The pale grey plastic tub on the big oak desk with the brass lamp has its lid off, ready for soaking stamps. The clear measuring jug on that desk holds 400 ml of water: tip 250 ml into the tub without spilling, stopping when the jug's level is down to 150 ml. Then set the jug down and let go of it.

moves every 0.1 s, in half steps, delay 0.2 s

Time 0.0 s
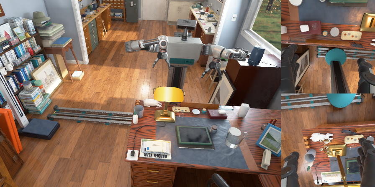C537 R549697611500600500599500490126t500425645i523574647m500574647r477574647e476666647 L652698569500600500401500510126t500576645i523426647m500426647r477426647e721665608

hold
L501502498
L502504497497498501500e504490505
L504510491493498500500e509486508
L507514486489496498500e509488508
L509520480485494497500
L511526473481494497500
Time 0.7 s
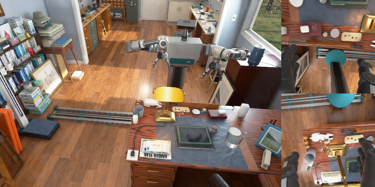C537 R549697611500600500599500490126t500425645i523574647m500574647r477574647e476666647 L653700568500600496400500509126t500576645i523426647m500426647r477426647e722663609

L513532470478494497500
L514536468475492498500
L515538467473490497500
L516540465473490497500
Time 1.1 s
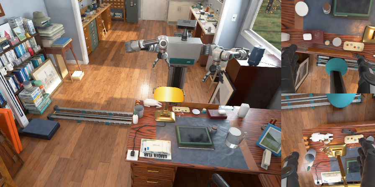C537 R549697611500600500599500490126t500425645i523574647m500574647r477574647e476666647 L655706561503598481400504504126t500576645i523426647m500426647r477426647e726665611

L516542462473490497500
L516542462472492495500
L516540462472492495500
L516540465472490495500
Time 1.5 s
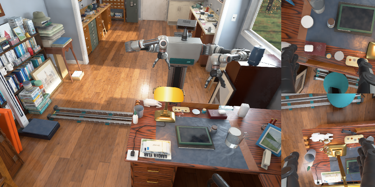C537 R549697611500600500599500490126t500425645i523574647m500574647r477574647e476666647 L659715553508592463400507495126t500576645i523426647m500426647r477426647e728668612

L516540465471490497500
L516540462472490498500
L516540462473492497500
L515542464472492495500
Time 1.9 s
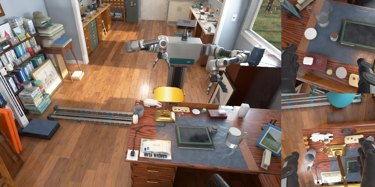C537 R549697611500600500599500490126t500425645i523574647m500574647r477574647e476666647 L663724544514582445401507486126t500576645i523426647m500426647r477426647e730672611

L515542464472490495500
L516542462472490495500
L516542462472490495500
L516542462472490495500e485526487
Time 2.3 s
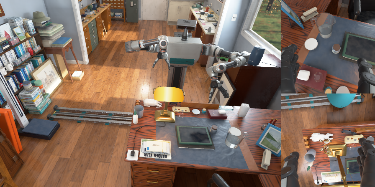C537 R549697611500600500599500490126t500425645i523574647m500574647r477574647e476666647 L666733535521569431403507478126t500576645i523426647m500426647r477426647e728677610

L516542462473490497500e480522487
L515542464473490497500e477530484
L514538468475492495500
L513532470476492496500
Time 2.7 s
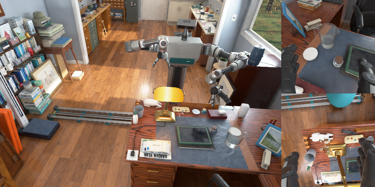C537 R549697612500600500599500490126t500425645i523574647m500574647r477574647e476666647 L670741527528553420405504470126t500576645i523426647m500426647r477426647e724684607

L511530473479492498500
L508524477482494498500
L508520484488496497500
L507512490492498497500
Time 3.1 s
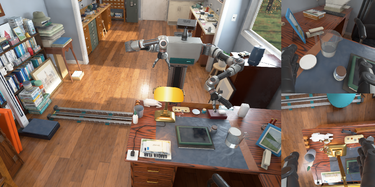C537 R549697611500600500599500490126t500425645i523574647m500574647r477574647e476665647 L673748520534539414407501464126t500576645i523426647m500426647r477426647e720690605

L502506497496498499500
hold
hold
R500502500e500504500 L499500497e498496499
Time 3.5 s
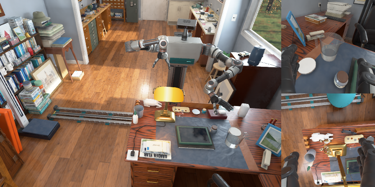C537 R549697611500600500599500490126t500425645i523574647m500574647r477574647e476665647 L674750518536534413407500462126t500576645i523426647m500426647r477426647e719692604

R500512500e500514500 L499510497e498506499
R500526500e500528500 L500526500e500524500
R500540500e500540500 L502544501e500540500
R500550500e500546500 L500552500e500546500
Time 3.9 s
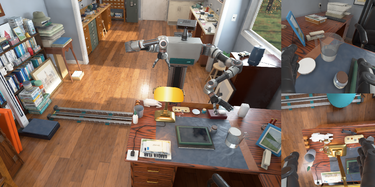C537 R549699612500600500599500490126t500425645i523574647m500574647r477574647e476668647 L674752518536534413407500462126t500576645i523426647m500426647r477426647e719694604

R499550497e500546500 L500550500e500546500
R498546499e500544500 L500544500e502544501
R500540500e500540500 L500538500e502540501
R502528501e503534499 L500528500e503532502
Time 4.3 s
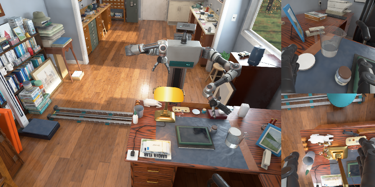C537 R549710611500600500599500490126t500425645i523574647m500574647r477574647e475679647 L674763518536534413407500462126t500576645i523426647m500426647r477426647e718704604

R502512501e503520499 Le505518503
R500502500 L500502500
hold
hold
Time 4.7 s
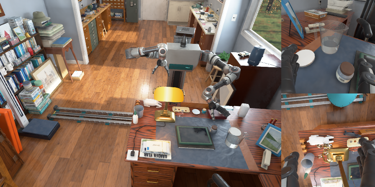C537 R549714611500600500599500490126t500425645i523574647m500574647r477574647e476683647 L674767518536534413407500462126t500576645i523426647m500426647r477426647e719709604

L500502500
hold
L501502498
L502502494
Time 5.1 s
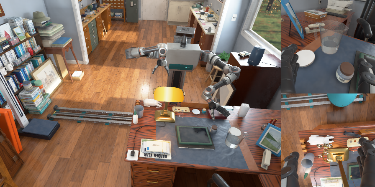C537 R549715611500600500599500490126t500425645i523574647m500574647r477574647e476683647 L674768518536534413407500462126t500576645i523426647m500426647r477426647e719709604

L503504488500502500500
L507506483
R500500500 L508510477500502500500e497496498
L509510472500504500500e495492497
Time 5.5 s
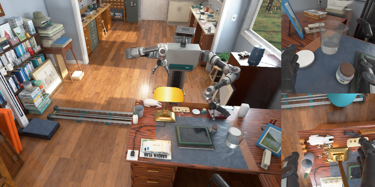C537 R549715611500600500599500490126t500425645i523574647m500574647r477574647e476683647 L674768516535534413407500463126t500576645i523426647m500426647r477426647e719710604

L511510469500506500500e497492498
L515510467500508500500e500496500
L516512465500508500500e498496499
L517512464500510500500e498494499
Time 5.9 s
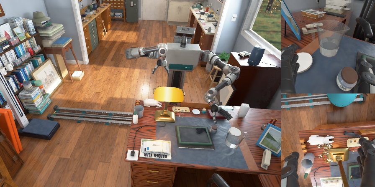C537 R549714611500600500599500490126t500425645i523574647m500574647r477574647e476683647 L677770510532534412406500466126t500576645i523426647m500426647r477426647e717708603

L516512462500510500500e497492498
L516512462500508500500e495496497
L515512464502508501500e491500496
L516512462502506501500e491502496
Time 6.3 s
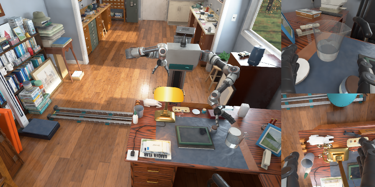C537 R549715611500600500599500490126t500425645i523574647m500574647r477574647e476683647 L680773502526534410404500472126t500576645i523426647m500426647r477426647e716708603

L513512463e485510494
L510514463500502500500e475514490
L510514461e472514491
L510514461e474520492
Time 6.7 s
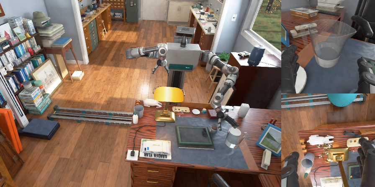C537 R549714611500600500599500490126t500425645i523574647m500574647r477574647e476683647 L683776493523534409403500476126t500576645i523426647m500426647r477426647e712709601

L510514463
L509512465
L508510467
L506510470
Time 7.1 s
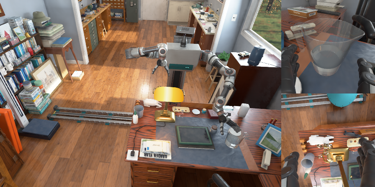C537 R549715611500600500599500490126t500425645i523574647m500574647r477574647e476683647 L685779485523534409403500476126t500576645i523426647m500426647r477426647e706714599

L507508476
L503508481
L503504485
L501502491
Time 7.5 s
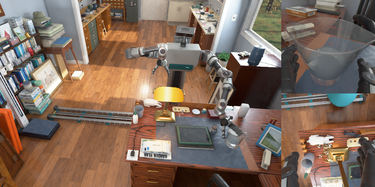C537 R549715611500600500599500490126t500425645i523574647m500574647r477574647e476683647 L687781478523534409403500476126t500576645i523426647m500426647r477426647e700717598

L502502497
hold
hold
hold
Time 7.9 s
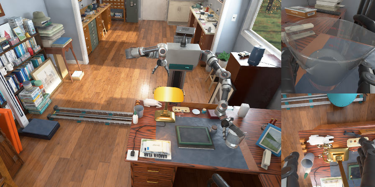C537 R549715611500600500599500490126t500425645i523574647m500574647r477574647e476683647 L687782477523534409403500476126t500576645i523426647m500426647r477426647e698718598

Lt500495500i500505500m500505500r500505500
hold
Lt500495500i500505500m500505500r500505500
Lt500496500i500504500m500504500r500504500
Lt500497500i500505500m500505500r500505500
Lt500497500
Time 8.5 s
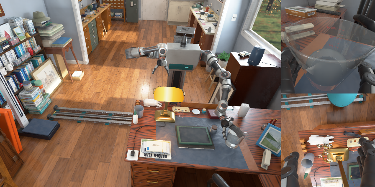C537 R549715611500600500599500490126t500425645i523574647m500574647r477574647e476683647 L687782477523534409403500476116t500568645i523435647m500435647r477435647e698718598

Lt500497500i500504500m500504500r500504500
Lt500497500i500504500m500504500r500504500
Lt500502500i500499500m500504500r500504500
Lm500499500r500504500
Lr500504500
Lr500504500
Lt500492501i500503500m500504500r500502500
Lt500481502i500509501m500510501r500507501
Lt500470503i500514503m500515502r500513502
Lt500470502i500515503m500516502r500516502
Li500516502m500518502r500518501
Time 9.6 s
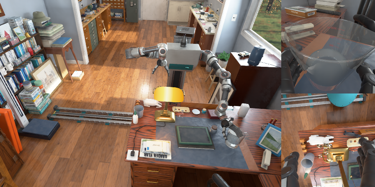C537 R549715611500600500599500490126t500425645i523574647m500574647r477574647e476683647 L687782477523534409403500476110t500565645i523437647m500438647r477441647e698718598

Lt500471501
Li500516502
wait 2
L500494500
L500488500
L500478500
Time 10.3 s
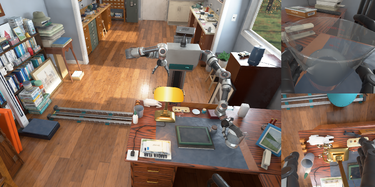C537 R549715611500600500599500490126t500425645i523574647m500574647r477574647e476683647 L687782477523534409403500476109t500565645i523437647m500438647r477441647e698718598

L499468502
L499464502
L500464500
L500468500
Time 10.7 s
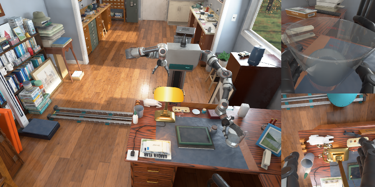C537 R549715611500600500599500490126t500425645i523574647m500574647r477574647e476683647 L687776477523534409403500476109t500565645i523437647m500438647r477441647e700715598

L500468500
L502468501
L501470503
L499474502
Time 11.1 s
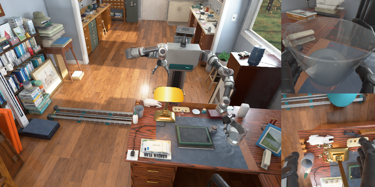C537 R549715611500600500599500490126t500425645i523574647m500574647r477574647e476683647 L687770476523534409403500476109t500565645i523437647m500438647r477441647e703711598

L499482502
L499490502
hold
hold
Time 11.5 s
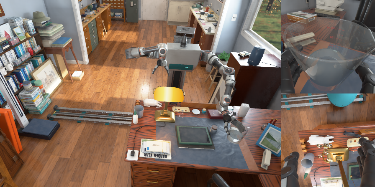C537 R549715611500600500599500490126t500425645i523574647m500574647r477574647e476683647 L687767477522534409403500476109t500565645i523437647m500438647r477441647e704709599

hold
hold
hold
L501494503
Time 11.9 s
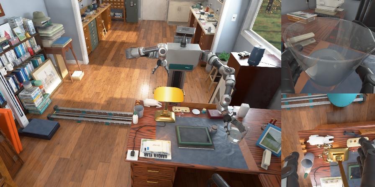C537 R549715611500600500599500490126t500425645i523574647m500574647r477574647e476683647 L687767477523534409403500476109t500565645i523437647m500438647r477441647e704709599

hold
hold
hold
L501496503498498499500
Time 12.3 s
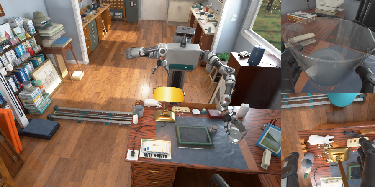C537 R549715611500600500599500490126t500425645i523574647m500574647r477574647e476683647 L687766477522534409403500476109t500565645i523437647m500438647r477441647e705708599

L504492508
L506488516500498500500
L512482522500496500500
Re499500502 L516478530500492500500e526476508
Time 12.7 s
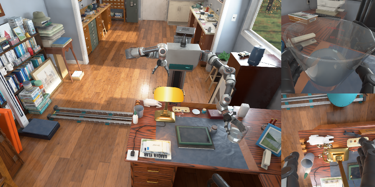C537 R549715611500600500599500490126t500425645i523574647m500574647r477574647e476683647 L688765478524534409403500475109t500565645i523437647m500438647r477441647e707707599

L520476535500492500500e532472510
L519470540500492500500e537472513
L523468545498490499500e539472517
L526464551500488500500e539470517
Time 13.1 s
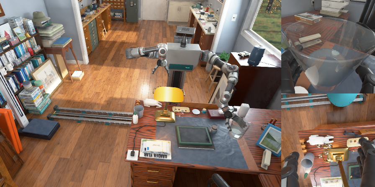C537 R549715611500600500599500490126t500425645i523574647m500574647r477574647e476683647 L692761486529534411405500469109t500565645i523437647m500438647r477441647e714702602

L529460553500486500500
L531460557500486500500
L532458560500486500500
L532456560500486500500
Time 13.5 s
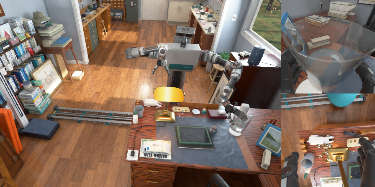C537 R549715611500600500599500490126t500425645i523574647m500574647r477574647e476683647 L699753497537534414408500460109t500565645i523437647m500438647r477441647e723695607

L533456561500484500500
L533458561500484500500
L533460561498486499500
L533458561499486497500e532472531
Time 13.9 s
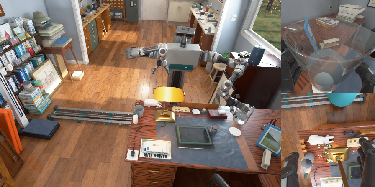C537 R549715611500600500599500490126t500425645i523574647m500574647r477574647e476683647 L707744511546534418413500451109t500565645i523437647m500438647r477441647e733690614

L533458561501484498500
L533458561500484500500
L533458561500484500500
L535458560500484500500
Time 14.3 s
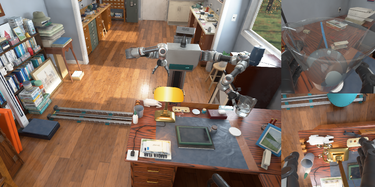C537 R549715611500600500599500490126t500425645i523574647m500574647r477574647e476683647 L714736524555534424419500442109t500565645i523437647m500438647r477441647e740685621

L533458558500484500500
L532456560500486500500
L533456561500486500500
L535456560498484499500e526486537
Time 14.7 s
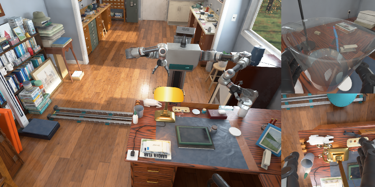C537 R549715611500600500599500490126t500425645i523574647m500574647r477574647e476683647 L722727538563534430426500433109t500565645i523437647m500438647r477441647e747683629

L535458560499484497500e523486535
L531460557501486498500
L531462555500486500500
L529464551500486500500
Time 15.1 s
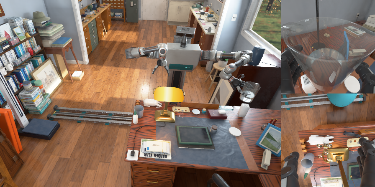C537 R549715611500600500599500490126t500425645i523574647m500574647r477574647e476683647 L730719551570534437433500426109t500565645i523437647m500438647r477441647e753681638

L525466548500488500500
L522468542500490500500
L519472537498490499500
L514478529499492497500
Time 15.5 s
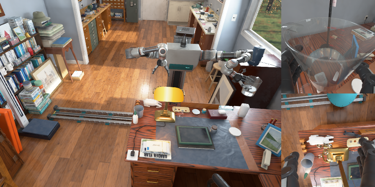C537 R549715611500600500599500490126t500425645i523574647m500574647r477574647e476683647 L736712561575535443439500420109t500565645i523437647m500438647r477441647e758682645

L512484522501494498500
L509486516500494500500
L505492511
L501496506
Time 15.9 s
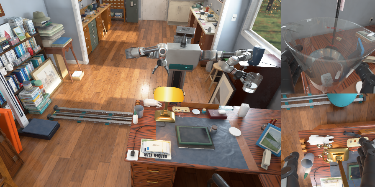C537 R549715611500600500599500490126t500425645i523574647m500574647r477574647e476683647 L739708566578534447443500417109t500565645i523437647m500438647r477441647e760682648

hold
hold
hold
B500497500
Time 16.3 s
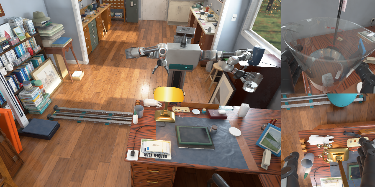C537 R549715611500600500599500490126t500425645i523574647m500574647r477574647e476683647 L739708567578534447444500417109t500565645i523437647m500438647r477441647e760682648

B500491500
B500485500
B500479500
B500473500
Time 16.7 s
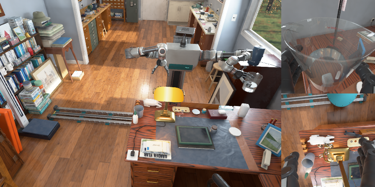C537 R546714612500600500599500490126t500425645i523574647m500574647r477574647e472683648 L736709567578534447444500417109t500565645i523437647m500438647r477441647e757682649

Lt500470502i500514502 B500467500
B500462500
B500457500
B500452500
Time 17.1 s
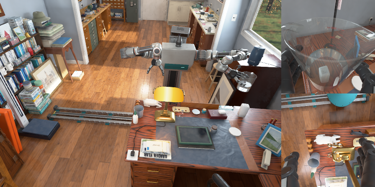C537 R532715613500600500599500490126t500425645i523574647m500574647r477574647e458683649 L722709569578534447444500417109t500565645i523437647m500438647r477441647e743682650

B500448500
B500444500
B501440500
B501437501
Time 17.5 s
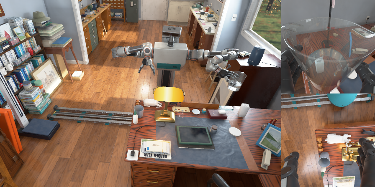C537 R509715615500600500599500490126t500425645i523574647m500574647r477574647e436683651 L699708571578534447444500417109t500565645i523437647m500438647r477441647e720682652

B500434501
B500432500
B500430500
B500429500
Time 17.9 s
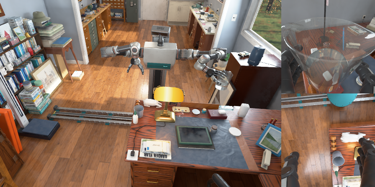C537 R480715618500600500600500490126t500425645i523574647m500574647r477574647e407683654 L671708574578534447444500417109t500565645i523437647m500438647r477441647e691682655

B500428500
B500427500
B500427500
B500429500
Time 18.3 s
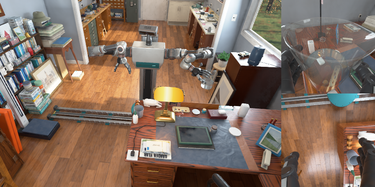C537 R449715621500600500600500490126t500425645i523574647m500574647r477574647e375683657 L639708577578534447444500417109t500565645i523437647m500438647r477441647e660682658

B500430500
B500432501
B500434501
B500437500
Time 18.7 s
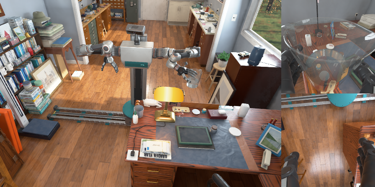C537 R417715624500600500600500490126t500425645i523574647m500574647r477574647e344683660 L608708580578534448444500417109t500565645i523437647m500438647r477441647e629682661

B500440500
B500444500
B500448500
B500453500
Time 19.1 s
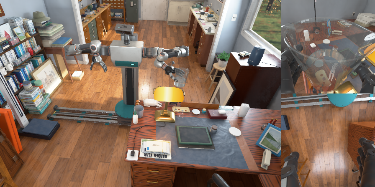C537 R391715626500600500600500490126t500425645i523574647m500574647r477574647e318683662 L581708583578534448444500417109t500565645i523437647m500438647r477441647e602682664

B500457500
B500462500
B500468500
B500474500
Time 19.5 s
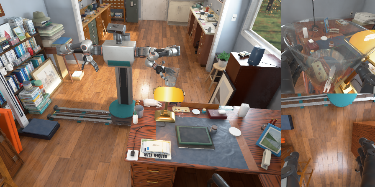C537 R372715628500600500600500490126t500425645i523574647m500574647r477574647e299683664 L562708585578534448444500417109t500565645i523437647m500438647r477441647e583682666

B500479500
B500485500
B500492500
hold
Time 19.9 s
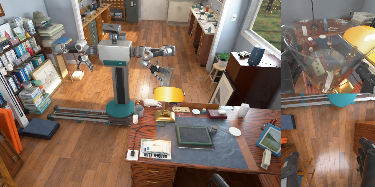C537 R362715629500600500600500490126t500425645i523574647m500574647r477574647e289683665 L552708586578534448444500417109t500565645i523437647m500438647r477441647e573682667

hold
L502498501
hold
hold
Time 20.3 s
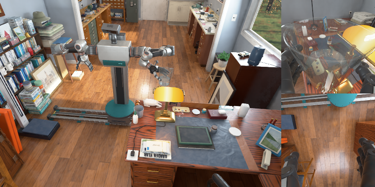C537 R362715629500600500600500490126t500425645i523574647m500574647r477574647e289683665 L553708586578534448444500417109t500565645i523437647m500438647r477441647e573682667

hold
hold
hold
B500499500
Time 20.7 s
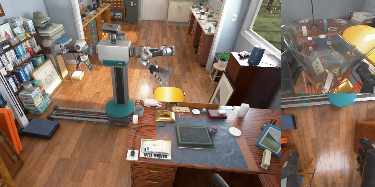C537 R362715629500600500600500490126t500425645i523574647m500574647r477574647e289683665 L552708586578534448444500417109t500565645i523437647m500438647r477441647e573682667

B500493500
B500484500
B500474500
B500464500
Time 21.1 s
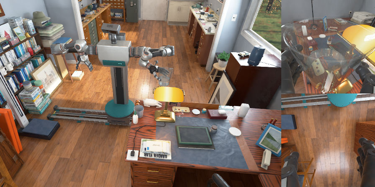C537 R360714630500600500600500490126t500425645i523574647m500574647r477574647e285683665 L550709586578534448444500417109t500565645i523437647m500438647r477441647e570682667

B500455500
B500448499
B500442499
B500438500
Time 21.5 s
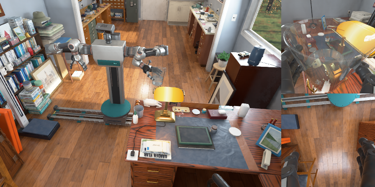C537 R340715631500600500600500490126t500425645i523574647m500574647r477574647e267683667 L530708588578534447444500417109t500565645i523437647m500438647r477441647e551682669

B500435500
B500433500
B500433500
B500435500
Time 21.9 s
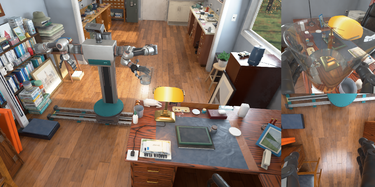C537 R311715634500600500600500490126t500425645i523574647m500574647r477574647e238683670 L502708590578534447444500417109t500565645i523437647m500438647r477441647e522682671

B500439499
B500443499
B500449500
B500457500
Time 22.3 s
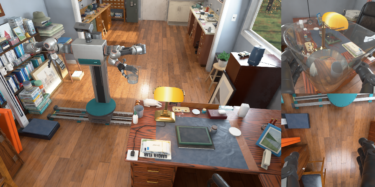C537 R284715637500600500599500490126t500425645i523574647m500574647r477574647e211683673 L474708593578534447444500417109t500565645i523437647m500438647r477441647e495682674

B500465500
B500474500
B500484500
hold
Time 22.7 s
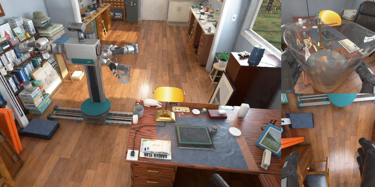C537 R267715639501600500599499490126t500425645i523574647m500574647r477574647e195683675 L457708595578534447444500417109t500565645i523437647m500438647r477441647e479682675

hold
hold
hold
hold
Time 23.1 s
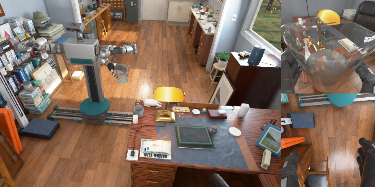C537 R267715639500600500599500490126t500425645i523574647m500574647r477574647e193683675 L457708595578534447444500417109t500565645i523437647m500438647r477441647e478682676

hold
hold
hold
hold
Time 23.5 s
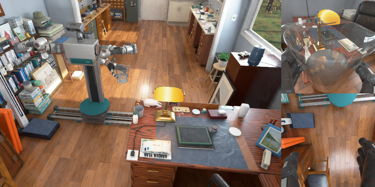C537 R266715639500600500599500490126t500425645i523574647m500574647r477574647e193683675 L456708595578534447444500417109t500565645i523437647m500438647r477441647e478682676

hold
L499498502
L502500501
L504502501
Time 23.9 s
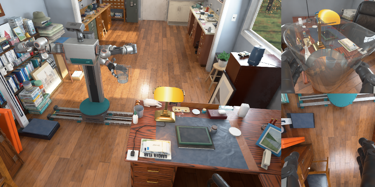C537 R266715639500600500599500490126t500425645i523574647m500574647r477574647e193683675 L457708595578534447444500417109t500565645i523437647m500438647r477441647e478682676

L507504500
L510508500
L511510498500498500500
L514512497500496500500
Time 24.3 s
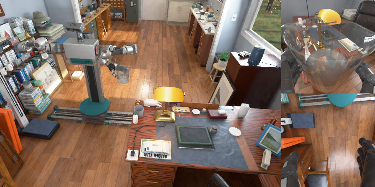C537 R266715639500600500599500490126t500425645i523574647m500574647r477574647e193683675 L458710594578534447444500417109t500565645i523437647m500438647r477441647e478683677

L516512498500496500500
L518514498500496500500
L519518496498494499500
L519520496498490499500
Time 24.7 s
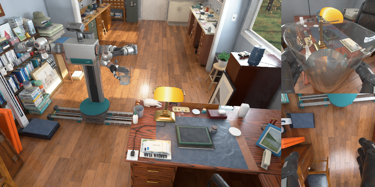C537 R266715639500600500599500490126t500425645i523574647m500574647r477574647e193683675 L462713594579535450447500416109t500565645i523437647m500438647r477441647e479685677

L519518496500488500500
L521520495500488500500
L522520496501488498500
L522520496501486498500
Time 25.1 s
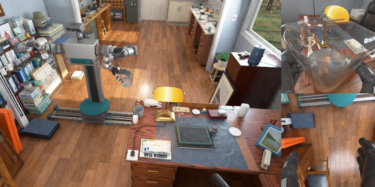C537 R266715639500600500599500490126t500425645i523574647m500574647r477574647e193683675 L467718592583534456454500411109t500565645i523437647m500438647r477441647e478686675

L522522496501484498500
L521522495502482497500
L521520495505482496500
L519520493508482496500t500469502i500513501m500518502r500516501
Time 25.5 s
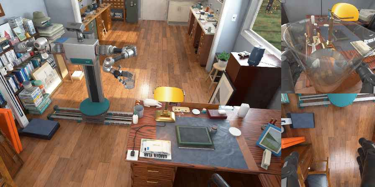C537 R266715639500600500599500490126t500425645i523574647m500574647r477574647e193683675 L473724592588534467465502406109t500565645i523437647m500438647r477441647e476687671

L521522495509480494500
L521522495510482492500
L519522493512482493500
L518522495514480493500e471498461
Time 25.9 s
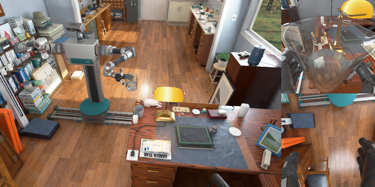C537 R266715639500600500599500490126t500425645i523574647m500574647r477574647e193683675 L478729590593532483479509403109t500565645i523437646m500438647r477441647e472687664

L518522495517480492500e468494462
L519520493517482492500e466496460
L517520492519482493500e465496462
L516522494519482493500e465504462
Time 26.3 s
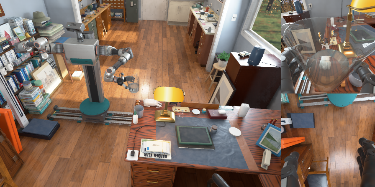C537 R266715639500600500599500490126t500425645i523574647m500574647r477574647e193683675 L483735589596527501495522403109t500565645i523437646m500438647r477441647e466687656

L516522494521484495500e465510462
L518522495521486495500
L517522497519486496500
L517522497521486497500
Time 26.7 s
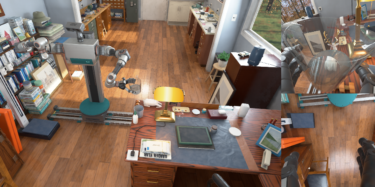C537 R266715639500600500599500490126t500425645i523574647m500574647r477574647e193683675 L487740588596522517508537407109t500565645i523437646m500438647r477441647e458689647

L516522494521488497500
L514522493521490497500
L513522495519492496500
L514522497518494498500
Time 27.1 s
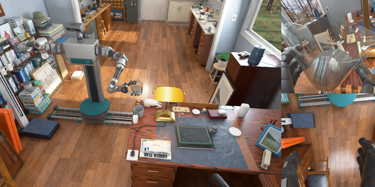C537 R266715639500600500599500490126t500425645i523574647m500574647r477574647e193683675 L491746587594517530518551416109t500565645i523437646m500438647r477441647e451695641

L512522496517496500500
L511522498516498498500
L509520497514500497500
L509518497511500498500
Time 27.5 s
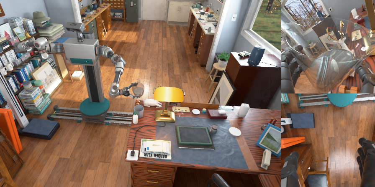C537 R266715639500600500599500490126t500425645i523574647m500574647r477574647e193683675 L494751587593511536522561424109t500565645i523437646m500438647r477442647e446702637

L507518497510502500500
L506518499507502500500
L506514499506500499500
L506512499
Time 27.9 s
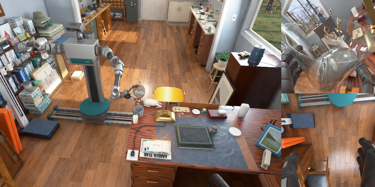C537 R266715639500600500599500490126t500425645i523574647m500574647r477574647e193683675 L496756586593508536522566429109t500565645i523437646m500438647r477442647e444706635

L504510498503500499500
L501508498
L500506500
hold
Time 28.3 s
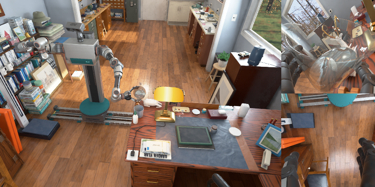C537 R266715639500600500599500490126t500425645i523574647m500574647r477574647e193683675 L497759585593507537522568430109t500565645i523437646m500438647r477442647e442710634

L500500500
hold
hold
hold
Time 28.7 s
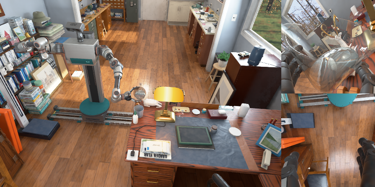C537 R266715639500600500599500490126t500425645i523574647m500574647r477574647e193683675 L497760585593507536522568430109t500565645i523437646m500438647r477442647e441710634

hold
hold
hold
hold
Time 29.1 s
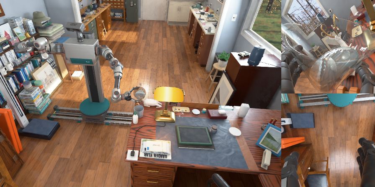C537 R266715639500600500599500490126t500425645i523574647m500574647r477574647e193683675 L497760585593507536522568430109t500565645i523437646m500438647r477442647e441710634

hold
hold
hold
L497498501503500499500
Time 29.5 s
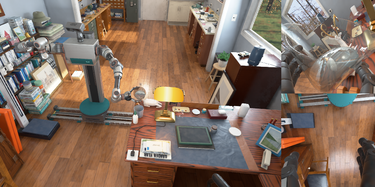C537 R266715639500600500599500490126t500425645i523574647m500574647r477574647e193683675 L497760585593507536522568430109t500565645i523437646m500438647r477442647e441710634

hold
L498498499503500499500
L499498497504500501500
L498498499506500499500
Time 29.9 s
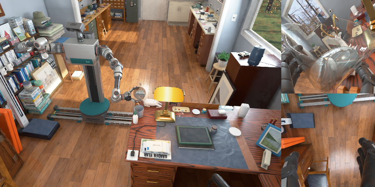C537 R266715639500600500599500490126t500425645i523574647m500574647r477574647e193683675 L497760585593506537522569431109t500565645i523437646m500438647r477442647e441711634

L498498499506500499500
L499498497506500499500
L499500497
L498498499504502498500
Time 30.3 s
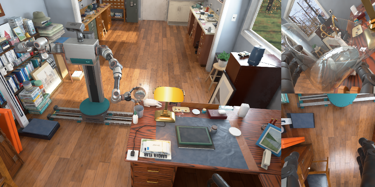C537 R266715639500600500599500490126t500425645i523574647m500574647r477574647e193683675 L497760584593505537522571434109t500565645i523437646m500438647r477442647e439712633

L497496498506500499500
L498496499504500501500
L499498497504500501500
hold
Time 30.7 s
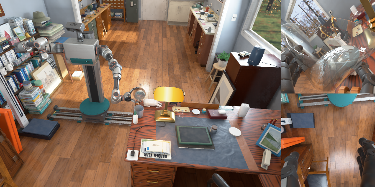C537 R266715639500600500599500490126t500425645i523574647m500574647r477574647e193683675 L496760584593504537522573436109t500565645i523437646m500438647r477442647e438713633

L498500499504500498500
hold
L499498502503500499500
L499496502503500499500
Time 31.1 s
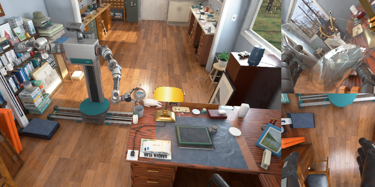C537 R266715639500600500599500490126t500425645i523574647m500574647r477574647e193683675 L496761583593502537523575437109t500565645i523437646m500438647r477442647e437714632

L499498502503500499500
L500498500503500499500
L500498500503500499500
L499496502503500499500
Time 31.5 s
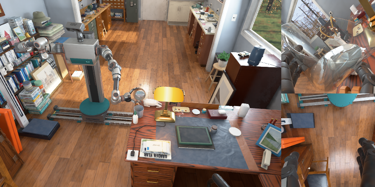C537 R266715639500600500599500490126t500425645i523574647m500574647r477574647e193683675 L497761583593502537523576439109t500565645i523437646m500438647r477442647e436715632

L499496502
L500496500503500499500
L498498499
hold
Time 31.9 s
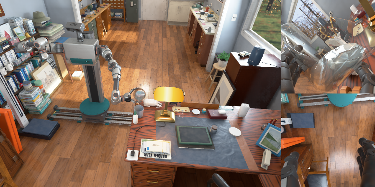C537 R266715639500600500599500490126t500425645i523574647m500574647r477574647e193683675 L497761583593501537523577440109t500565645i523437646m500438647r477442647e436715632

L497498501503500499500
hold
hold
L500496500503500499500
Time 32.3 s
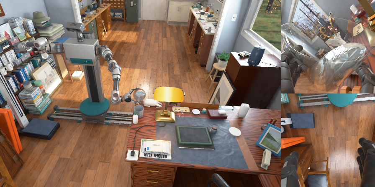C537 R266715639500600500599500490126t500425645i523574647m500574647r477574647e193683675 L496761583593501537523578441109t500565645i523437646m500438647r477442647e436715632

hold
hold
L499498502501500498500
L499498502503500499500
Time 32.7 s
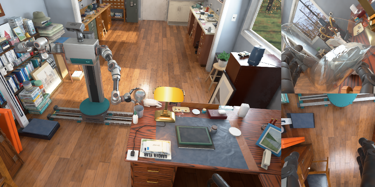C537 R266715639500600500599500490126t500425645i523574647m500574647r477574647e193683675 L496761583593501537523578442109t500565645i523438646m500438647r477442647e435716632

L500498500503500499500
L498498499503500499500
hold
L499496502503500499500
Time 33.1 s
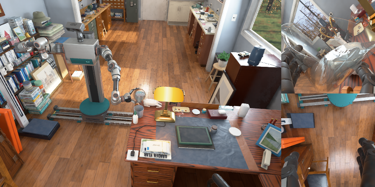C537 R266715639500600500599500490126t500425645i523574647m500574647r477574647e193683675 L496761583593500537523579443109t500565645i523438646m500438647r477442647e435716632

hold
hold
L500498500503500499500
hold
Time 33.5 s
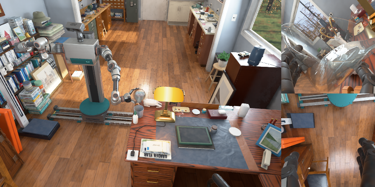C537 R266715639500600500599500490126t500425645i523574647m500574647r477574647e193683675 L496761583593499537523580444109t500565645i523438646m500438647r477442647e435716632

hold
L499496502501500498500
L499496502504500498500
L500498500
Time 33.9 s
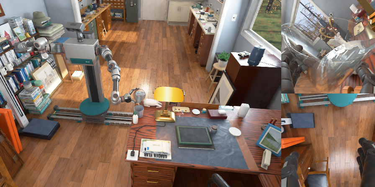C537 R266715639500600500599500490126t500425645i523574647m500574647r477574647e193683675 L496761583593499537523580445109t500565645i523438646m500438647r477442647e434717631

hold
L498498499
L498496499503500499500
hold
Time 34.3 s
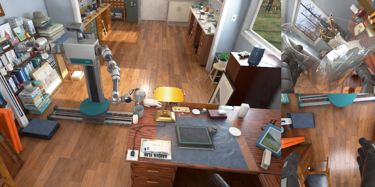C537 R266715639500600500599500490126t500425645i523574647m500574647r477574647e193683675 L497761583593498537523581446109t500565645i523438646m500438647r477442647e434717631

L499498502503500499500
hold
L498496499
L498496499503500499500
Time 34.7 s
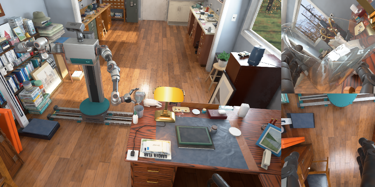C537 R266715639500600500599500490126t500425645i523574647m500574647r477574647e193683675 L496761583593497537523582448109t500565645i523438646m500438647r477442647e433718631

hold
hold
L500496500503500499500
hold
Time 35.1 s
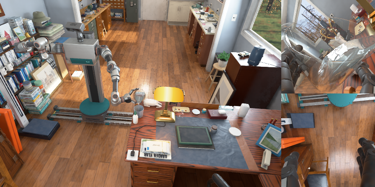C537 R266715639500600500599500490126t500425645i523574647m500574647r477574647e193683675 L496761583593496537524583449109t500565645i523438646m500438647r477442647e433718631

hold
L499498502503500499500i500514502m500517502
hold
hold
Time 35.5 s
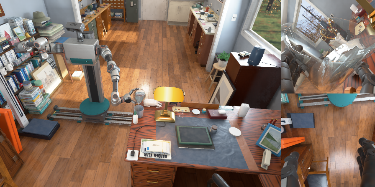C537 R266715639500600500599500490126t500425645i523574647m500574647r477574647e193683675 L496761583593496537524583450109t500565645i523438646m500438647r477442647e433719631

hold
hold
hold
hold
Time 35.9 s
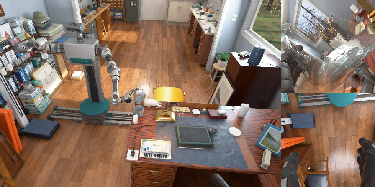C537 R266715639500600500599500490126t500425645i523574647m500574647r477574647e193683675 L496761583593496537524584450109t500565645i523438646m500438647r477442647e433719631

hold
hold
hold
hold
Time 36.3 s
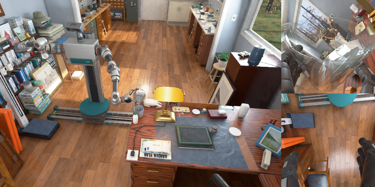C537 R266715639500600500599500490126t500425645i523574647m500574647r477574647e193683675 L496761583593496537524584450109t500565645i523438646m500438647r477442647e433719631

hold
hold
hold
hold
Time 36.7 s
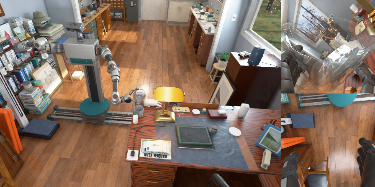C537 R266715639500600500599500490126t500425645i523574647m500574647r477574647e193683675 L496761583593496537524584450109t500565645i523438646m500438647r477442647e433719631

hold
hold
hold
hold
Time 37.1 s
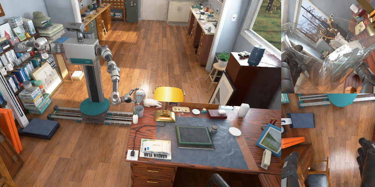C537 R266715639500600500599500490126t500425645i523574647m500574647r477574647e193683675 L496761583593496537524584450109t500565645i523438646m500438647r477442647e433719631

hold
hold
hold
hold
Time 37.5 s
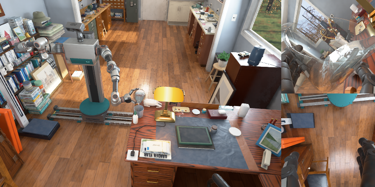C537 R266715639500600500599500490126t500425645i523574647m500574647r477574647e193683675 L496761583593496537524584450109t500565645i523438646m500438647r477442647e433719631

hold
hold
hold
hold
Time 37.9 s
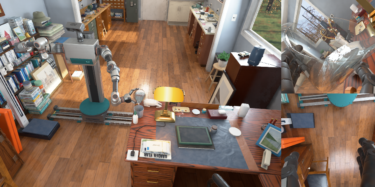C537 R266715639500600500599500490126t500425645i523574647m500574647r477574647e193683675 L496761583593496537524584450109t500565645i523438646m500438647r477442647e433719631

hold
hold
hold
hold
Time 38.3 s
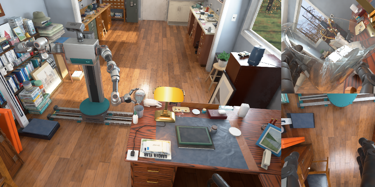C537 R266715639500600500599500490126t500425645i523574647m500574647r477574647e193683675 L496761583593496537524584450109t500565645i523438646m500438647r477442647e433719631

hold
hold
hold
hold
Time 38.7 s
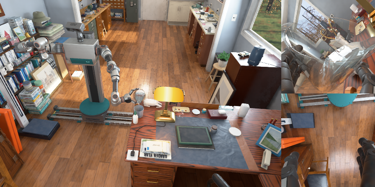C537 R266715639500600500599500490126t500425645i523574647m500574647r477574647e193683675 L496761583593496537524584450109t500565645i523438646m500438647r477442647e433719631

hold
hold
hold
hold
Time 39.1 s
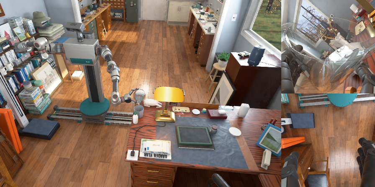C537 R266715639500600500599500490126t500425645i523574647m500574647r477574647e193683675 L496761583593496537524584450109t500565645i523438646m500438647r477442647e433719631

hold
hold
hold
hold
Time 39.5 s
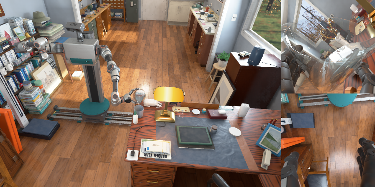C537 R266715639500600500599500490126t500425645i523574647m500574647r477574647e193683675 L496761583593496537524584450109t500565645i523438646m500438647r477442647e433719631

hold
hold
hold
hold
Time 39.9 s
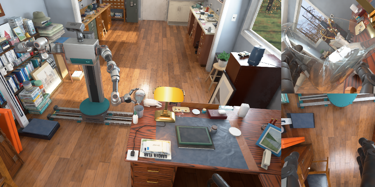C537 R266715639500600500599500490126t500425645i523574647m500574647r477574647e193683675 L496761583593496537524584450109t500565645i523438646m500438647r477442647e433719631

hold
hold
hold
hold
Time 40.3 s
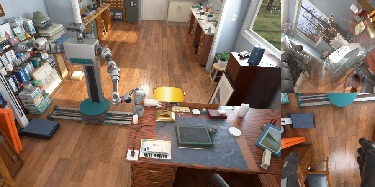C537 R266715639500600500599500490126t500425645i523574647m500574647r477574647e193683675 L496761583593496537524584450109t500565645i523438646m500438647r477442647e433719631

hold
hold
hold
hold
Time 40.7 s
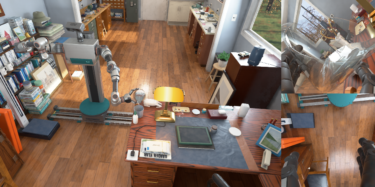C537 R266715639500600500599500490126t500425645i523574647m500574647r477574647e193683675 L496761583593496537524584450109t500565645i523438646m500438647r477442647e433719631

hold
hold
hold
hold
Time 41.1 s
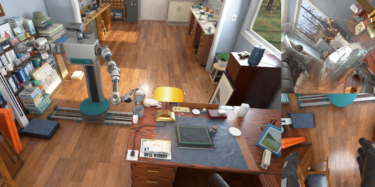C537 R266715639500600500599500490126t500425645i523574647m500574647r477574647e193683675 L496761583593496537524584450109t500565645i523438646m500438647r477442647e433719631

hold
hold
hold
hold
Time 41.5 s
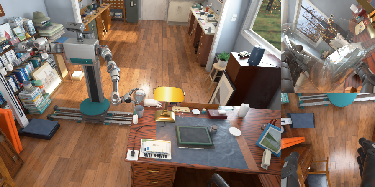C537 R266715639500600500599500490126t500425645i523574647m500574647r477574647e193683675 L496761583593496537524584450109t500565645i523438646m500438647r477442647e433719631

hold
hold
hold
hold
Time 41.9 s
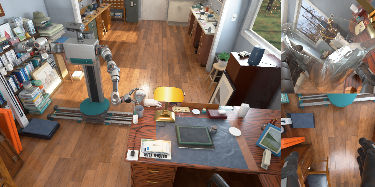C537 R266715639500600500599500490126t500425645i523574647m500574647r477574647e193683675 L496761583593496537524584450109t500565645i523438646m500438647r477442647e433719631

hold
hold
hold
hold
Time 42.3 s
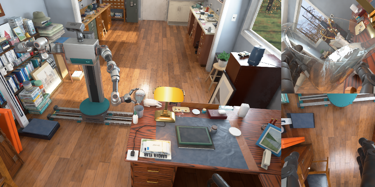C537 R266715639500600500599500490126t500425645i523574647m500574647r477574647e193683675 L496761583593496537524584450109t500565645i523438646m500438647r477442647e433719631

hold
hold
hold
hold
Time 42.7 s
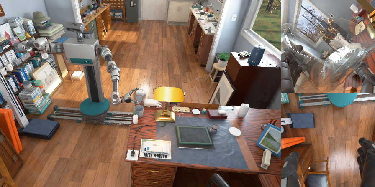C537 R266715639500600500599500490126t500425645i523574647m500574647r477574647e193683675 L496761583593496537524584450109t500565645i523438646m500438647r477442647e433719631

hold
hold
hold
hold
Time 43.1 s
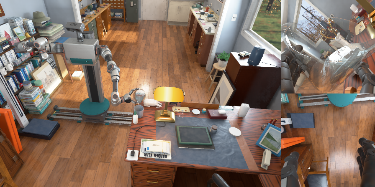C537 R266715639500600500599500490126t500425645i523574647m500574647r477574647e193683675 L496761583593496537524584450109t500565645i523438646m500438647r477442647e433719631

hold
hold
hold
hold
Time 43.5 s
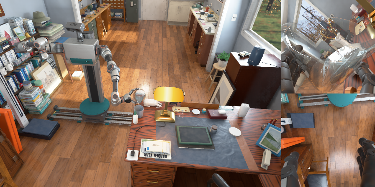C537 R266715639500600500599500490126t500425645i523574647m500574647r477574647e193683675 L496761583593496537524584450109t500565645i523438646m500438647r477442647e433719631

hold
hold
hold
hold
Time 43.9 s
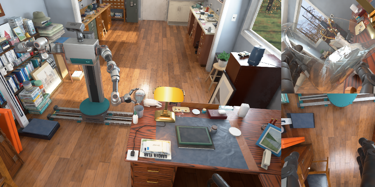C537 R266715639500600500599500490126t500425645i523574647m500574647r477574647e193683675 L496761583593496537524584450109t500565645i523438646m500438647r477442647e433719631

hold
hold
hold
hold
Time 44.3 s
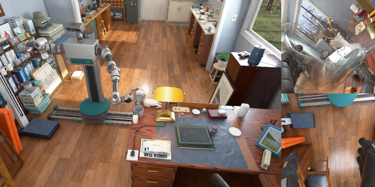C537 R266715639500600500599500490126t500425645i523574647m500574647r477574647e193683675 L496761583593496537524584450109t500565645i523438646m500438647r477442647e433719631

hold
hold
hold
hold
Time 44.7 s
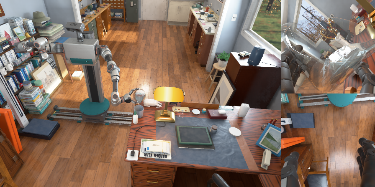C537 R266715639500600500599500490126t500425645i523574647m500574647r477574647e193683675 L496761583593496537524584450109t500565645i523438646m500438647r477442647e433719631

hold
hold
hold
hold
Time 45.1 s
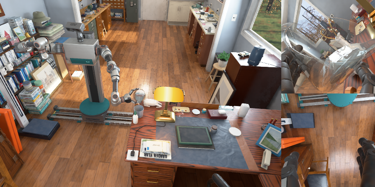C537 R266715639500600500599500490126t500425645i523574647m500574647r477574647e193683675 L496761583593496537524584450109t500565645i523438646m500438647r477442647e433719631

hold
hold
Lt500468502i500515503m500516502r500515501
hold
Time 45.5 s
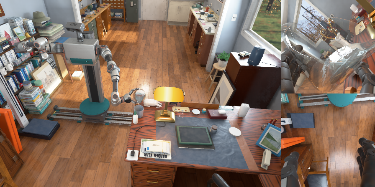C537 R266715639500600500599500490126t500425645i523574647m500574647r477574647e193683675 L496761583593496537524584450109t500565645i523438646m500438647r477442647e433719631

hold
hold
hold
hold
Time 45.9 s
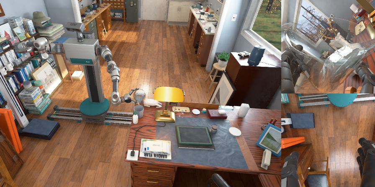C537 R266715639500600500599500490126t500425645i523574647m500574647r477574647e193683675 L496761583593496537524584450109t500565645i523438647m500438647r477442647e433719631

hold
hold
hold
L499496497
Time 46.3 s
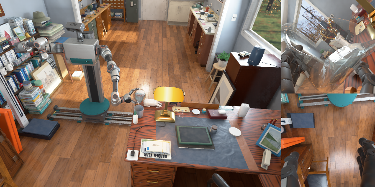C537 R266715639500600500599500490126t500425645i523574647m500574647r477574647e193683675 L496761583593496537524584450109t500565645i523437647m500438647r477442647e433719631

L499494494503500499500
L498492492506500499500
L498490489
L496490488504502501500
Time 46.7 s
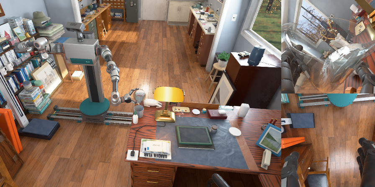C537 R266715639500600500599500490126t500425645i523574647m500574647r477574647e193683675 L496760582593495537524584452109t500565645i523437647m500438647r477442647e431720630

L496490488506502499500
L500490490
L500492493504500498500
L498494496506500499500
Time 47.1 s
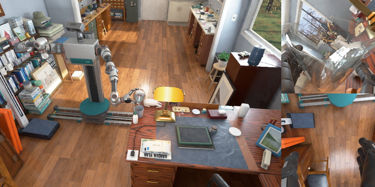C537 R266715639500600500599500490126t500425645i523574647m500574647r477574647e193683675 L496759579593494536524586454109t500565645i523437647m500438647r477442647e427722629

L498496499
L500496500503500499500
L500496500503500499500
L498498499503500499500
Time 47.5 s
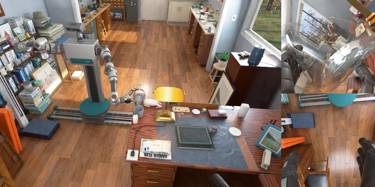C537 R266715639500600500599500490126t500425645i523574647m500574647r477574647e193683675 L496758578593492536524587457109t500565645i523437647m500438647r477442647e425723629

L498498499503500499500
L498498499503500499500
L500496500
L499496502503500499500
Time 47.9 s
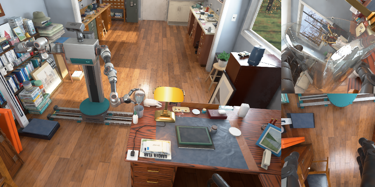C537 R266715639500600500599500490126t500425645i523574647m500574647r477574647e193683675 L496758578593491536524588459109t500565645i523437647m500438647r477442647e424724629

hold
L500498500
hold
hold
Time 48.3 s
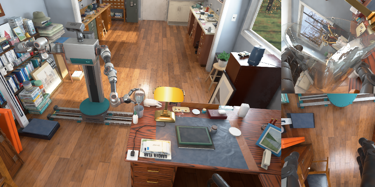C537 R266715639500600500599500490126t500425645i523574647m500574647r477574647e193683675 L496758578593491536524588460109t500565645i523437647m500438647r477442647e424724629

L500498500503500499500
hold
hold
hold
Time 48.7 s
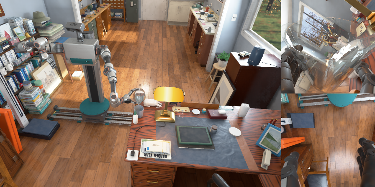C537 R266715639500600500599500490126t500425645i523574647m500574647r477574647e193683675 L496758578593491536524589461109t500565645i523437647m500438647r477442647e424725629

L500496500
hold
L500498500503500499500
hold
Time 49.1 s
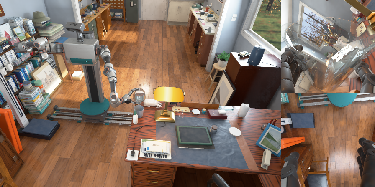C537 R266715639500600500599500490126t500425645i523574647m500574647r477574647e193683675 L496758578593491536524589461109t500565645i523437647m500438647r477442647e424725629

hold
hold
L497498501
hold
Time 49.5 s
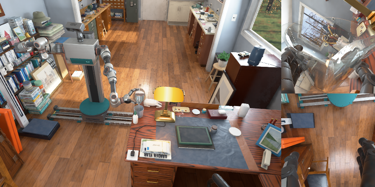C537 R266715639500600500599500490126t500425645i523574647m500574647r477574647e193683675 L496758578593490536524589462109t500565645i523437647m500438647r477442647e423725629

L500496500
hold
L500498500503500499500
hold
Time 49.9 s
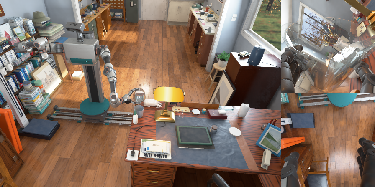C537 R266715639500600500599500490126t500425645i523574647m500574647r477574647e193683675 L496757578593490536524589462109t500565645i523437647m500438647r477442647e423725629

hold
hold
hold
hold
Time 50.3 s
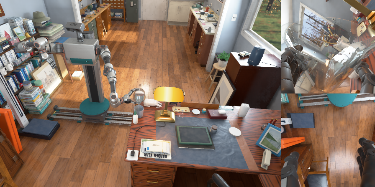C537 R266715639500600500599500490126t500425645i523574647m500574647r477574647e193683675 L496758578593490536524589463109t500565645i523437647m500438647r477442647e423725629

hold
hold
hold
hold
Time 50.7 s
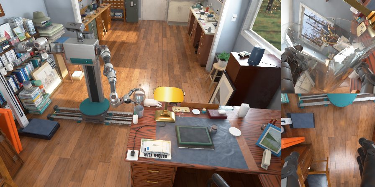C537 R266715639500600500599500490126t500425645i523574647m500574647r477574647e193683675 L496758578593490536524589463109t500565645i523437647m500438647r477442647e423725629

hold
Li500514502
hold
hold
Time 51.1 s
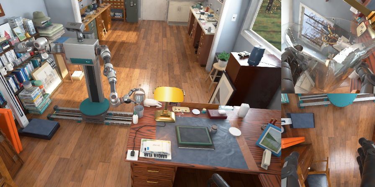C537 R266715639500600500599500490126t500425645i523574647m500574647r477574647e193683675 L496758578593490536524589463109t500565645i523437647m500438647r477442647e423725629

hold
hold
hold
hold
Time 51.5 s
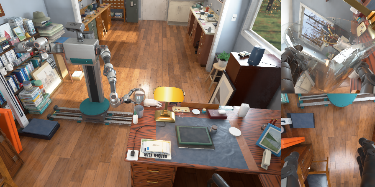C537 R266715639500600500599500490126t500425645i523574647m500574647r477574647e193683675 L496758578593490536524589463109t500565645i523437647m500438647r477442647e423725629

hold
hold
hold
L499498502497500501500
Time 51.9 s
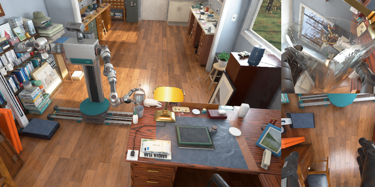C537 R266715639500600500599500490126t500425645i523574647m500574647r477574647e193683675 L496758578593490536524589463109t500565645i523437647m500438647r477442647e423725629

L499500504493500500500
L501502506487500501500
L501502506484500502500
L499500504483500500500
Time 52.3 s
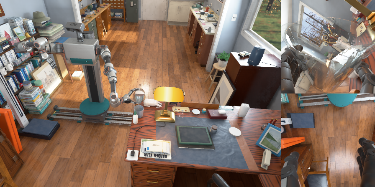C537 R266715639500600500599500490126t500425645i523574647m500574647r477574647e193683675 L496758578593492536524587458109t500565645i523437647m500438647r477442647e425723629

L499500504483500500500
L499500504483500500500
L499502504484500502500
L502504508484500502500
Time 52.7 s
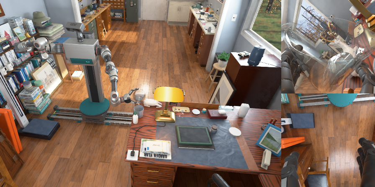C537 R266715639500600500599500490126t500425645i523574647m500574647r477574647e193683675 L496759579593497536523581446109t500565645i523437647m500438647r477442647e429719630

L500504510484498502500
L500500510487498501500
L501498513488500499500
L501498513490500500500
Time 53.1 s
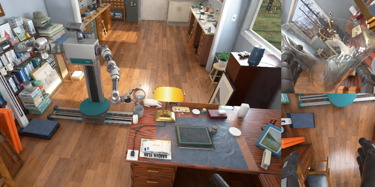C537 R266715639500600500599500490126t500425645i523574647m500574647r477574647e193683675 L496760581593503537523575437109t500565645i523437647m500438647r477441647e433716631

L502496511490500500500
L500496507492500502500
L500496507494500501500
hold
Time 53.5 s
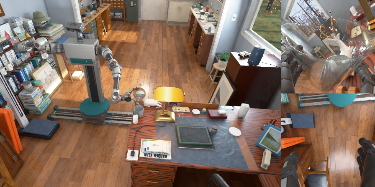C537 R266715639500600500599500490126t500425645i523574647m500574647r477574647e193683675 L496760583593506536522570432109t500565645i523437647m500438647r477441647e438712633

L499498504498498499500
hold
L500498500500500500500
hold
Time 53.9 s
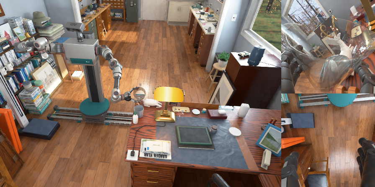C537 R266715639500600500599500490126t500425645i523574647m500574647r477574647e193683675 L496760584593507537523568430109t500565645i523437647m500438647r477441647e439711633

hold
hold
L499500497503500499500
L499500494506500499500
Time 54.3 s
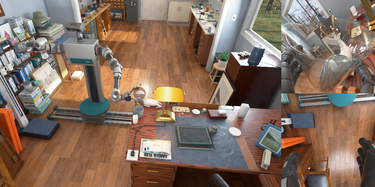C537 R266715639500600500599500490126t500425645i523574647m500574647r477574647e193683675 L496759584593507536522568430109t500565645i523437647m500438647r477441647e439711633

L498502492508500498500
L496502488510500500500
L496500488513500499500
L498498489513502499500
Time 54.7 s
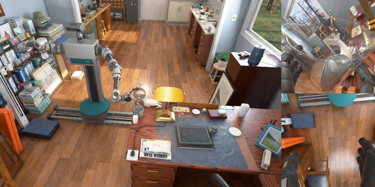C537 R266715639500600500599500490126t500425645i523574647m500574647r477574647e193683675 L496760582593504537523572434109t500565645i523437647m500438647r477441647e435715632

L498494492513502499500
L497492493516500498500
L499492494516500498500
L499494494514500497500
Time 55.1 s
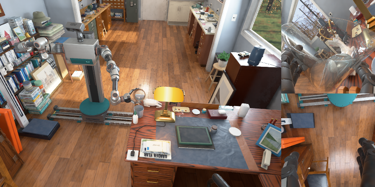C537 R266715639500600500599500490126t500425645i523574647m500574647r477574647e193683675 L496759580593500537523578442109t500565645i523437647m500438647r477441647e431718630

L501494496513500499500
L499496497513500499500
L499498497511502498500
L499498497510502500500
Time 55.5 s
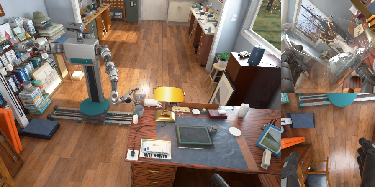C537 R266715639500600500599500490126t500425645i523574647m500574647r477574647e193683675 L496758579593495537524584451109t500565645i523437647m500438647r477441647e427721629

L499496497510500500500
L498496499508500498500
L498496499508500498500
L498496499507500500500
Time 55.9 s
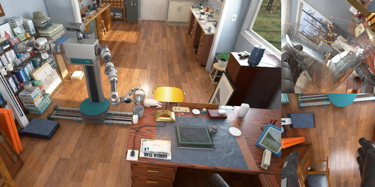C537 R266715639500600500599500490126t500425645i523574647m500574647r477574647e193683675 L496758578593492536524587457109t500565645i523437647m500438647r477441647e426723629

L498498499506500499500t500467502i500513502m500517502
L501496498506500499500
hold
L500498500503500499500
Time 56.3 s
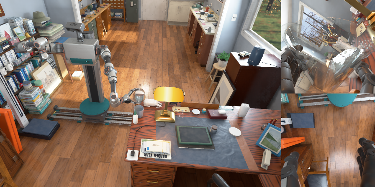C537 R266715639500600500599500490126t500425645i523574647m500574647r477574647e193683675 L496758578593490535524589461109t500565645i523437647m500438647r477441647e424724629

L498498499503500499500
L498498499503500499500
L500498500503500499500
L500498500503500499500
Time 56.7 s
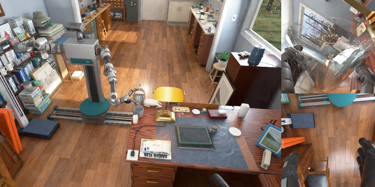C537 R266715639500600500599500490126t500425645i523574647m500574647r477574647e193683675 L496758578593490535524590463109t500565645i523437647m500438647r477441647e423725629

hold
hold
hold
L500498500503500499500
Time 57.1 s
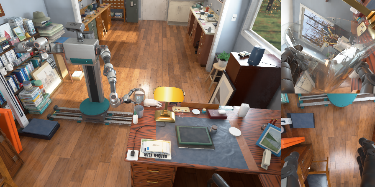C537 R266715639500600500599500490126t500425645i523574647m500574647r477574647e193683675 L496758578593489535524590464109t500565645i523437647m500438647r477441647e423725629

hold
hold
hold
L499498502496500499500
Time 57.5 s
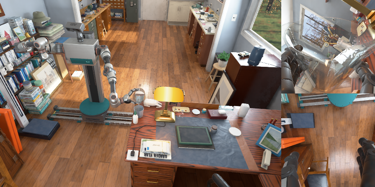C537 R266715639500600500599500490126t500425645i523574647m500574647r477574647e193683675 L496758578593489535524590465109t500565645i523437647m500438647r477441647e423726629

L499500504490500500500
L501500506487500501500
L501500506484500502500
L499502504482500502500
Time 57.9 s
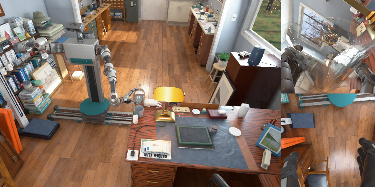C537 R266715639500600500599500490126t500425645i523574647m500574647r477574647e193683675 L496758578593491536524588459109t500565645i523437647m500438647r477441647e425723629

L501502506482498502500
L501500506483498500500
L498502506483500500500
L498504506483500500500
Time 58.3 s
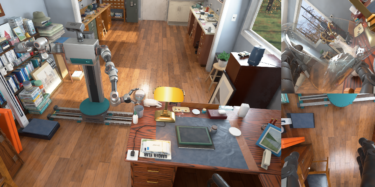C537 R266715639500600500599500490126t500425645i523574647m500574647r477574647e193683675 L496759579593497537523582447109t500565645i523437647m500438647r477441647e428720629

L500504510484500502500
L500502510487500501500
L502500511487500501500
L501498513487500501500
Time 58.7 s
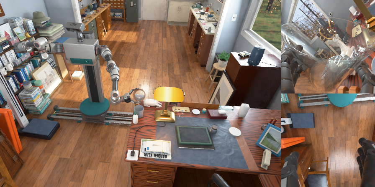C537 R266715639500600500599500490126t500425645i523574647m500574647r477574647e193683675 L496760581593502537523575438109t500565645i523437647m500438647r477441647e433716631

L501496513490498500500
L500496510493498500500
L500496507494500501500
L499496504497500501500
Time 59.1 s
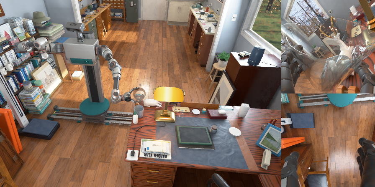C537 R266715639500600500599500490126t500425645i523574647m500574647r477574647e193683675 L496760583593506537523570432109t500565645i523437647m500438647r477441647e438712633

L501496503498500499500
hold
hold
hold
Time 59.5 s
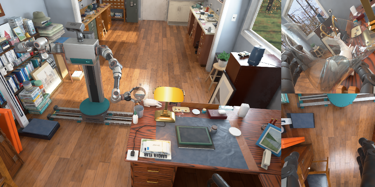C537 R266715639500600500599500490126t500425645i523574647m500574647r477574647e193683675 L496759584593507536522568430109t500565645i523437647m500438647r477441647e439711633

L499498502
L499496502
L499494502
L499492502
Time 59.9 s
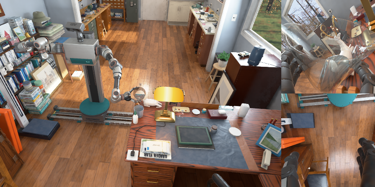C537 R266715639500600500599500490126t500425645i523574647m500574647r477574647e193683675 L496759584593507536522568431109t500565645i523437647m500438647r477441647e440711633

L497488501498500499500
L496484502497500501500
L495484504497500501500
L493482503496500499500i500512501
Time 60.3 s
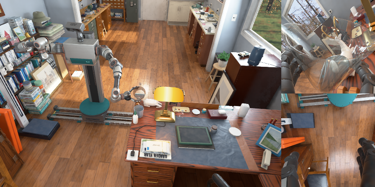C537 R266715639500600500599500490126t500425645i523574647m500574647r477574647e193683675 L496757584593507536522568430109t500565645i523437647m500438647r477441647e441709634

L491480503493500500500
L489478505493500500500
L489476505490500500500
L489474505487500501500
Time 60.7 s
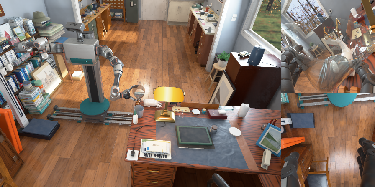C537 R266715639500600500599500490126t500425645i523574647m500574647r477574647e193683675 L494753585593509535522564426109t500564645i523437647m500438647r477441647e444704635

L487474505484502502500
L485474504483504500500
L484472506483506500500
L486472507482506502500
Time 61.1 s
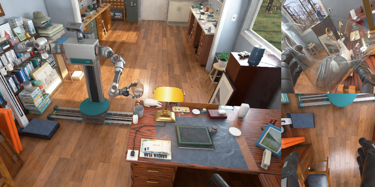C537 R266715639500600500599500490126t500425645i523574647m500574647r477574647e193683675 L491748586594514532519555419109t500564645i523437646m500438647r477441647e448698638

L484472506480508501500
L484472506479510503500
L483474508481512504500
L483474508481514504500
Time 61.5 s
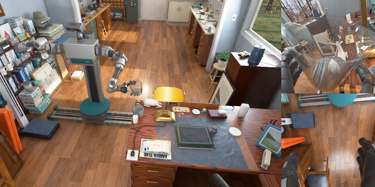C537 R266715639500600500599500490126t500425645i523574647m500574647r477574647e193683675 L488742587595520523513542410109t500564645i523437646m500438647r477441647e454691644

L480472508481516504500
L480472508479516505500
L480474508479516505500
L480474508482516505500
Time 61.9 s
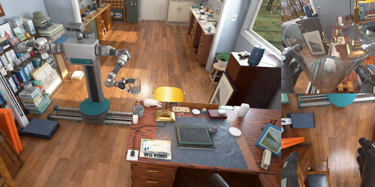C537 R266715639500600500599500490126t500425645i523574647m500574647r477574647e193683675 L484737588596526507500528404109t500564645i523437646m500438647r477441646e461686651

L480474508484518506500
L480472508484518506500
L480472508484518506500
L478474507486520507500
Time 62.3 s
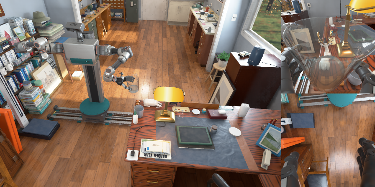C537 R266715639500600500599500490126t500425645i523574647m500574647r477574647e193683675 L479731589595530490485514402109t500564645i523437646m500438647r477441646e468683659

L478474507488520507500
L480474508491518506500
L480474508492518504500
L477474509493518503500
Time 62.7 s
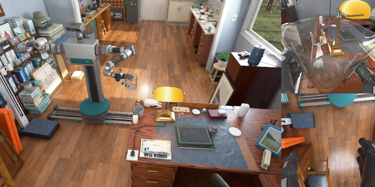C537 R266715639500600500599500490126t500425645i523574647m500574647r477574647e193683675 L474726591590534473470504405108t500564645i523437646m500438647r477441646e473682668

L476474508497516501500
L477474506500516500500
L477474506500516500500
L476474508500514500500
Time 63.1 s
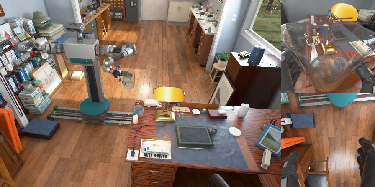C537 R266715639500600500599500490126t500425645i523574647m500574647r477574647e193683675 L469721592585534460458500409108t500564645i523437646m500438647r477441646e476682673

L476476508500512500500
L478476507500510500500e502490511
L478476507500510500500e500488510
L478476507500508500500
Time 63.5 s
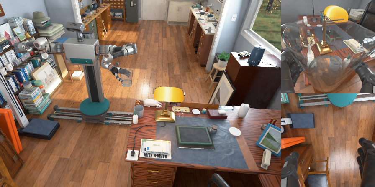C537 R266715639500600500599500490126t500425645i523574647m500574647r477574647e193683675 L464716593581534452449500414108t500564645i523437646m500438647r477441646e478681676

L479480505500506500500
L482482505
L483484503498502499500
L486486503498502499500
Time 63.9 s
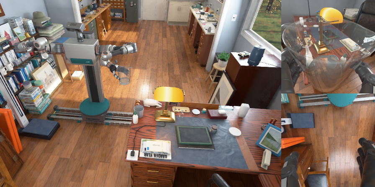C537 R266715639500600500599500490126t500425645i523574647m500574647r477574647e193683675 L460711594579534449445500416108t500564645i523437646m500438647r477441646e477679677

L489486502
L491488503i500514502
L492492502
hold
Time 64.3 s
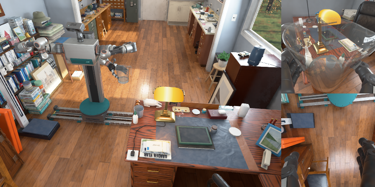C537 R266715639500600500599500490126t500425645i523574647m500574647r477574647e193683675 L457709595578534448444500417108t500564645i523437646m500438647r477441646e477678676

hold
hold
L499498502
hold
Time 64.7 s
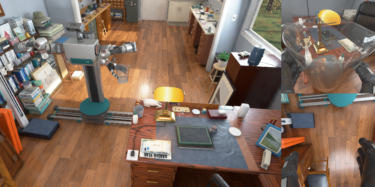C537 R266715639500600500599500490126t500425645i523574647m500574647r477574647e193683675 L457708595578534448444500417108t500564645i523437646m500438647r477441646e476678676

B500502500
B500506500
B500511500
B500515500
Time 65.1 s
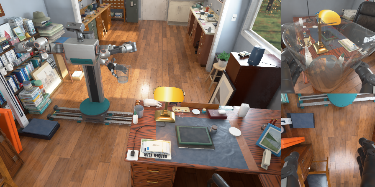C537 R267715639500600500599500490126t500425645i523574647m500574647r477574647e194683675 L457708595578534448444500417108t500564645i523437646m500438647r477441646e477678676

B500519500
B500523500
B500527500
B500531500
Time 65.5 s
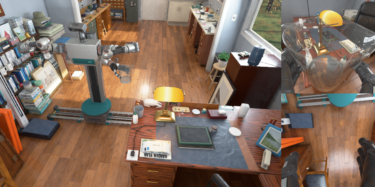C537 R275715638500600500599500490126t500425645i523574647m500574647r477574647e202683674 L465708594578534448444500417108t500564645i523437646m500438647r477441646e485678675

B500535500
B500539500
B500543500
B500546500
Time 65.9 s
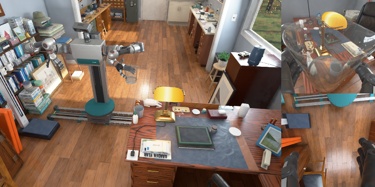C537 R290715637500600500599500490126t500425645i523574647m500574647r477574647e218683673 L480708592578534448444500417108t500564645i523437646m500438647r477441646e501678674

B500549500
B500552500
B500556500
B500559500
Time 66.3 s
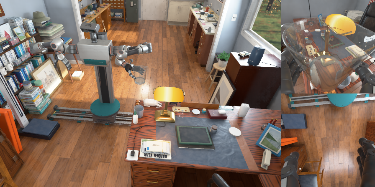C537 R312715634500600500599500490126t500425645i523574647m500574647r477574647e239683670 L502708590578534448444500417108t500564645i523437646m500438647r477441646e522678671

B499561500
B499563500
B500565500
B500567500
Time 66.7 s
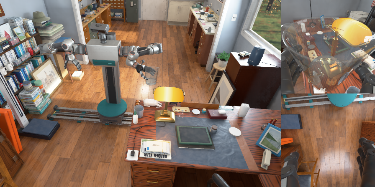C537 R339715632500600500599500490126t500425645i523574647m500574647r477574647e266683668 L529708588578534448444500417108t500564645i523437646m500438647r477441646e549678669

B500569500
B500571500
B500572500
B500573500
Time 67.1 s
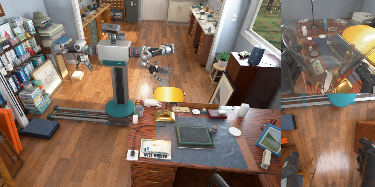C537 R369715629500600500599500490126t500425645i523574647m500574647r477574647e296683665 L559708585578534448444500417108t500564645i523437646m500438647r477441646e579678666

B500574500
B500574500
B499574500
B499575500
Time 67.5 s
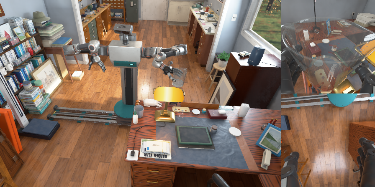C537 R401715626500600500599500490126t500425645i523574647m500574647r477574647e328683662 L591708581578534448444500417108t500564645i523437646m500438647r477441646e611678663

B500575500
B500574500
B500573500
B500572500
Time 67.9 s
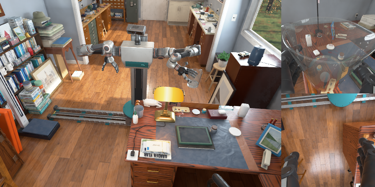C537 R434715623500600500599500490126t500425645i523574647m500574647r477574647e361683659 L625708578578534448444500417108t500564645i523437646m500438647r477441646e644678660

B500571500
B500570500
B500568500
B500566500
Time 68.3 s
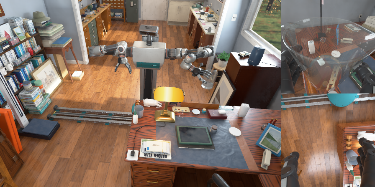C537 R466715619500600500599500490126t500425645i523574647m500574647r477574647e393683655 L656708575578534448444500417108t500564645i523437646m500438647r477441646e676678656

B499564500
B499561500
B500559500
B500556500
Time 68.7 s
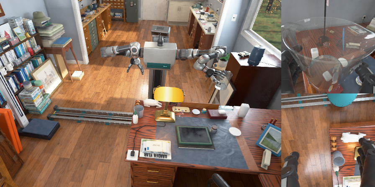C537 R494715617500600500599500490126t500425645i523574647m500574647r477574647e421683653 L684708573578534448444500417108t500564645i523437646m500438647r477441646e704678654

B500553500
B500550500
B500547500
B500544500
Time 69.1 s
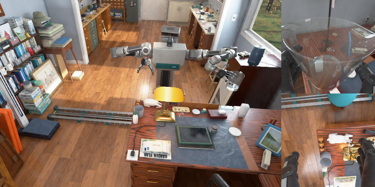C537 R518715614500600500599500490126t500425645i523574647m500574647r477574647e445683650 L708708570578534448444500417108t500564645i523437646m500438647r477441646e728678651

B500540500
B500536500
B500532500
B500528500
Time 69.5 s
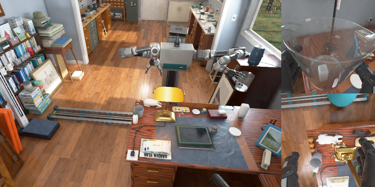C537 R536715613500600500599500490126t500425645i523574647m500574647r477574647e462683649 L726709568578534448444500417108t500564645i523437646m500438647r477441646e745678650

B500524500
B500520500
Lt500469501i500515502 B500516500
B500512500
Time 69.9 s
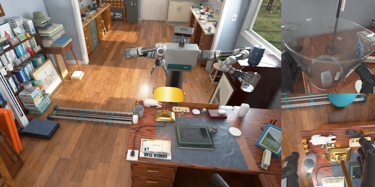C537 R547715611500600500599500490126t500425645i523574647m500574647r477574647e473683648 L737708567578534448444500417108t500564645i523437646m500438647r477441646e756678649

B500507500
hold
hold
hold
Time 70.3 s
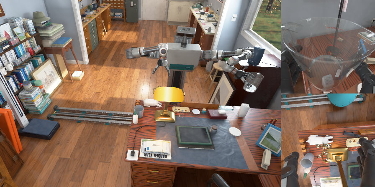C537 R550715611500600500599500490126t500425645i523574647m500574647r477574647e477683647 L740708567578534448444500417108t500564645i523437646m500438647r477441646e760678648

hold
hold
L499500497
L496500492500502500500
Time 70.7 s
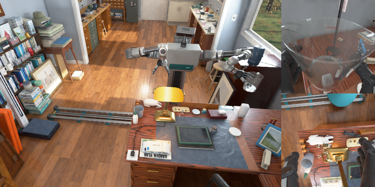C537 R550715611500600500599500490126t500425645i523574647m500574647r477574647e477683647 L740708567578534448444500417108t500564645i523437646m500438647r477441646e760678648

L490502486500504500500
L486506478500506500500
L481510470500508500500
L477512463500510500500
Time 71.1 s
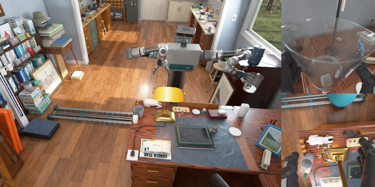C537 R550715611500600500599500490126t500425645i523574647m500574647r477574647e477683647 L738709564577534446442500418108t500564645i523437646m500438647r477441646e758677646

L474512456500512500500
L469514450500514500500
L467518446498516499500
L464522442498516499500
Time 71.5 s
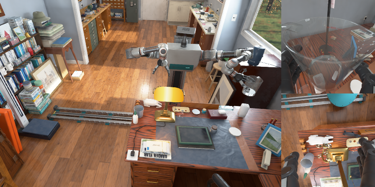C537 R550715611500600500599500490126t500425645i523574647m500574647r477574647e477683647 L732713554572534440436500423108t500564645i523437646m500438647r477441646e754676640

L462524435500518500500e470494463
L459528432500518500500e466494460
L457530432500518500500
L458532430500518500500
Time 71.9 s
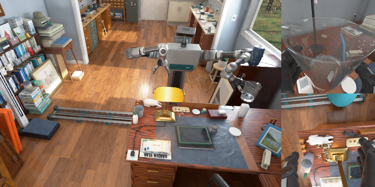C537 R550715611500600500599500490126t500425645i523574647m500574647r477574647e477683647 L724718540564534431427500432108t500564645i523437646m500438647r477441646e748675632

L459534429500518500500
L459536432500518500500
L460538434500516500500
L460536434498516499500
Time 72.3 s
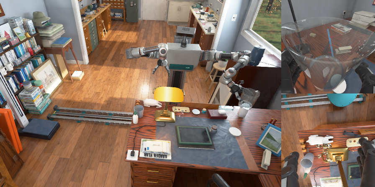C537 R550715611500600500599500490126t500425645i523574647m500574647r477574647e477683647 L715726524555534424419500441108t500564645i523437646m500438647r477441646e740678622

L462536435498516499500e461516464
L463538437500516500500e462516467
L465538440500516500500e464522468
L466540443500514500500e462528467
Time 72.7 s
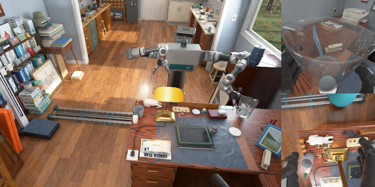C537 R550715611500600500599500490126t500425645i523574647m500574647r477574647e477683647 L706735509546534418413500451108t500564645i523437646m500438647r477441646e731682614

L467540446500514500500e462528470
L468540447500514500500
L471540449498512499500
L474540453497510501500
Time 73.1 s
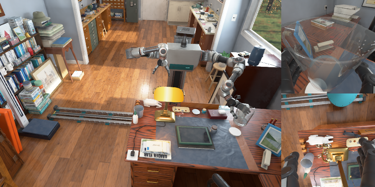C537 R550715611500600500599500490126t500425645i523574647m500574647r477574647e477683647 L699745496538534414408501460108t500564645i523437646m500438647r477441646e723689607

L476540457499510502500
L476538460500510500500
L480538465498510499500
L482540469498508499500
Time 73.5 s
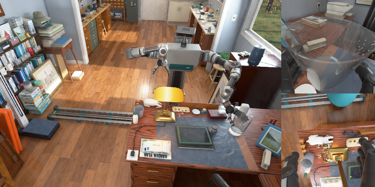C537 R550715611500600500599500490126t500425645i523574647m500574647r477574647e477683647 L693754486531534411406500467108t500564645i523437646m500438647r477441646e714696602

L485540473500508500500
L487536477500506500500
L489534481498506499500
L491532484
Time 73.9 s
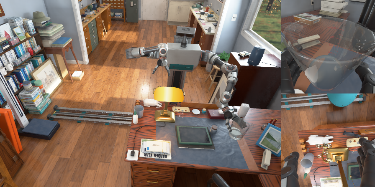C537 R550715611500600500599500490126t500425645i523574647m500574647r477574647e477683647 L689763480526534410404500472108t500564645i523437646m500438647r477441646e707704599

L495528489500504500500
L497524493
L499522494
L498520496
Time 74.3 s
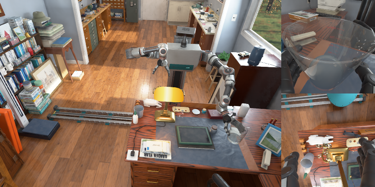C537 R550715611500600500599500490126t500425645i523574647m500574647r477574647e477683647 L688770477524534409403500475108t500564645i523437646m500438647r477441646e703710598

L498516499500502500500
L498510499
L500506500t500470502i500516503r500517502
hold
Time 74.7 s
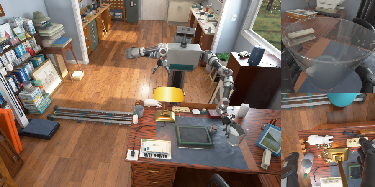C537 R550715611500600500599500490126t500425645i523574647m500574647r477574647e477683647 L688774476523534409403500476108t500564645i523437646m500438647r477441646e701713597

L501500503
hold
hold
hold
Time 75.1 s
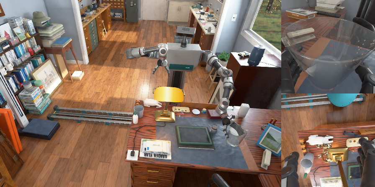C537 R550715611500600500599500490126t500425645i523574647m500574647r477574647e477683647 L688775476523534409403500476108t500564645i523437647m500438647r477441647e701713597

L500500500
L499502502
L499506502
L500508500
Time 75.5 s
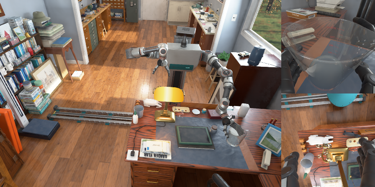C537 R550715611500600500599500490126t500425645i523574647m500574647r477574647e477683647 L687775476523534409403500476109t500564645i523437647m500438647r477441647e700713597

L500512500
L500512500
L499512502
L499514502
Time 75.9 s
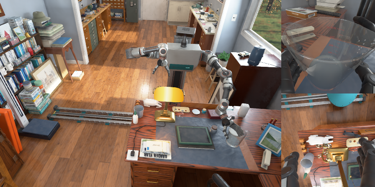C537 R550715611500600500599500490126t500425645i523574647m500574647r477574647e477683647 L688778476523534409403500476109t500564645i523437647m500438647r477441647e699715597

L499512502
L499510502
L500506500
L500502500
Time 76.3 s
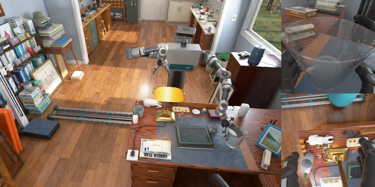C537 R550715611500600500599500490126t500425645i523574647m500574647r477574647e477683647 L687781476523534409403500476109t500564645i523437647m500438647r477441647e698717597

hold
hold
L500502500t500485502i500508501m500509501r500508501
Lt500499500i500500501m500500501r500500501
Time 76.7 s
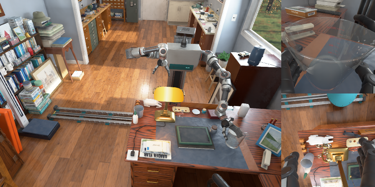C537 R550715611500600500599500490126t500425645i523574647m500574647r477574647e477683647 L687782476523534409403500476109t500564645i523437647m500438647r477441647e698718597

Lt500501500i500499500m500499500r500499500
Lt500501500i500498500m500498500r500499500
Lt500502500i500499500m500498500r500498500
Lt500502500i500498500m500498500r500497500
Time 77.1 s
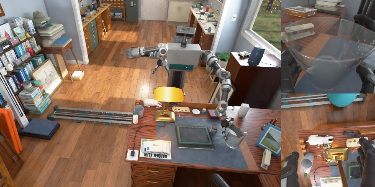C537 R550715611500600500599500490126t500425645i523574647m500574647r477574647e477683647 L687782476523534409403500476113t500566645i523435647m500436647r477439647e697718597

Lt500506501i500492500m500493500r500490500
Li500494500m500492500r500493501
Lt500505501i500495500r500494501
Lt500504500r500496500
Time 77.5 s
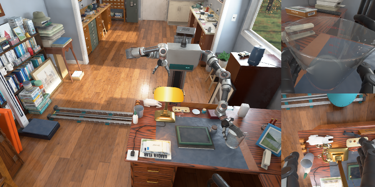C537 R550715611500600500599500490126t500425645i523574647m500574647r477574647e477683647 L687782476523534409403500476125t500572645i523428647m500429647r477430647e697718597

Li500499500
hold
hold
hold
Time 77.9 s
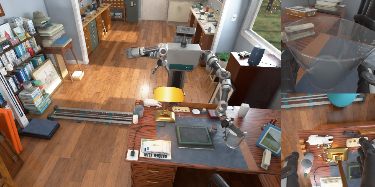C537 R550715611500600500599500490126t500425645i523574647m500574647r477574647e477683647 L687782476523534409403500476126t500576645i523426647m500426647r477427647e697718597

hold
hold
hold
L500502500
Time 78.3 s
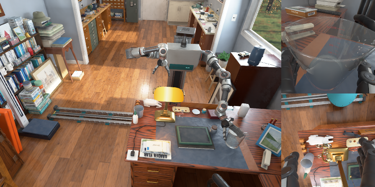C537 R550715611500600500599500490126t500425645i523574647m500574647r477574647e477683647 L687782476523534409403500476126t500576645i523426647m500426647r477427647e698718597

hold
hold
hold
L498498503
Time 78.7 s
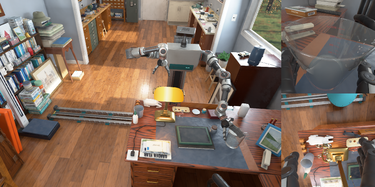C537 R550715611500600500599500490126t500425645i523574647m500574647r477574647e477683647 L687782476523534409403500476126t500576645i523426647m500426647r477427647e697718597

L497496508
L497494512e510484500
L495492518
L494490527
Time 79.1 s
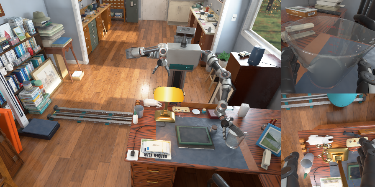C537 R550715611500600500599500490126t500425645i523574647m500574647r477574647e477683647 L687781478523534409403500476126t500576645i523426647m500426647r477427647e699716597

L493488532
L490486532
L491486535
L490482537
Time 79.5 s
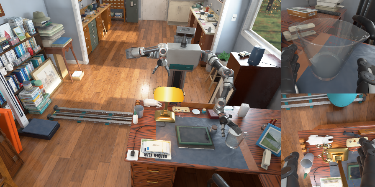C537 R550715611500600500599500490126t500425645i523574647m500574647r477574647e477683647 L685779484523534409403500476126t500576645i523426647m500426647r477427647e706712599

L490480537
L491476538
L491474538
L493468536
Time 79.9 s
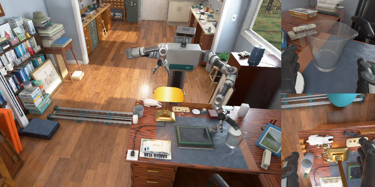C537 R550715611500600500599500490126t500425645i523574647m500574647r477574647e477683647 L683774493523534409403500476126t500576645i523426647m500426647r477427647e712706601

L490462537e520464509
L490456537
L491452535
L492452533
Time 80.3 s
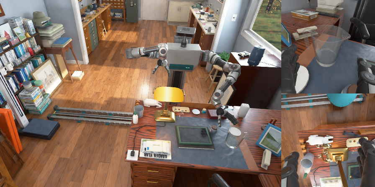C537 R550715611500600500599500490126t500425645i523574647m500574647r477574647e477683647 L681766501523534409403500476126t500576645i523426647m500426647r477427647e718699603

L491452530
L493456524
L494462520
L497474515
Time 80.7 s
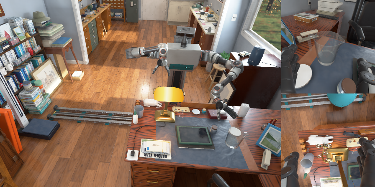C537 R550715611500600500599500490126t500425645i523574647m500574647r477574647e477683647 L679756508523534409403500476126t500576645i523426647m500426647r477427647e722693606

L498482511
hold
hold
hold
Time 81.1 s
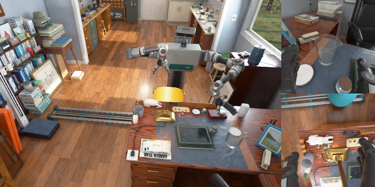C537 R550715611500600500599500490126t500425645i523574647m500574647r477574647e477683647 L679752511523534409403500476126t500576645i523426647m500426647r477427647e724690607

hold
hold
hold
hold
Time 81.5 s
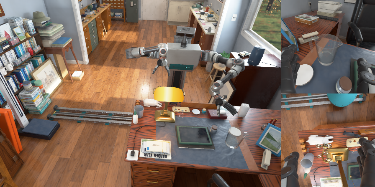C537 R550715611500600500599500490126t500425645i523574647m500574647r477574647e477683647 L679752511523534409403500476126t500576645i523426647m500426647r477427647e724690607

hold
hold
hold
hold
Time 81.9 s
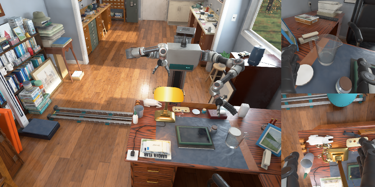C537 R550715611500600500599500490126t500425645i523574647m500574647r477574647e477683647 L679752511523534409403500476126t500576645i523426647m500426647r477427647e724690607

hold
hold
hold
hold
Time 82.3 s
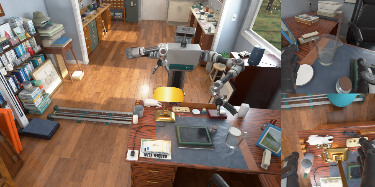C537 R550715611500600500599500490126t500425645i523574647m500574647r477574647e477683647 L679752511523534409403500476126t500576645i523426647m500426647r477427647e724690607

hold
hold
hold
hold
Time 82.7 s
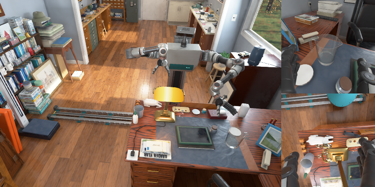C537 R550715611500600500599500490126t500425645i523574647m500574647r477574647e477683647 L679752511523534409403500476126t500576645i523426647m500426647r477427647e724690607

done
